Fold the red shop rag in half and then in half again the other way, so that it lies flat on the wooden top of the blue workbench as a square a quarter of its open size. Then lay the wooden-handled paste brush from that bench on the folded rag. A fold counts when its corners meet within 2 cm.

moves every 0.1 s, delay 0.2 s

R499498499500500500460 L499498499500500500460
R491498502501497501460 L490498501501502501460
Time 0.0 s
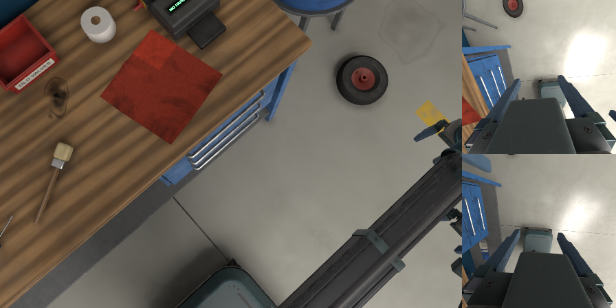C580 R618732253499600499567500426080e605669232 L614732298500600500567500426080e596669281

R479498506501494502460 L475498505502505502460
R468498510502490503500 L460498508503507503500
R461497513503488504460 L450497511503509504460
R457497515503487505464 L447497512503510504465
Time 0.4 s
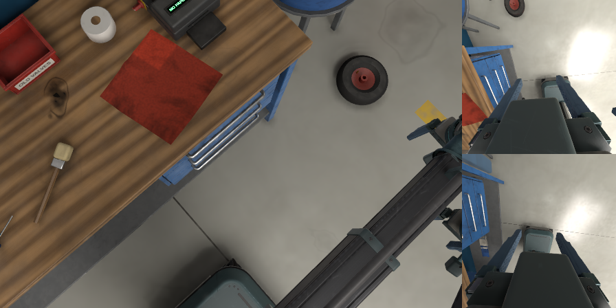C580 R612732255497600500571502430067e602669233 L608732300498600502564502423066e593669281

R457497515503486505500 L447497511503510504500
R457497515504486505500 L447497511504510505500
R457497514505487505500 L446497512504510506500
R458497514505487504500 L447497512503510506500
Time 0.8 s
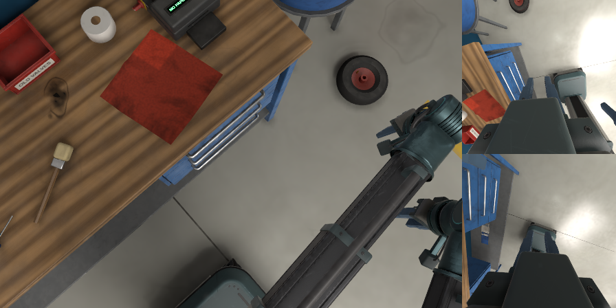C580 R594731262490599504584510446024e591669236 L585732305493600507551509415024e576669281

R458496514505487504500 L447496511502510505500
R457496514505487504500 L447496511502510505500
R457496514505486504500 L447495511503510506500
R458496514505486504500 L447495511503510506500
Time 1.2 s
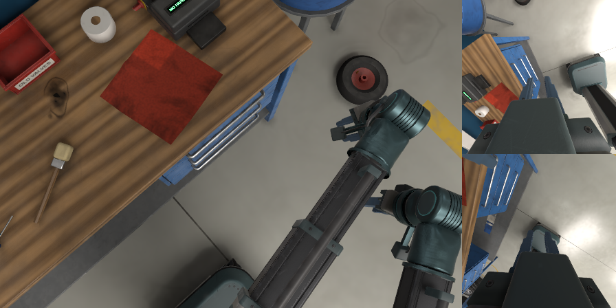C580 R576731269483598508592519465024e579669239 L562731310487598512537516408024e558669282

R458495514506487504500 L447495511503509506500
R458495514506487504500 L447494511502509507500
R458494514506487504500 L447494511502510507500
R458494514506487503500 L447494511502510506500
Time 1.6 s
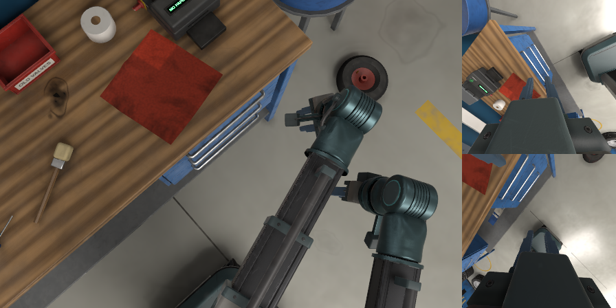C580 R557730276475596512596526486024e567669243 L539730316481596518521522405024e541669282

R458494514507487503500 L447494510502509506500
R458494514507487503500 L448494510502509507500
R458494513507488503500 L448494510502509508500
R458493514508488503500 L448493510501509507500
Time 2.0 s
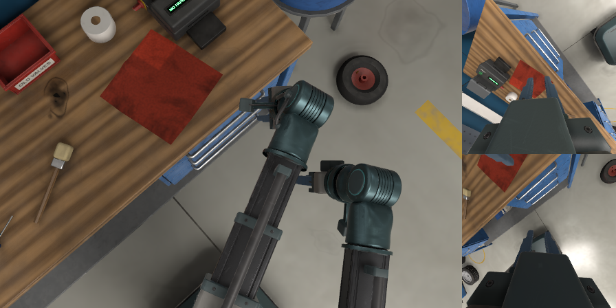C580 R539728283468594515595531508024e556669248 L515728321475594524505526403024e524669283

R459493513508488503500 L448493510501509507500
R458493513508487503500 L447492510501509508500
R458493513508487503500 L447492510501509508500
R458492514508488503500 L447492510501509507500
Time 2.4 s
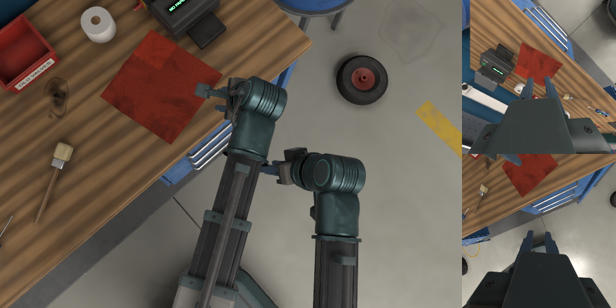C580 R521726289462590519590532529024e544669252 L492726326469591529489526404024e508669284

R459492513509488503500 L448492510501509508500
R459491513509488502500 L448491510500509508500
R459491513509489502500 L448491510500509508500
R459491514510489502500 L447491510501509508500
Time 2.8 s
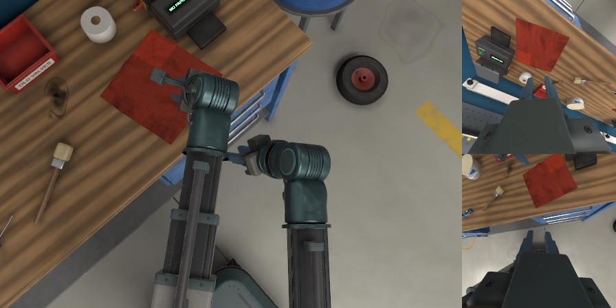C580 R503723296454586522582531549024e532669256 L470724331463587534472525407024e492669285

R458491513510488502500 L448491509501508509500
R458491513510488502500 L448490509500508509500
R460491513510489502500 L448490510500508509500
R460490513510489502500 L448490510500508509500
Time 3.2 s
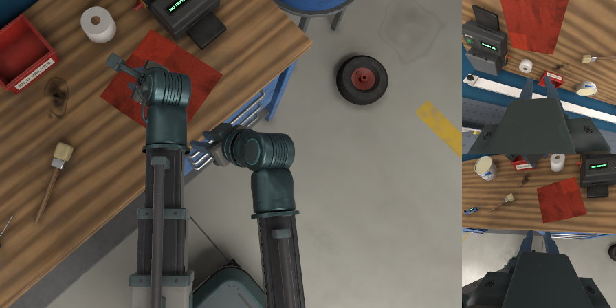C580 R484721302448582525570524567024e520669261 L446721336458582539458520412024e476669286

R459490513511489502500 L448490509499508509500
R464491511510491501500 L454490508499507508500
R470492509508493501500 L462491506500506507500
R482493505505495501500 L476493503500504504500
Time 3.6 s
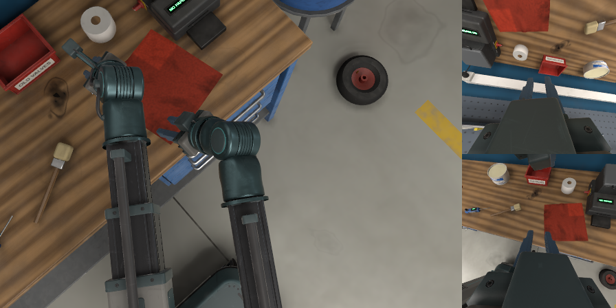C580 R467717309442577528558514580024e508669266 L424718341453577543445513417024e460669289

R493496501 L490495500
R499497499
hold
hold
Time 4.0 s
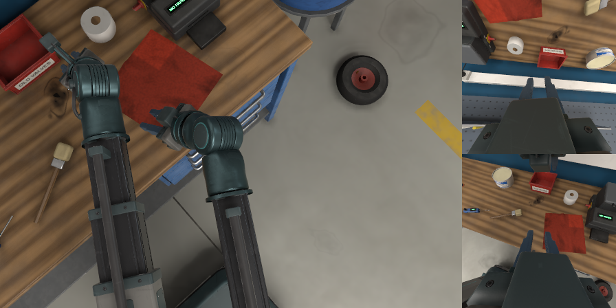C580 R460716311440574529553510584024e502669268 L415716342452575546440510420024e452669290

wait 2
R501500499 L501500499500500500500
R501505499e500507500 L501504499e500507501
R500510499e499512500 L500509499e500512501
R500514498e499516500 L500514498e500516501
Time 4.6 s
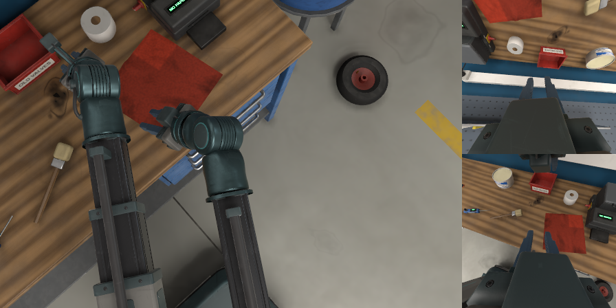C580 R460716311440574529553510584024e502669268 L415716342451575546441510420024e452669289

R500518498e499519500 L500518498e499519501
R501522499e498521501 L500522499e499521502
R500526499e497522502 L500525499e498522504
R500526499e496522502 L500526499e498522503
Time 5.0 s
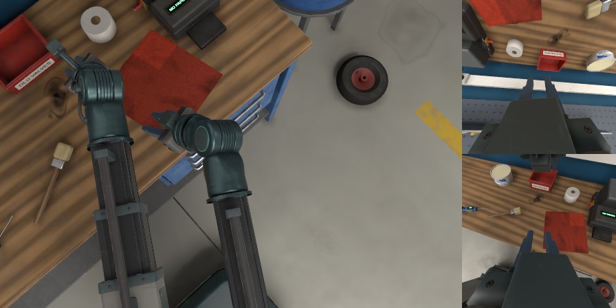C580 R460723311440574529553510584024e502676268 L415723342451575545441510420024e452676289

R500525498e498522501 L500525498e498522502
R501523498e499522500 L500523498e499522501
R501524498e499522501 L500523498e499522501
R501523499e499522501 L500523499e500522502
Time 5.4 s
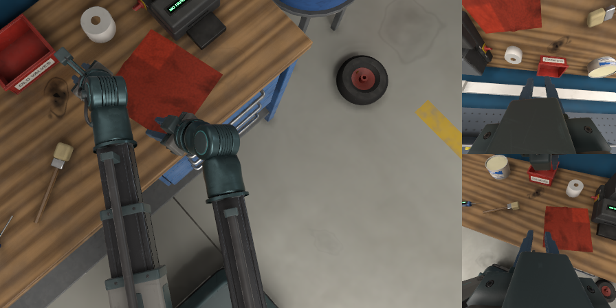C580 R460734311441576528553510584024e501686268 L415734342453576544441510420024e451686290

R500523499e499522501 L500523499e500522502
R500523499e499522501 L501523499e500522501
R500523499e499522501 L501523499e500522501
R500523499e499522501 L500523499e499522501
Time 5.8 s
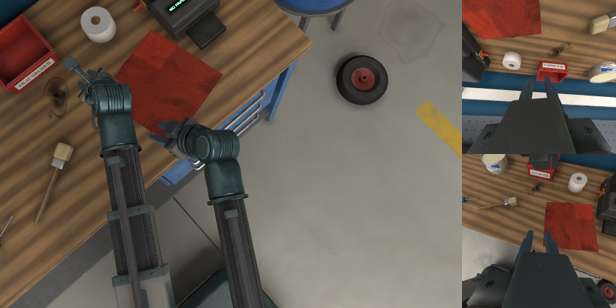C580 R460744311441576528553510584024e501696268 L415744342452576544441510420024e451696290

R500523499e499522501 L500523499e499522501
R500523499e499522500 L500523498e500522501
R500524498e498522501 L500524498e499522501
R501524498e499522500 L500523499e499522501
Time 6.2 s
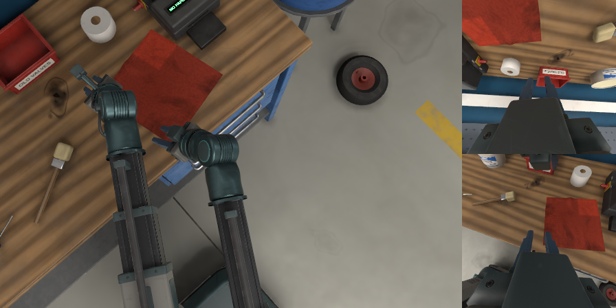C580 R460753311441575528553510584024e501706268 L415754342452576545441510420024e451706290

R501524499e499522501 L500523499e499522502
R500524499e499522501 L501523499e500522502
R500523499e499522501 L501523499e500522501
R500523499e499522500 L500523499e499522501
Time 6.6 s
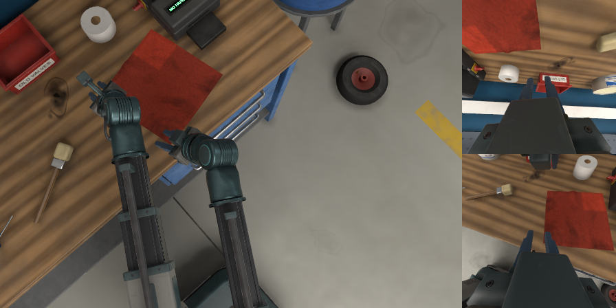C580 R460764311441576528553510584024e501716268 L415764342452576545441510420024e451716290

R501523499e499522501 L500523499e499522501
R500523499e499522500 L500523499e499522501
R500521499e500522500 L500521498e500522500
R500518499e501522499 L500517498e502522499
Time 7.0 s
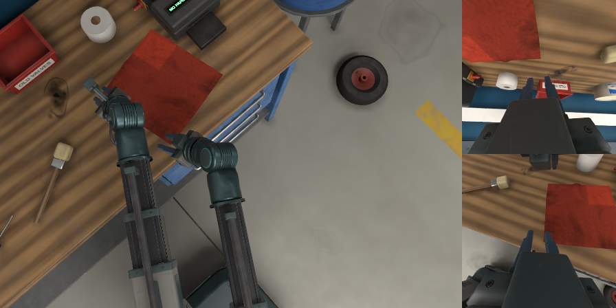C580 R460774311441576528553510584024e501726268 L415774342452576545441510420024e451726290

R501513499e502517499 L501512499e502517499
R501507499e500510499 L501506499e501510501
L500501499e500503501
R500498498
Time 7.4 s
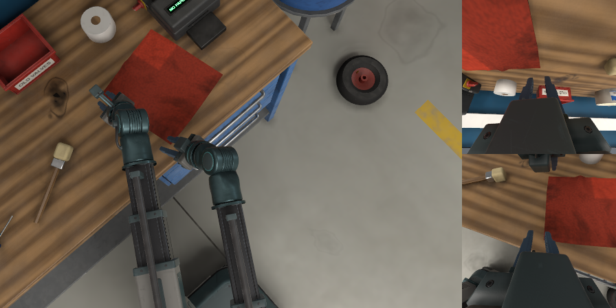C580 R460782311440574529553510584024e502735268 L415782342451575546441510420024e452735289

hold
hold
R498507507500500493500 L495507505494498497500
R496515514499500487500 L490515511488497494500
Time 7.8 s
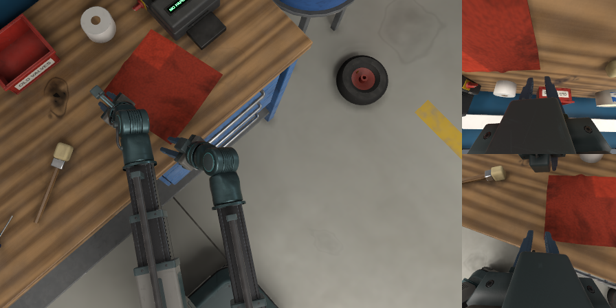C580 R460783311440574529553510584024e502736268 L415783342451575545441510420024e452736290

R493519514497501484500 L488518514487497491500
R493517509496501484500 L491516509488498490500
R494513504495500486500 L494513504489499490500
R497510501495500489500 L496510501491500491500
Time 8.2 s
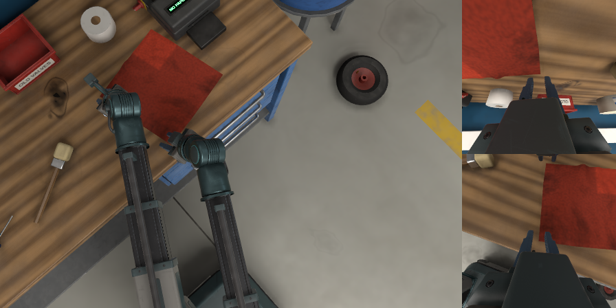C580 R458789316452583527554504584024e494736274 L412789346457584533444504417024e446736301

R499507500496500491500 L498506500494500493500
R500504499497500494500 L500503499496500494500
R500501498498500497500
L500498499
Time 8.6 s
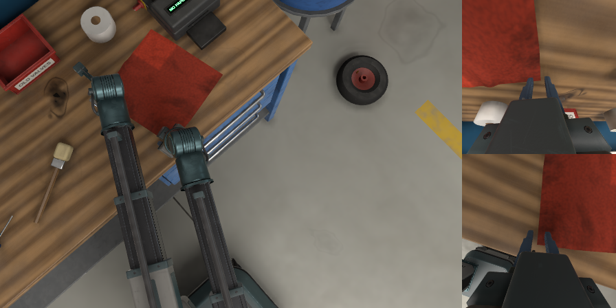C580 R457794318468592521555500584024e483736279 L410794348468592521445500417024e438736311

hold
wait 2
L500498499
R500499500 L500499499
R500501500 L500500499
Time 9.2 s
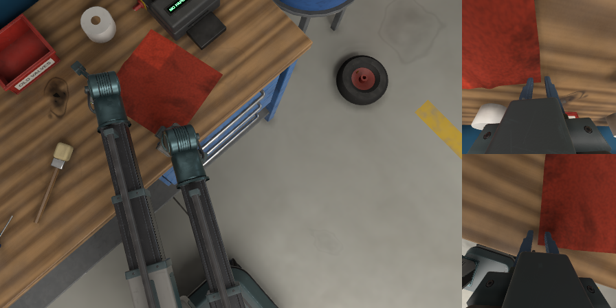C580 R457795317470593519555500584024e482736280 L410795348471594520445500417024e436736312

hold
hold
hold
R500499499500500500497 L500500499499500500497
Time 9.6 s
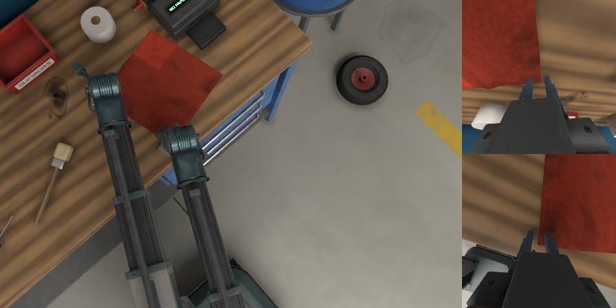C580 R457795317470593520555500584024e482737281 L410795348471593520445501417024e436737312

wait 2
L500499499499500500497
hold
R500499500500500500497 L499499498499500500497
hold
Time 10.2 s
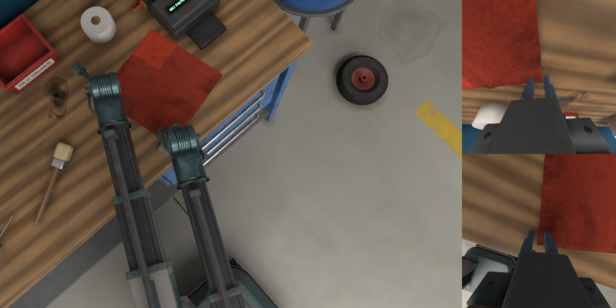C580 R457795317470593520555500584021e482737280 L410795348471593521444501417019e436737312

R500499499499500500497 L499499498499499500497
hold
R500499499500500500497 L499499499498500500497
hold
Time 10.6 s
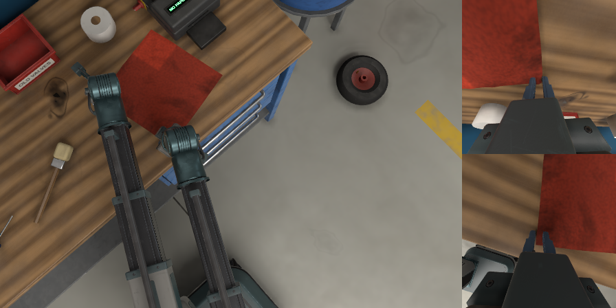C580 R457795317470593520555500584015e482737281 L410795348471593521445501417014e436737311

R500500500500500500497 L499499499499500500497
R500500500
R500499500500500500497 L499499499499500500497
hold
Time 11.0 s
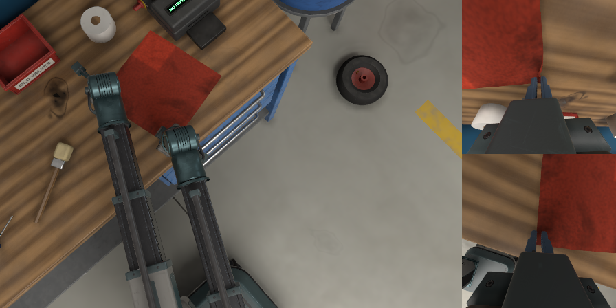C580 R457795317470593520555500584009e482736281 L410795348471594520445501417007e436736312

R500500500500500500497
hold
hold
hold
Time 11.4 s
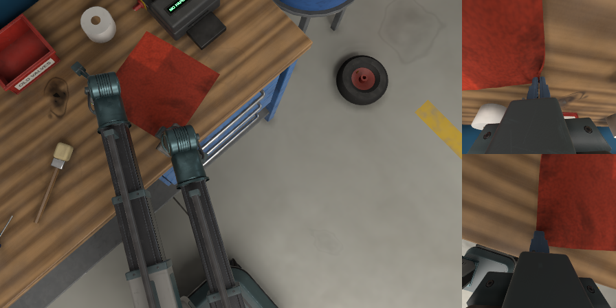C580 R457795317470593520555500584000e482736281 L410795348471594520445501417003e436736312

hold
R501494501503500505526
R502489502506500510500
R502491501505500508500
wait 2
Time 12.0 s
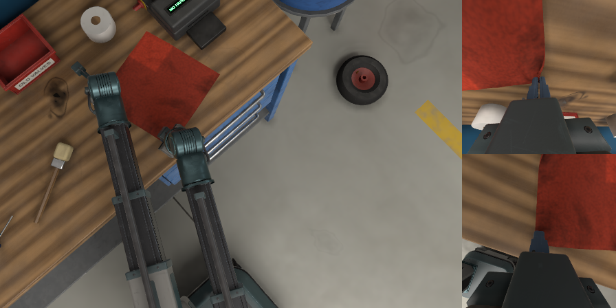C580 R457793318464590524555500584002e486736279 L410795348471594520445501417003e436736312

hold
hold
hold
R499506498496500494500
R499511497493500489500
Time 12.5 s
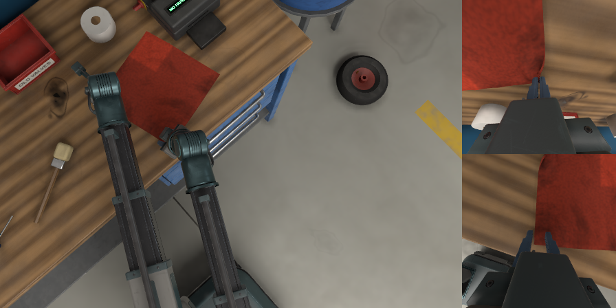C580 R457792318462589525555500584026e487736278 L410795348471594520445501417003e436736312

R498508498495501492500
hold
hold
hold
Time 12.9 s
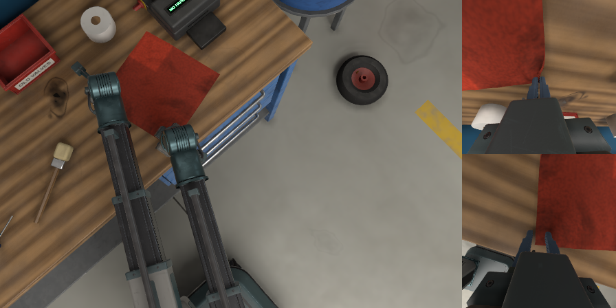C580 R457795317472594519555500583026e481736281 L410795348471594520445500417002e436736312

R500500499499499500497
hold
hold
hold
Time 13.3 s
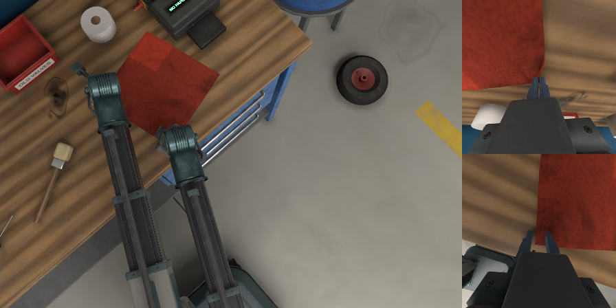C580 R457795317472594519555499584026e481736281 L410795348471594520445500417002e436736312

R500500499499500501497
R500500499
R500500499499500500497
hold
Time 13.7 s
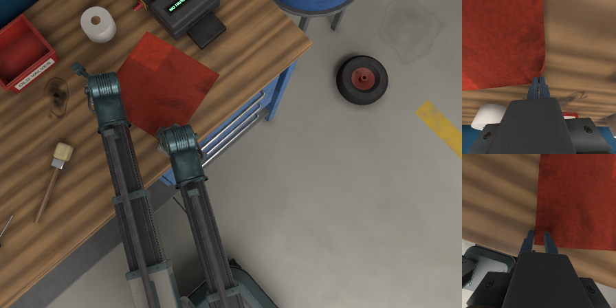C580 R457795317472594520555499584022e481736281 L410795348471594520445500417002e436736312

R500500499499500500497
hold
R499500499499500501497
hold
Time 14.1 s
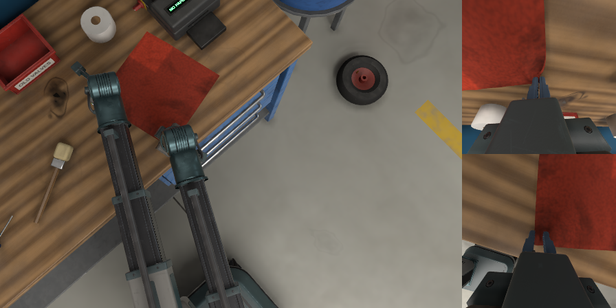C580 R457795317472594520555499584017e481736281 L410795348471594520445500417002e436736312

R499500498499500501497
hold
R499500499499500500497
hold
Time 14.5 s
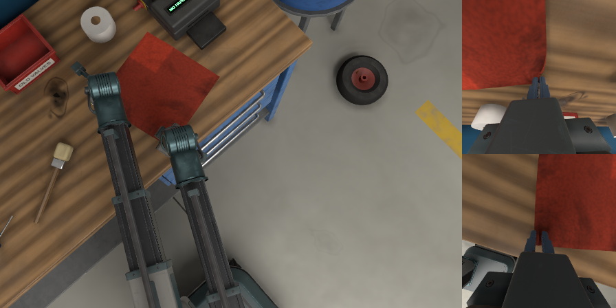C580 R457795317472594520555499583011e481736281 L410795348471594520445500417002e436736312

R499500499499500500497
L500500500
hold
hold
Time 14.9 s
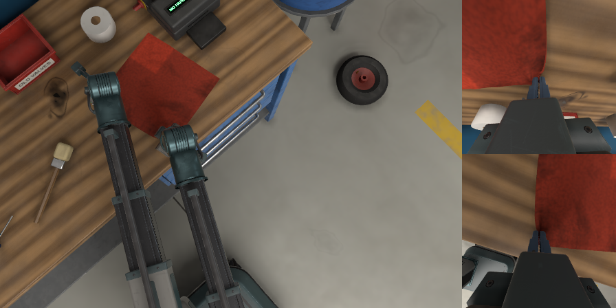C580 R457795317472594520555499583002e481736281 L410795348471594520445500417002e436736312

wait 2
R499496498501499506500 L499495499504500504500
R498490498504499511500 L499491499507500508500
R499484497506500514500 L500485497509500510500
R499480495506500515500 L499480495511501511500
R499478495506499515500 L499478495512501511500
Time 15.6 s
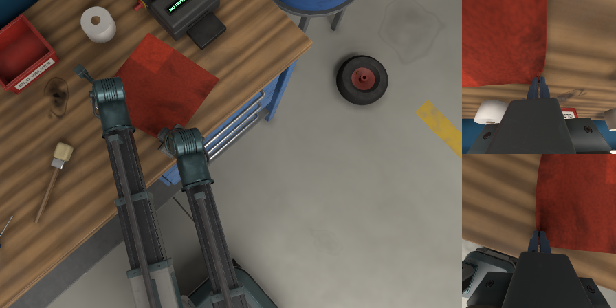C580 R456794317463590523555501584002e485737279 L409794348464590526445502417002e438737309

R498477495506499516500 L498477495512501511500
R498475495505499516500 L497475495513501511500
R498474494504499516500 L496474494513501510500
R496473492503498516500 L496473493514501509500
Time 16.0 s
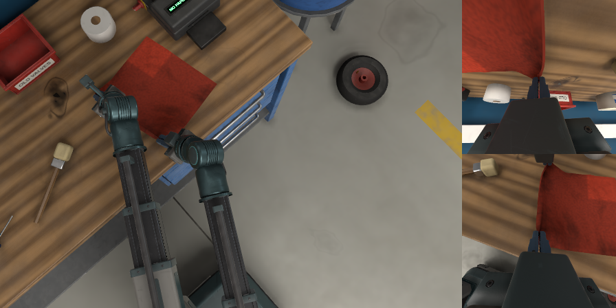C580 R455785315443577530553506585002e495737272 L408785346451577541443507418002e445737298

R495472491503498516500 L495472492514502509500
R496474491502498514500 L495473491512502508500
R496478492501498512500 L495477492510502506500
R497486495501499507500 L497485495506501504500
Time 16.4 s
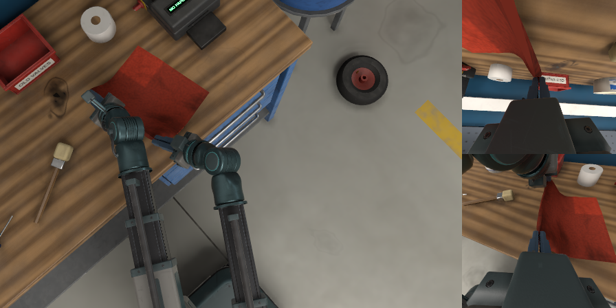C580 R454774313426560532549514586002e503737268 L407775343443560556440515422002e449737286

hold
hold
R501498499
hold
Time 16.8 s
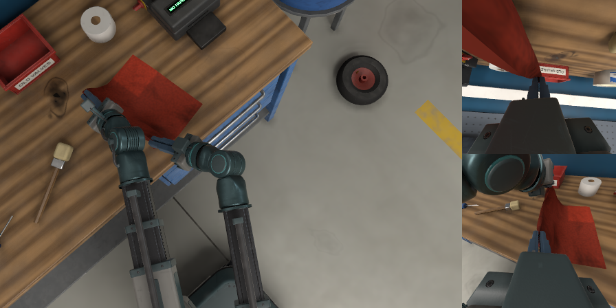C580 R452770311421553531546517587002e505737266 L406770342441553560438517424002e450737280

hold
R501498498
R501498497
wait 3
R502498501 L501497502
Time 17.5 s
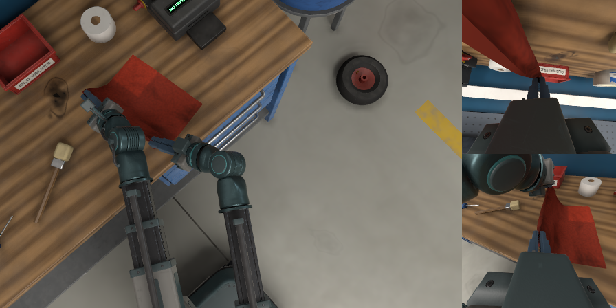C580 R453770311421553531546517587002e506737266 L406770342441553560438517424002e450737280

R509498511 L509497514501501500500
R517498523499501500500 L519498527501502500500
R522499529500502500500 L524499533500501500500
R522500529501502499500 L523500533499500500500
R522505529502502495500 L522504531495499500500
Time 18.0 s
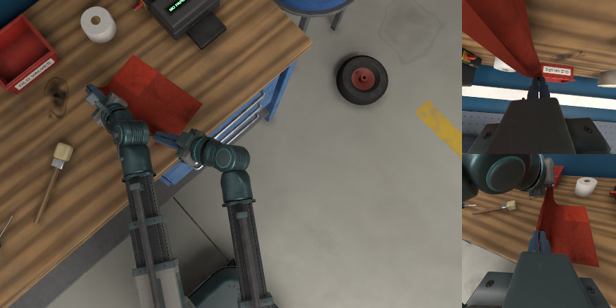C580 R456770316421553532547518587002e509737271 L410770348442553561437518424002e452737285

R521511529502503491500 L521510529491498499500
R520516527501504488500 L520516528488497497500
R518520525500503485500 L518519525487497495500
R516522521498503484500 L515522521486497492500
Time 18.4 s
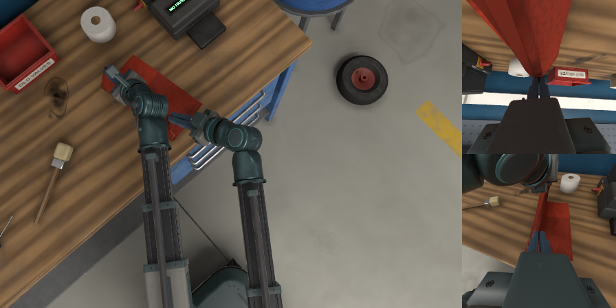C580 R465773330426558535551513585002e514737282 L419773362441558556438512422002e460737302

R512522516497502484500 L512522516487498490500
R508518511496502486500 L509518511489499491500
R505513507496501489500 L506512506492499493500
R503506502 L503505502496500496500
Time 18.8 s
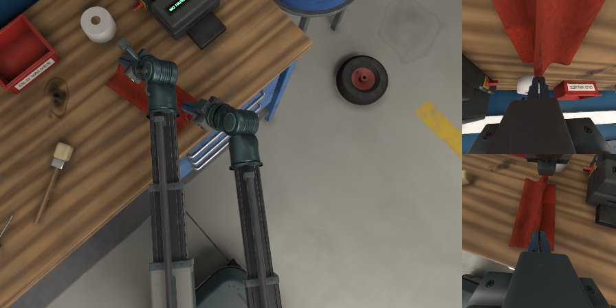C580 R472783339442573536556503583002e511737291 L426783372446574541442503418002e463737321

L501500499498500498500
R500498498500500499500
hold
L499497499
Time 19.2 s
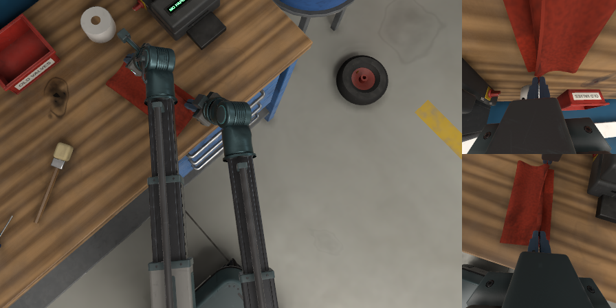C580 R474787341450580534556500583002e508737295 L428787374451580534443500418002e462737328

hold
hold
hold
R500497499500500500524 L500497499500500500524
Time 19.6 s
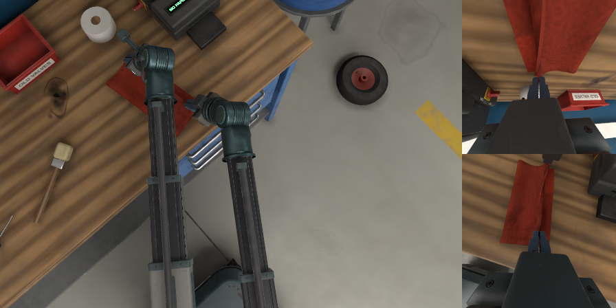C580 R474787341451580534556500583002e507737295 L428788374451580534443500418002e462737328

hold
hold
hold
hold
hold
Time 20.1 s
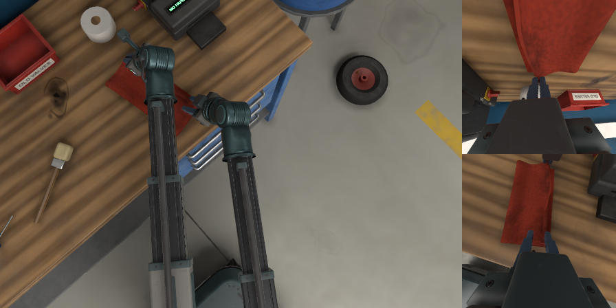C580 R474787342450580534556500583026e508737295 L428788374451580534443500418011e462737328

hold
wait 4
R507497508505502497500 L506496508505502497516
R513495516509504495500 L512494517510503495500
R512488516512504499500 L513487517513503498500
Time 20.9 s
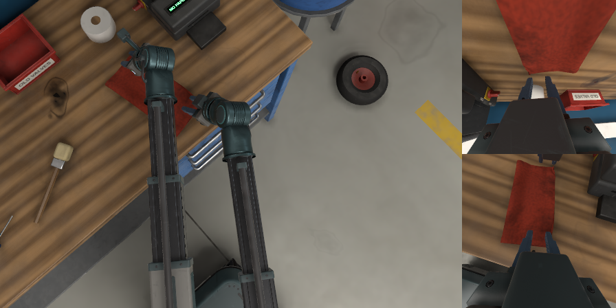C580 R474787342450580534556500583026e508737295 L428788374451580534443500418026e462737328

R510480512514503503500 L511480513514503503500
R512478504514503503500 L507479505515502502500
R514481495513503502500 L504481499514500499500
R520487485509503499500 L503488493513497494500
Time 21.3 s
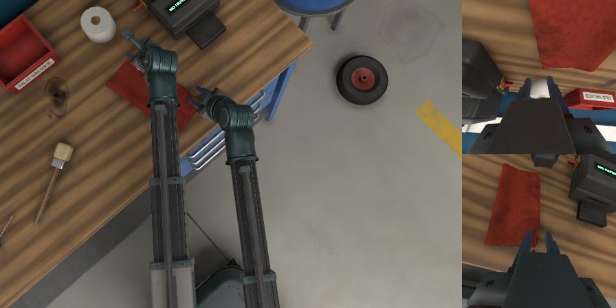C580 R479783348454574549561486578026e510737292 L433784381454574549440515422040e464737325

R527493478506503497500 L504494490511495488500
R530496475505503495500 L503497488510494486500
R529497474504502495500 L503497488509494485500
R529498473503502495500 L503498488509494485500
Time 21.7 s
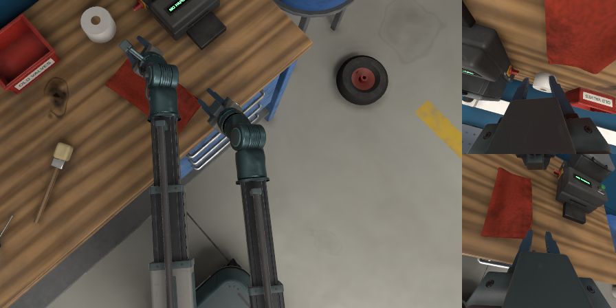C580 R488779343457566561564475573026e516737280 L434779379458567561445535424042e464737316

R530498473503503495500 L503498488508494485500
R529498473503503494500 L504498488507494484500
R529498473503503494500 L504498488507494484500
R529498473503503494500 L503498488506494484500
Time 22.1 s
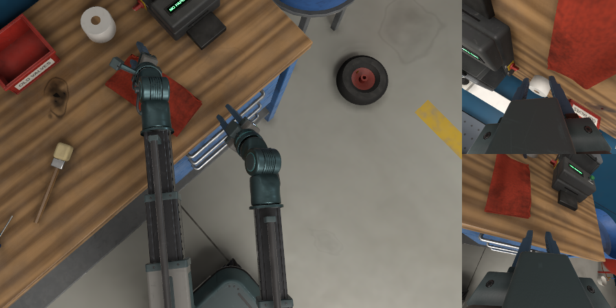C580 R501778332464566566564466569026e524737265 L436779375467567566462555426042e460737308

R530498473502503495500 L503498488505494484500
R529498474502503495500 L504498488505494483500
R529498474502503494500 L504498488505494483500
R530498473502503493500 L503498488504494483500
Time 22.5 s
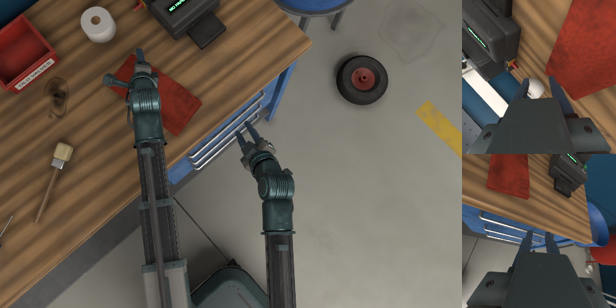C580 R513778321473566570564458565026e530737252 L437779370477568570485569429042e456737301

R530499473502503494500 L503499488503494483500
R529499474501503494500 L503499488502494483500
R530499474501503494500 L504499488501494483500
R529498473501503494500 L504499488500494483500
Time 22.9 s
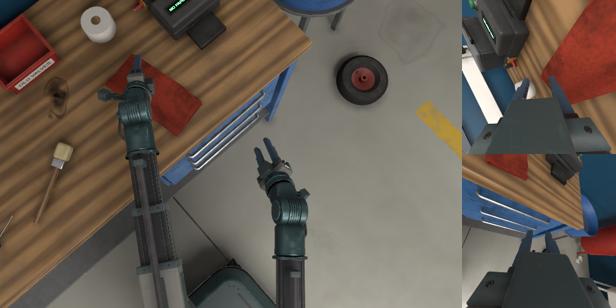C580 R526778310482566573562450560026e536737239 L439779365488568573510574433042e452737295

R530498473501503493500 L503500488500494483500
R530499474501503493500 L503500488499494483500
R530499474500503494500 L504501488498494483500
R530499474500503494500 L504501488497494483500
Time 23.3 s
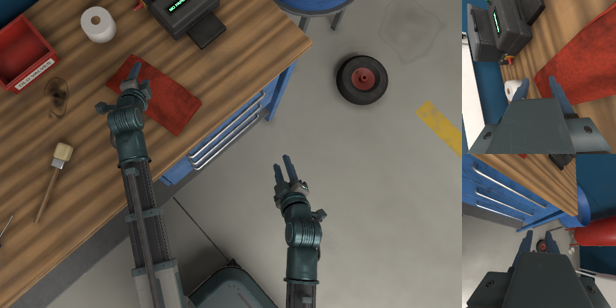C580 R539778298491566575560444557026e542737226 L441780360499569573535568436042e448737291

R529498474500503493500 L504501488496493483500
R530498473500503493500 L503502488495493484500
R530499473500503493500 L503502488494493484500
R530499474499503494500 L504502488494493485500
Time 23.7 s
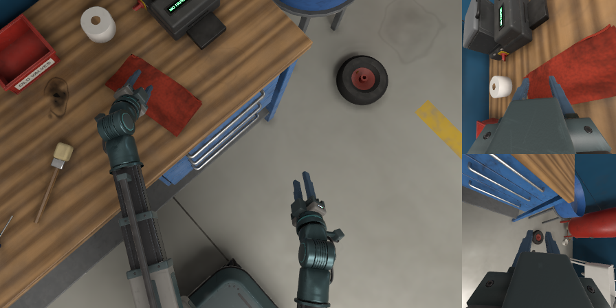C580 R552778287501566575556438554026e548737215 L442781356510570570557554438042e444737288

R530499473499503494500 L504503488493493485500
R531499473499504493500 L504503488492493485500
R530498474499504493500 L503503489492493486500
R525499477499503494500 L503502490493493488500
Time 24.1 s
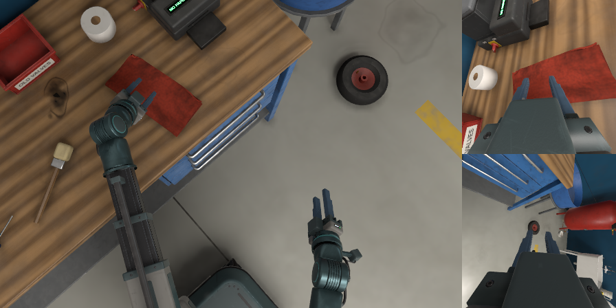C580 R565778276510566574552433553026e553737205 L444783351520573565574533441042e440737287

R520499482499502496500 L503501492494495491500
R511499490 L502500495
R504499496 L500499498499499499500
hold
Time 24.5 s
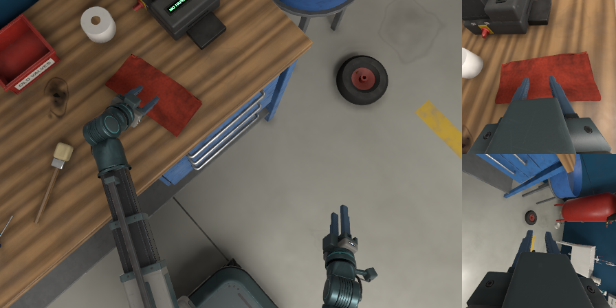C580 R576778267519566573549430551026e557737197 L445784347527576559583512446042e437737286

hold
hold
hold
L501498498
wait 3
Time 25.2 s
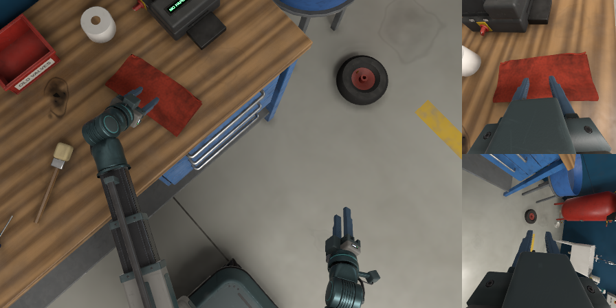C580 R577778266519566572549429551026e558737196 L445785347527576559584511447042e437737286

L503505505494501500500
L506513511488502500500
L507516513485503501500
L506514508486502503500
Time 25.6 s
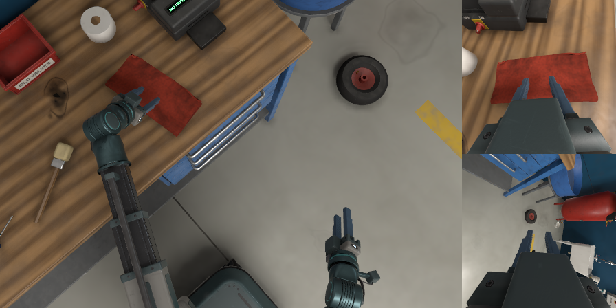C580 R577778266519566573549429551026e558737196 L446787348528579554583508445042e437737289

L504511504488501504500
L502509501490500505500
L500506500492500504500
L500504499494500503500
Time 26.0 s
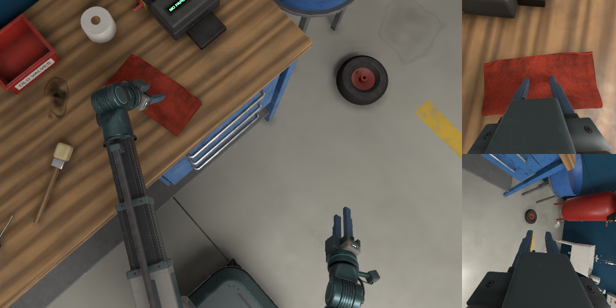C580 R577778266519566572549430551026e558737196 L448793352525589537582500443042e439737304

L500501499497500502500
hold
L500499499
hold
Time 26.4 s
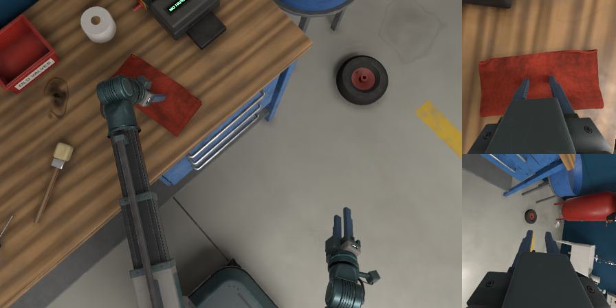C580 R577778266519566573549429551026e558737196 L448795352522593530582500443042e442737309

L500499499500500500496
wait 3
L500499499500500500496
hold
L500499499500500500496
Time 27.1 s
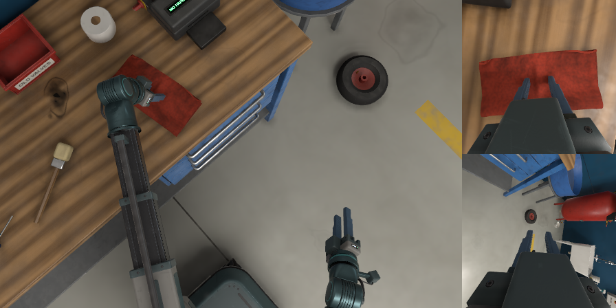C580 R577778266519566573549429551026e558737196 L448795352522593530582500443038e442737309

hold
L500499499500500500496
hold
L500499500500500500496
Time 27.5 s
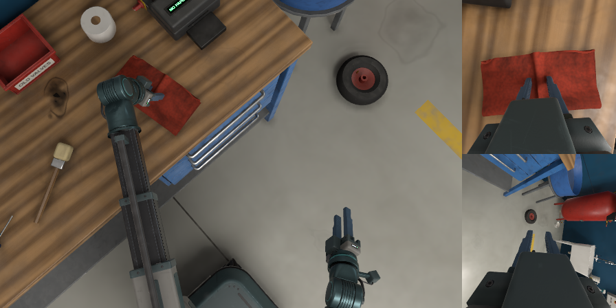C580 R577778266519566573549429551026e558737196 L448795352522593530582500443031e442737309

hold
L500499499500501500496
hold
L500499500500500500496
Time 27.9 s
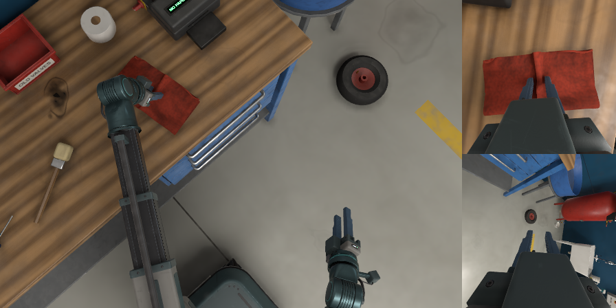C580 R577778266519566573549429551026e558737196 L448795352521593530582500443024e442737309

hold
L500499499500500500496
hold
L500499500500500500496
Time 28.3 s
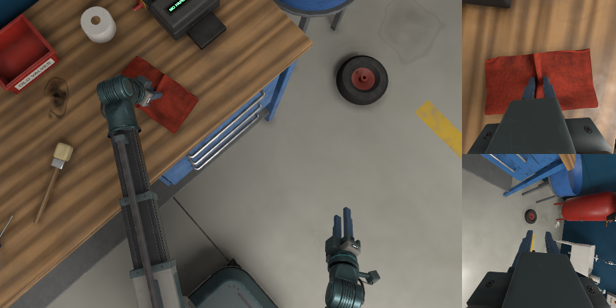C580 R577778266519566573549429551026e558737196 L448795352522593530582500443017e442737309

hold
L500499499500500500497
hold
L500499500500500500497
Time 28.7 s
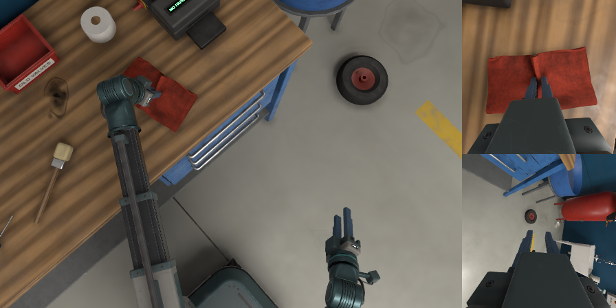C580 R577778266519566573549429551026e558737196 L448795352522593530582499443009e442737309

hold
hold
hold
hold
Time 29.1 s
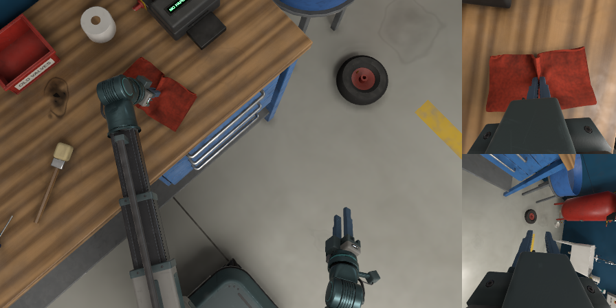C580 R577778266519566573549429551026e558737196 L448795352522593530582499443003e442737309

L500498500504500505505
L500497500508500511500
L499495500510500514500
L499492500511500515500
L498489501512500516500
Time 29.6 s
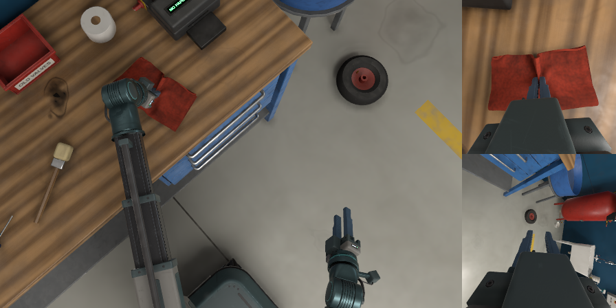C580 R577778266519566573549429551026e558737196 L448795352515593535582508443003e445737306

L498485500512500516500
L498483500511500516500
L498481501511500516500
L497478502511500515500
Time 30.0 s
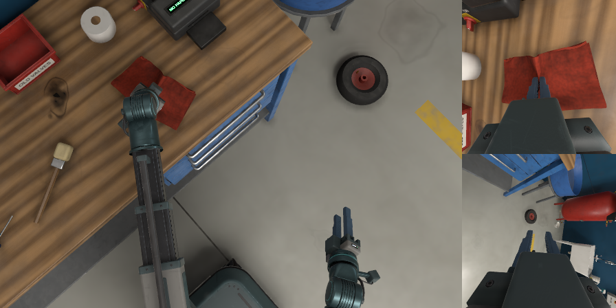C580 R577778266519566572549430551026e558737196 L447791352494587549577536446003e456737297

L496476502512500515500
L494474503512500516500
L493472504511500516500
L491470505511500515500
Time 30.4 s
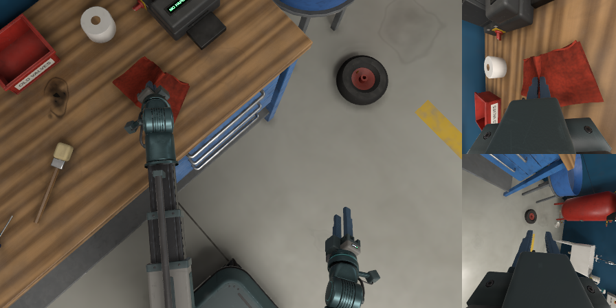C580 R577778266519566572549430551026e558737196 L446783354475574563565560454003e465737290

L491469505511500515500
L491470505510500513500
L492474505509499511500
L495484502505499507500
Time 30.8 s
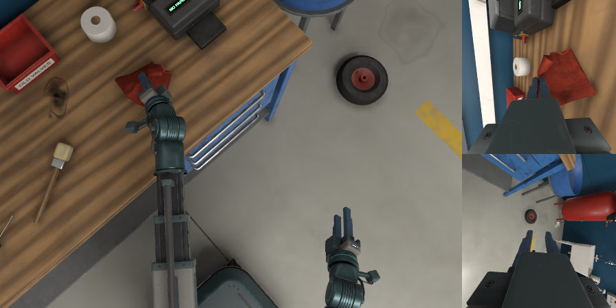C580 R577778266519566572549429551026e558737196 L442772356460556573549580465003e469737286

L499493500
L500497499
hold
hold
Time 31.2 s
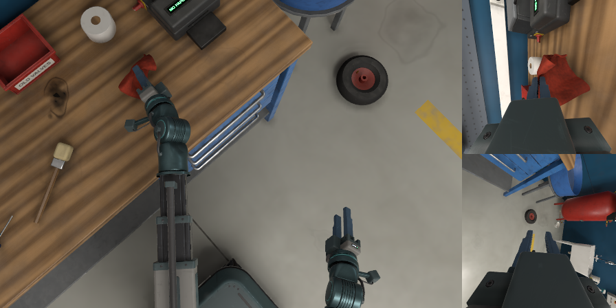C580 R577778266519566572549430551026e558737196 L440765358454545577540587472003e471737285

hold
hold
hold
hold
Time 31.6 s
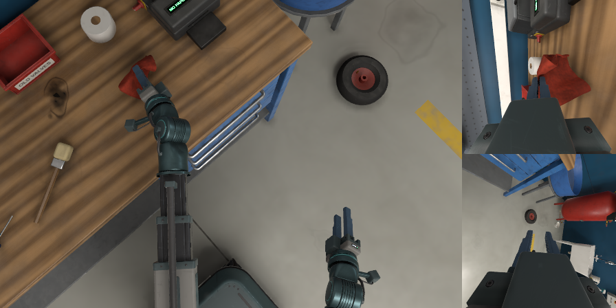C580 R577778266519566572549430551026e558737196 L440765358454545577540587472003e471737285

hold
hold
hold
hold
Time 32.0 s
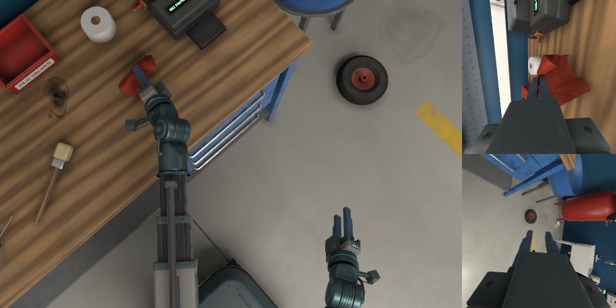C580 R577778266519566572549430551026e558737196 L440765358454545577540587472003e471737285

hold
hold
L508502493499500498500
L516506487498500496500
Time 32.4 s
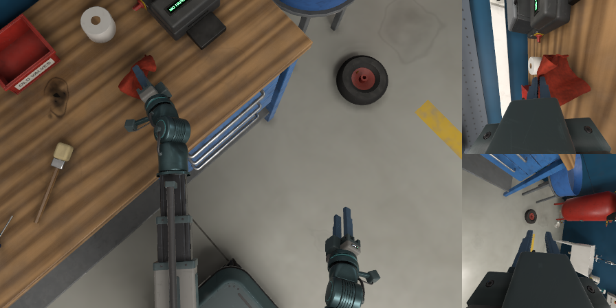C580 R577778266519566572549430551026e558737196 L440765358454545577540587472003e471737285

L522511483496500494500
L524517482494501491500
L523521483492501488500
L521524484491500487500
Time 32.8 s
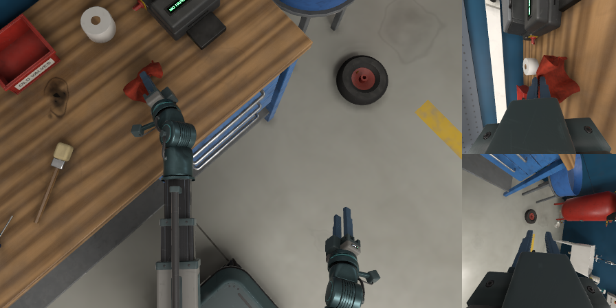C580 R577778266519566572549430551026e558737196 L446768354457550575545584469003e474737282

L519524486490500487500
L517522487490500487500
L516521487490500486500
L515518488491500486500
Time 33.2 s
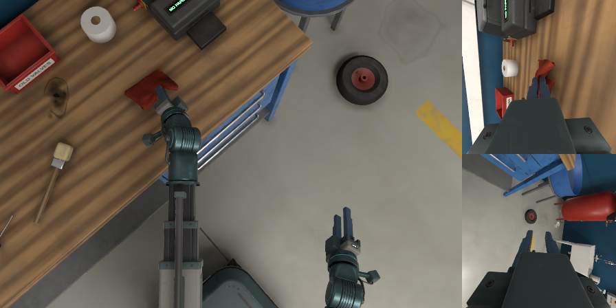C580 R577778266519566572549430551026e558737196 L455778347468566568559570459003e476737280

L512514491492500489500
L508510493494501491500
L504505496496501495500
hold
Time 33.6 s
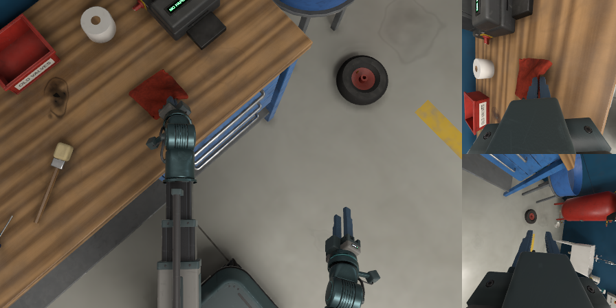C580 R577778266519566572549430551026e558737196 L461787343482579558570552451003e474737282

hold
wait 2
L501498499500500500525
hold
hold
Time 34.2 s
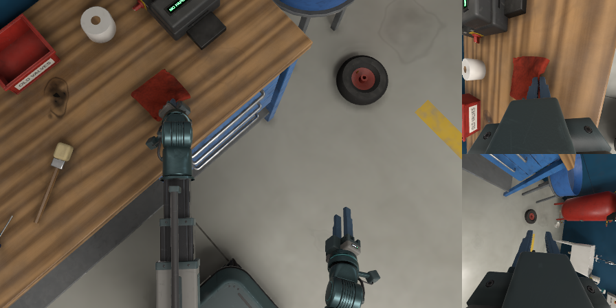C580 R577778266519566572549430551026e558737196 L462788342486582555572547449003e473737283

hold
hold
hold
hold
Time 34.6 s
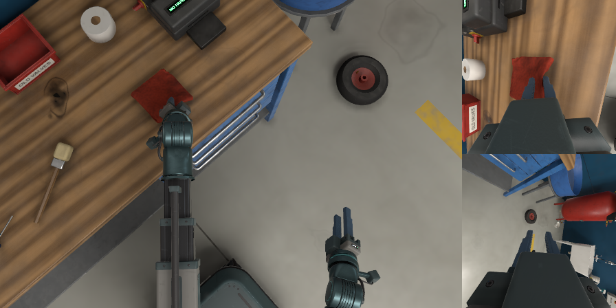C580 R577778266519566572549430551026e558737196 L463788342486582555572547449024e473737283

hold
hold
L509495492502499503500
L518491486504499505500
L522489483505500506500
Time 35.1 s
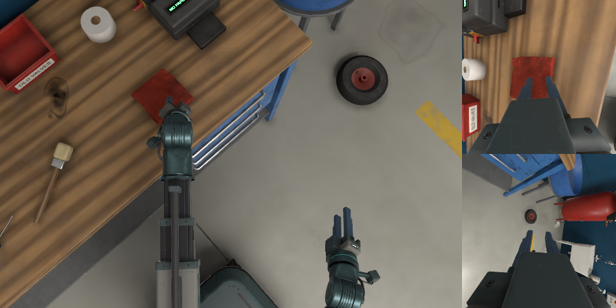C580 R577778266519566572549430551026e558737196 L463788342485582555572547449028e473737283

L519489485505500506500
L512492491503500504500
hold
hold
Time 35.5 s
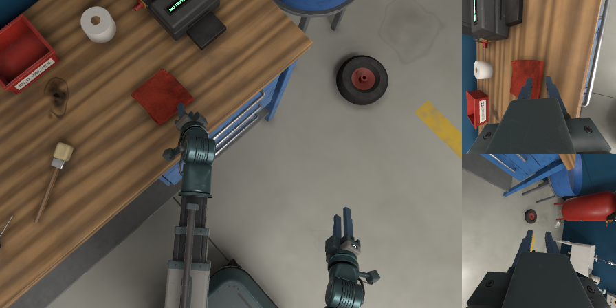C580 R577778266519566572549430551026e558737196 L471785336478576561568557453028e483737274

hold
R500498499
R500494499e500495500 L500494498e500495500
R500486499e500487500 L500486498e500487500
R500478499e499481499 L500477499e500481499
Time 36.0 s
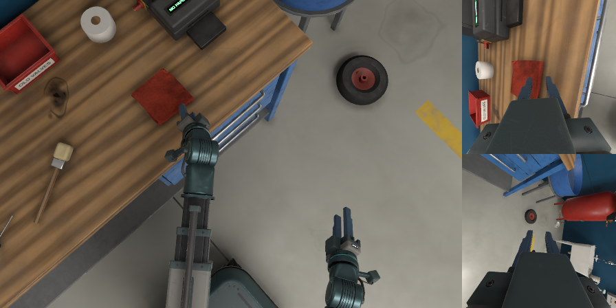C580 R577778266519566573549429551026e558737196 L472784336478576561567557453028e485737273

R500472498e499478498 L500471499e501478498
R500470498e499478497 L500469499e501478496
R500471499e499478498 L500471499e501478497
R501474499e500478500 L500473499e500478499
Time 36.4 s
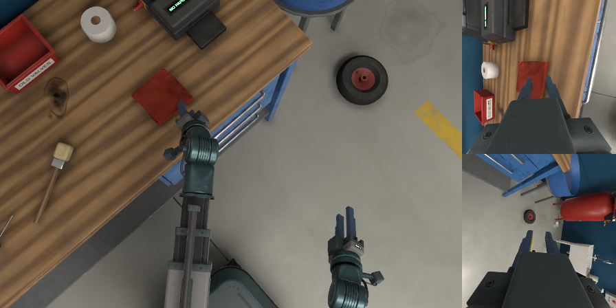C580 R577770266519566573549429551026e558729196 L472777336477576561567558454028e485729272

R500479499498500500500e500478503 L500478499e499478502
R500487499e500486503 L500487499e499486503
L500495499
hold
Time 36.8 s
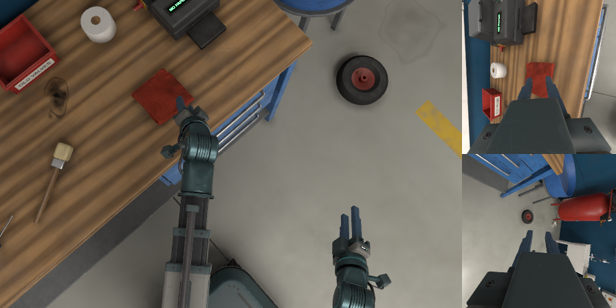C580 R577760266519566573548429551026e558719196 L472767335477576561567558454028e485719272

hold
hold
L487502493498499498516
L472506487495498496500
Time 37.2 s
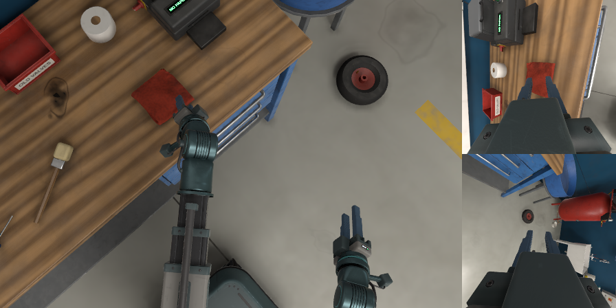C580 R577760266520566572548429551026e558718196 L472766336478576561567557453028e484718273

L461509483493496495500
L457510481492495494500
L455510479492495494500
L455510478492495494500
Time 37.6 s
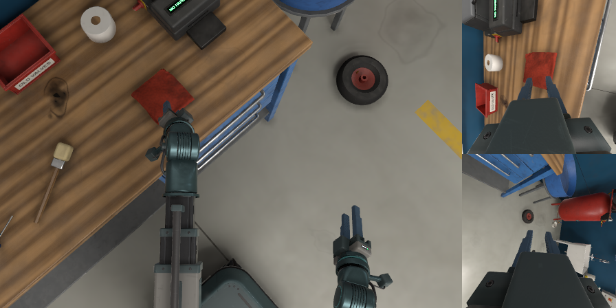C580 R577759266519566573548429551026e558718196 L461769331480581555572551452028e475718272

L455509478491495494500
L455509478491495494500
L455508477491495495500
L456507477491495495500
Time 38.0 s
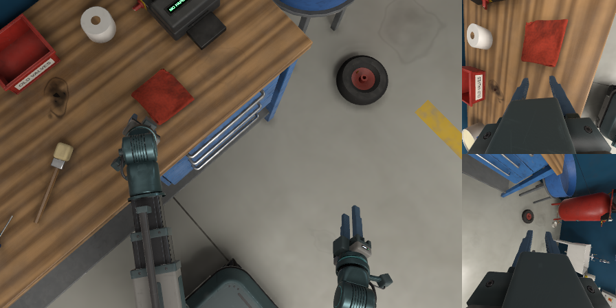C580 R577759266519566573548429551026e558718196 L442774322484589544579538452044e457718271

L455506477491494495500
L455505477491494495500
L456504476491495495500
L455504475491495496500
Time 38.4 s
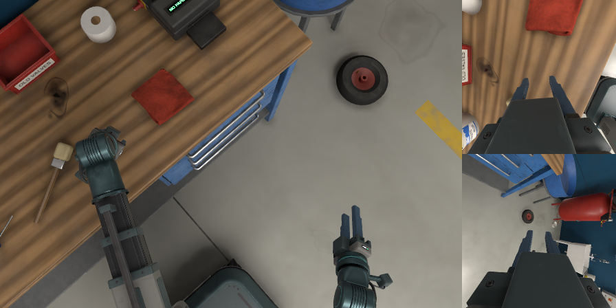C580 R577759266519566573548429551026e558718196 L422777313489595530586524455044e438718271

L455503476491494496500
L455503476491494496500
L456502476491494497500
L457501476491494497500
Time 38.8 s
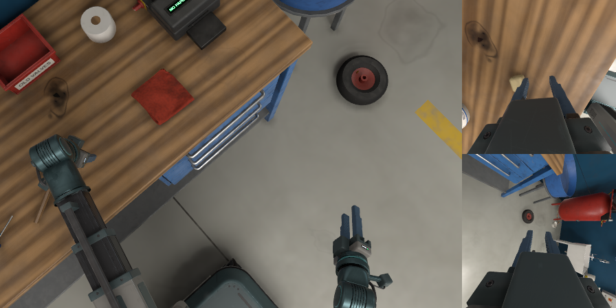C580 R577759266519566572548429552026e558718196 L402780303495598517591512459044e419718271

L464500479492495497500
L472499484493497498500
L484499490496498499500
hold
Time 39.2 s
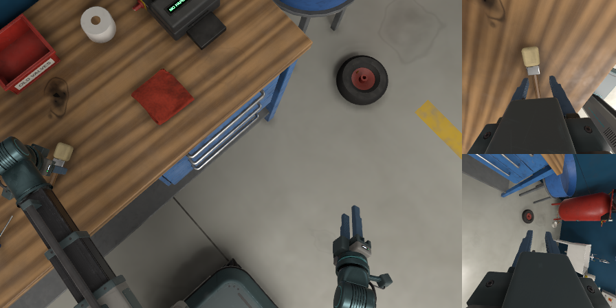C580 R577759266519566572548429552026e558718196 L384781293500600504594502466044e401718271

hold
hold
L500499495
L499499492
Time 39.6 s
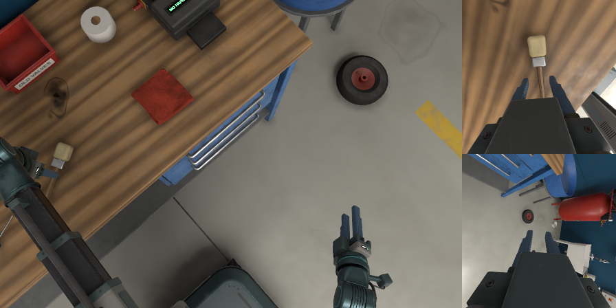C580 R577759266519566572548429552026e558718196 L380781291501600500595500468044e396718272

L499499493
hold
hold
hold
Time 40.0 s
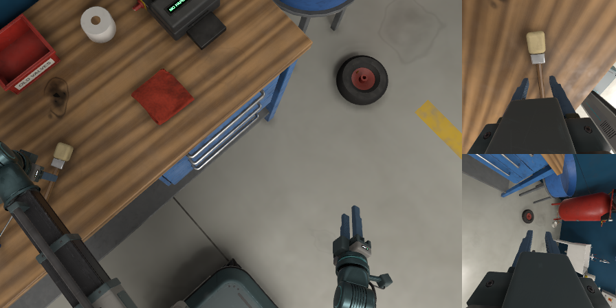C580 R577759266519566572548429552026e558718196 L380781289500600501595500468044e396718270

R501502499 L501501499
R501508499e500509500 L501508499e500509501
R500516499e500517500 L500516499e500517501
R500523499e500521501 L500522499e500521501
R500525499e500523502 L500524499e500523501
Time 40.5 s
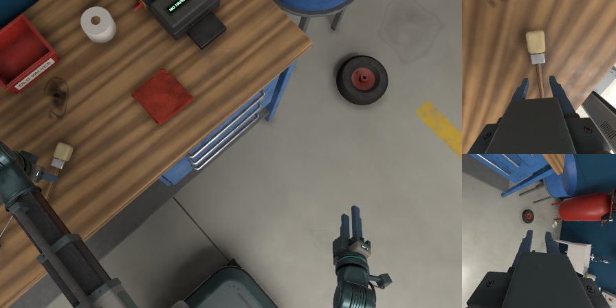C580 R577761266519566572548429552026e558720196 L380782288500600500595500468044e396720270

R501523499e500522501 L501523499e500522501
R501518499e500520499 L501518499e500520501
R500509499e500512499 L500510499e500512501
R500502499
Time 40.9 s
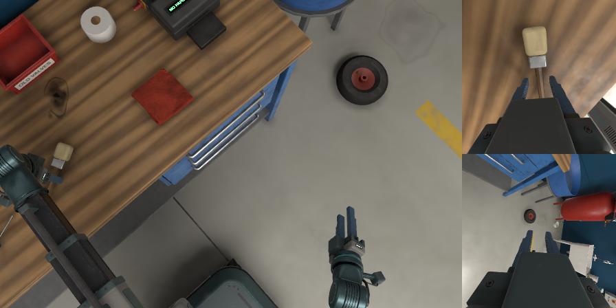C580 R577771266519567572549430552026e558729196 L380792288500600500595500468044e396729270

hold
hold
hold
L501498500500500500460
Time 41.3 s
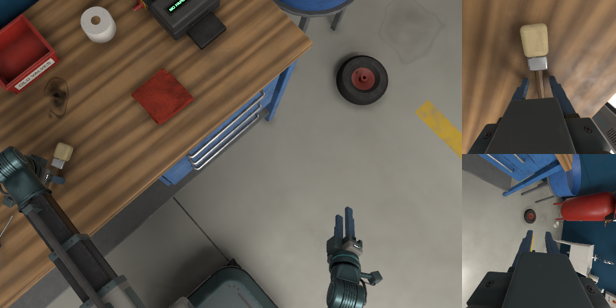C580 R577774266519566572548429552026e558732196 L380795288500600500595500468044e396732269

L501498500500500500460
L500498499500500500460
L500498499
L500498499500500500464
hold
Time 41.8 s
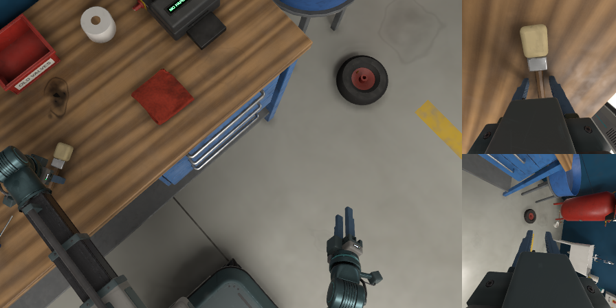C580 R577774266519566572548429552026e558732196 L380795289501600500595500468036e396732270

hold
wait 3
R501498499 L501497499
R501492499e500493500 L501492499e501493500
R500484499e500485500 L501483499e501485500
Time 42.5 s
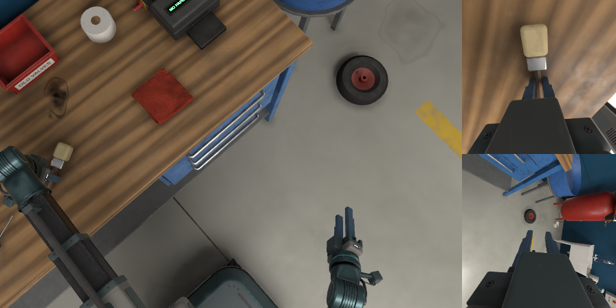C580 R577774266519566572548429552026e558732196 L380795289501600500595500468015e396732270

R500477499e499480500 L500476499e500480500
R500474499e500478499 L500474499e500478500
R501477499e500478500 L500476499e500478500
R501483499e500483501 L500481499e500483500
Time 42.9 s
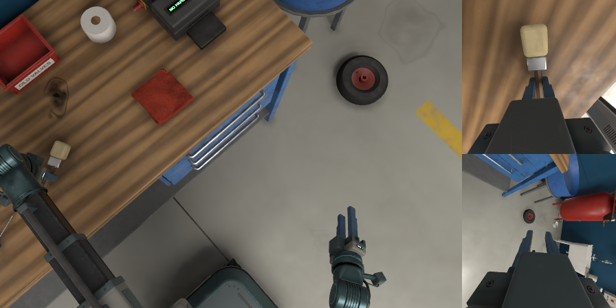C580 R577767266520566573548429551026e558727196 L380788288500600500595500468015e396727270

hold
R500498499
hold
L501498499
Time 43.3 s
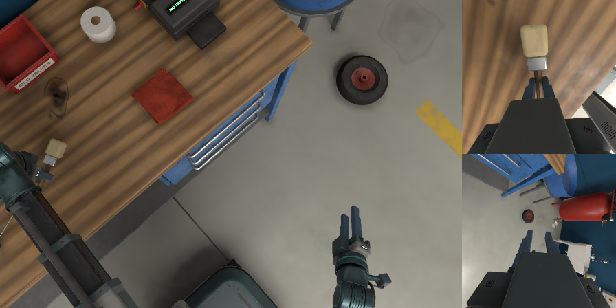C580 R577761266519566572549429552026e558720196 L380783288501600500595500468015e396720270

hold
L502498501
L511498507500499500500
L521498515500498500500
L532498523500497500500
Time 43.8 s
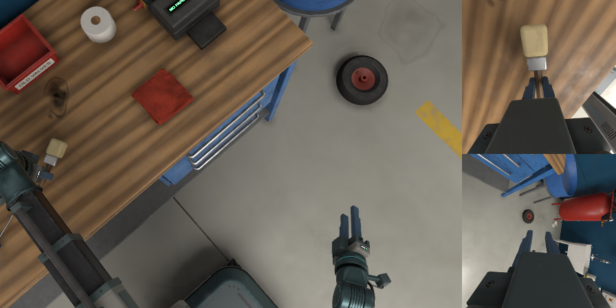C580 R577761266520566572548429552026e558720196 L381783289501600500595500468015e396720270

L538498528501496500500
L541498529501496500500
L541498529500496500500
L541498530500496500500
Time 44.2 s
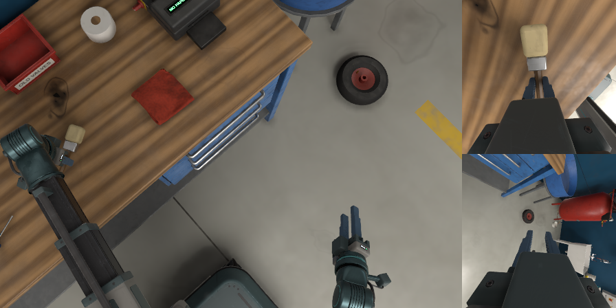C580 R577761266520566572548429552026e558720196 L395783300500600500596500473015e407720278

L541498530501496499500
L541498530501497499500
L541498530500497500500
L541498529500496500500
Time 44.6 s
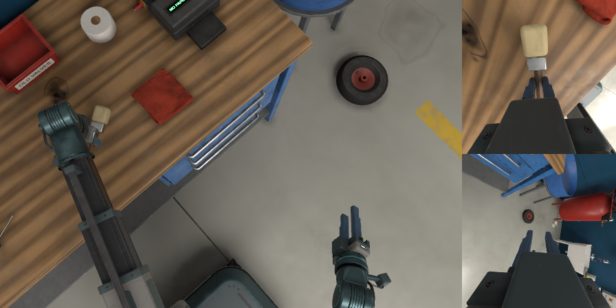C580 R577762266520566572548429552026e558720196 L412783313500600500598500478015e422720289

L541498529501496499500
L541498529501496499500
L540498529500496500500
L541498530500496500500
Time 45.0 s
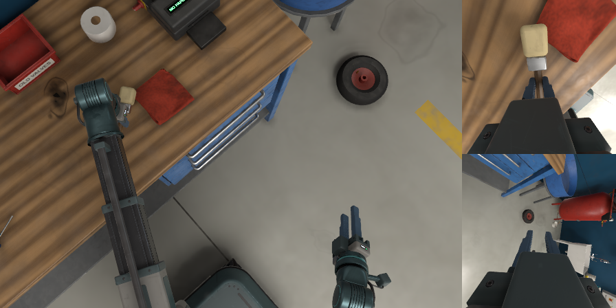C580 R577762266520566572548429552026e558720196 L430783327500600500599500484015e436720301

L540498529501497500500
L534498524501497500500
L525497518
L514497509500499499500
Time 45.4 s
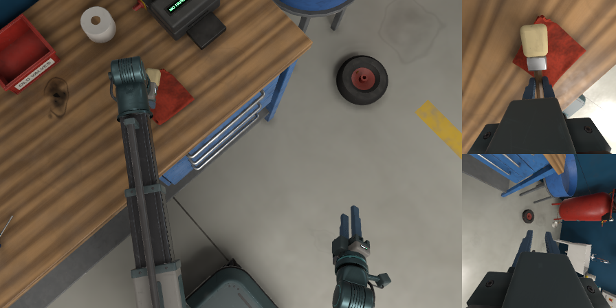C580 R577762266520566572548429552026e558720196 L447783340500600500599500489015e451720314

hold
L500497499
hold
L500498499
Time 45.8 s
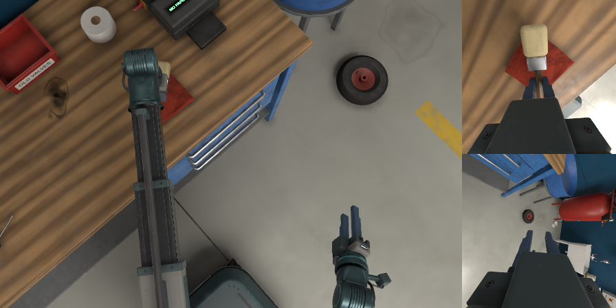C580 R577762266519566572548429552026e558720196 L453783344500600500600500491015e457720319

R500503499e500505500 L500502499e500505500
R500511499e500512500 L500510499e500512500
R500516499e500517500 L500515499e500517500
R500515499e500516500 L500514499e500516500
R500508499e500509500 L500507498e500509500
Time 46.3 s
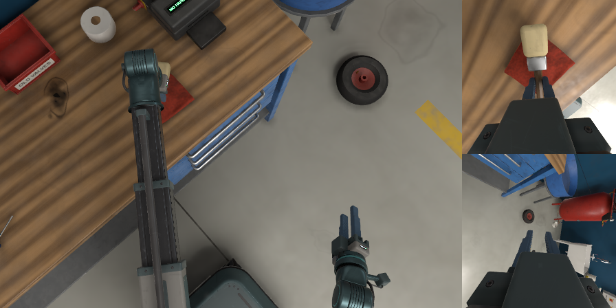C580 R577764266519566572549429552026e558722196 L453785344500600500600500491015e457722319

hold
R500498498
hold
hold
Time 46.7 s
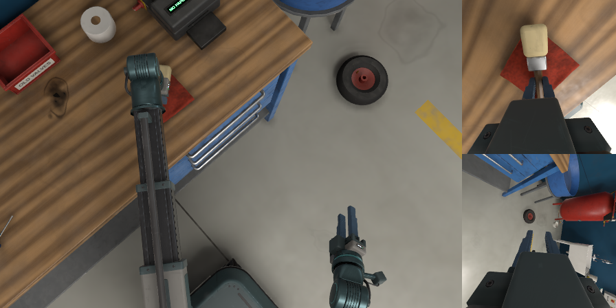C580 R577768266519566572549429552026e558727196 L452790344500600500600500491015e457727319

hold
R500500499 L500500499
R500503499 L500502499
R500504499 L500503499
hold
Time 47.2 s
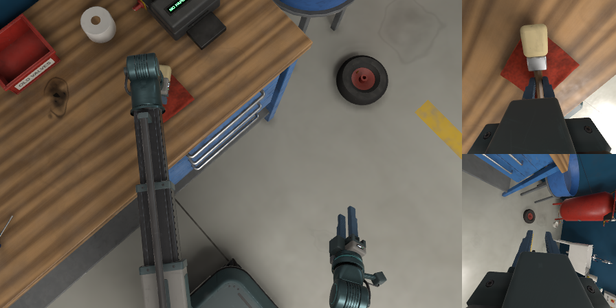C580 R577768266519566572548429551026e558727196 L452790344500600500600500491015e457727319

hold
hold
L501498505
L502498512
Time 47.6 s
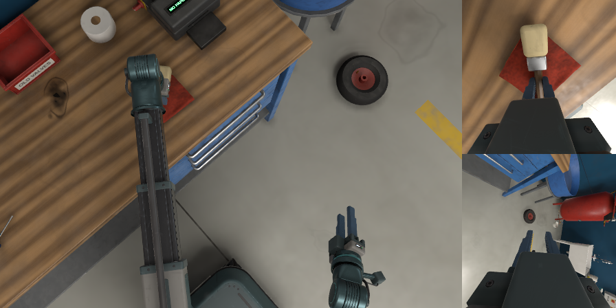C580 R577770266519566572548429552026e558728196 L452791344500600500600500491015e457728319

L502498515
L501498513
L500498507
hold
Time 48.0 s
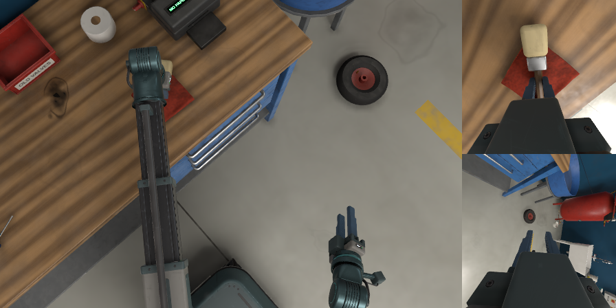C580 R577770266519566572549429552026e558728196 L453791349500600500600500491015e457728323

hold
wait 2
R500500498 L500499499
R500504498e500505500 L500503499e500505500
R500506499e500508500 L500505499e500508500
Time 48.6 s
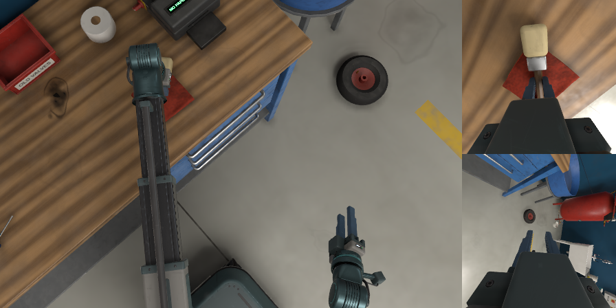C580 R577770266519566572549429552026e558728196 L453791350500600500600500491015e457728325

R500504499e500506501 L500504499e500506500
hold
hold
L500497498500500500521
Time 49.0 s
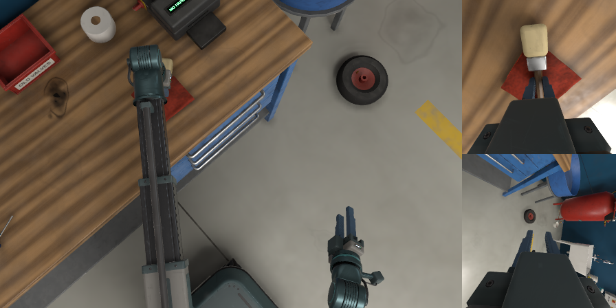C580 R577772266519566572548429551026e558730196 L453793350500600500600500491015e457730325

hold
hold
hold
hold
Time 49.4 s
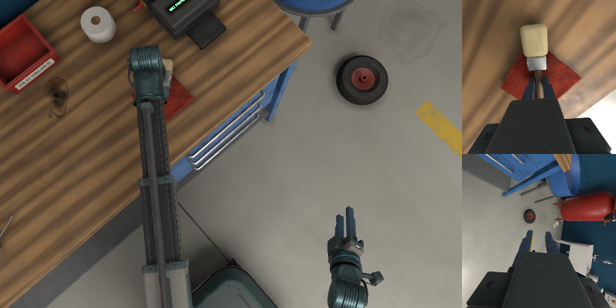C580 R577772266519566572548429551026e558730196 L453793350500600500600500491023e457730325

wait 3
R501498499 L500497499
R501493499e500494501 L500492499e501494500
R500486499e500487500 L501485499e501487500
R500478498e499481499 L501477499e501481500
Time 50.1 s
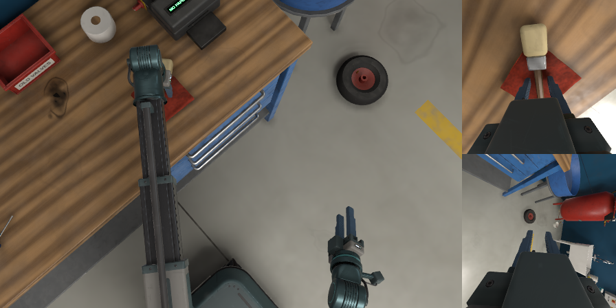C580 R577772266519566572548429552026e558730196 L453793350500600500600500491036e457730325

R500472498e499478498 L500471499e500478500
R500469499e499478497 L499468499e500478500
R500471499e499478499 L500469499e500478499
R500474499e500478500 L500470499e500478499
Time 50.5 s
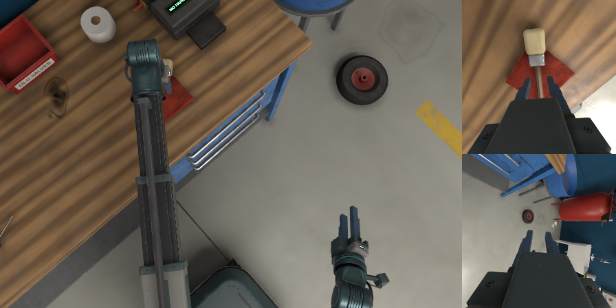C580 R577763266520565573548429551026e558723196 L453785350500600500600500491036e457723325

R500475499e500478500 L500470499e500478499
R500474499e500478500 L500470499e500478499
R500476498e500478501 L500472498e500478499
R500482498e500481502 L500479498e500481499
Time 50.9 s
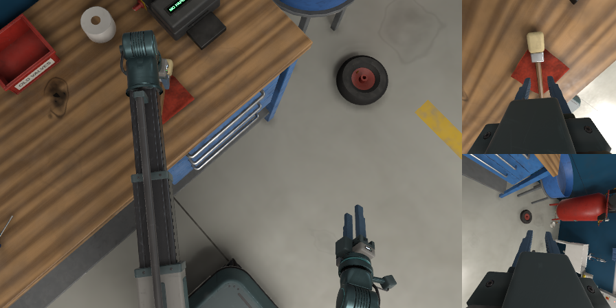C580 R577752266520565573548428550026e558713196 L453775350500600500600500491036e457713326

Re500490502 L500488499
hold
L500499499
hold
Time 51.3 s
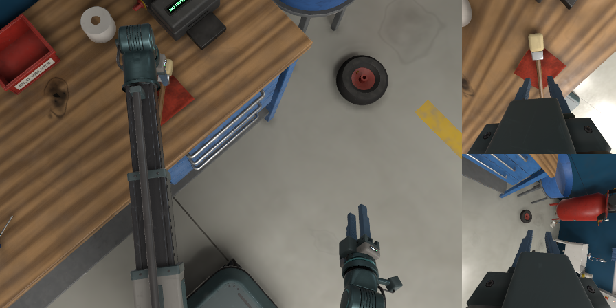C580 R577747266520566572548429551026e558705196 L453768350500600500600500491036e457705325

hold
hold
hold
hold
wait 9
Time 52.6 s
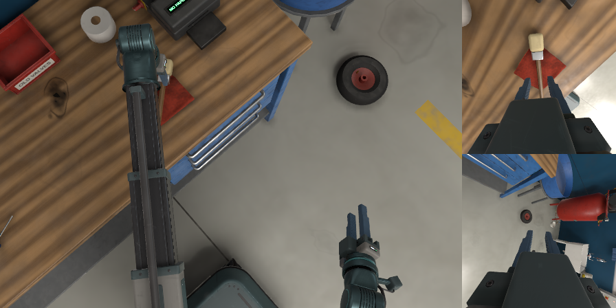C580 R577747266519566572548429552026e558705196 L453768350500600500600500491036e457705326

hold
hold
hold
hold
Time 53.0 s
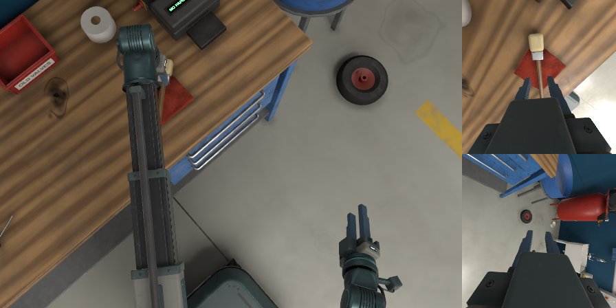C580 R577747266519566572548429552026e558705196 L453768350500600500600500491036e457705326

done
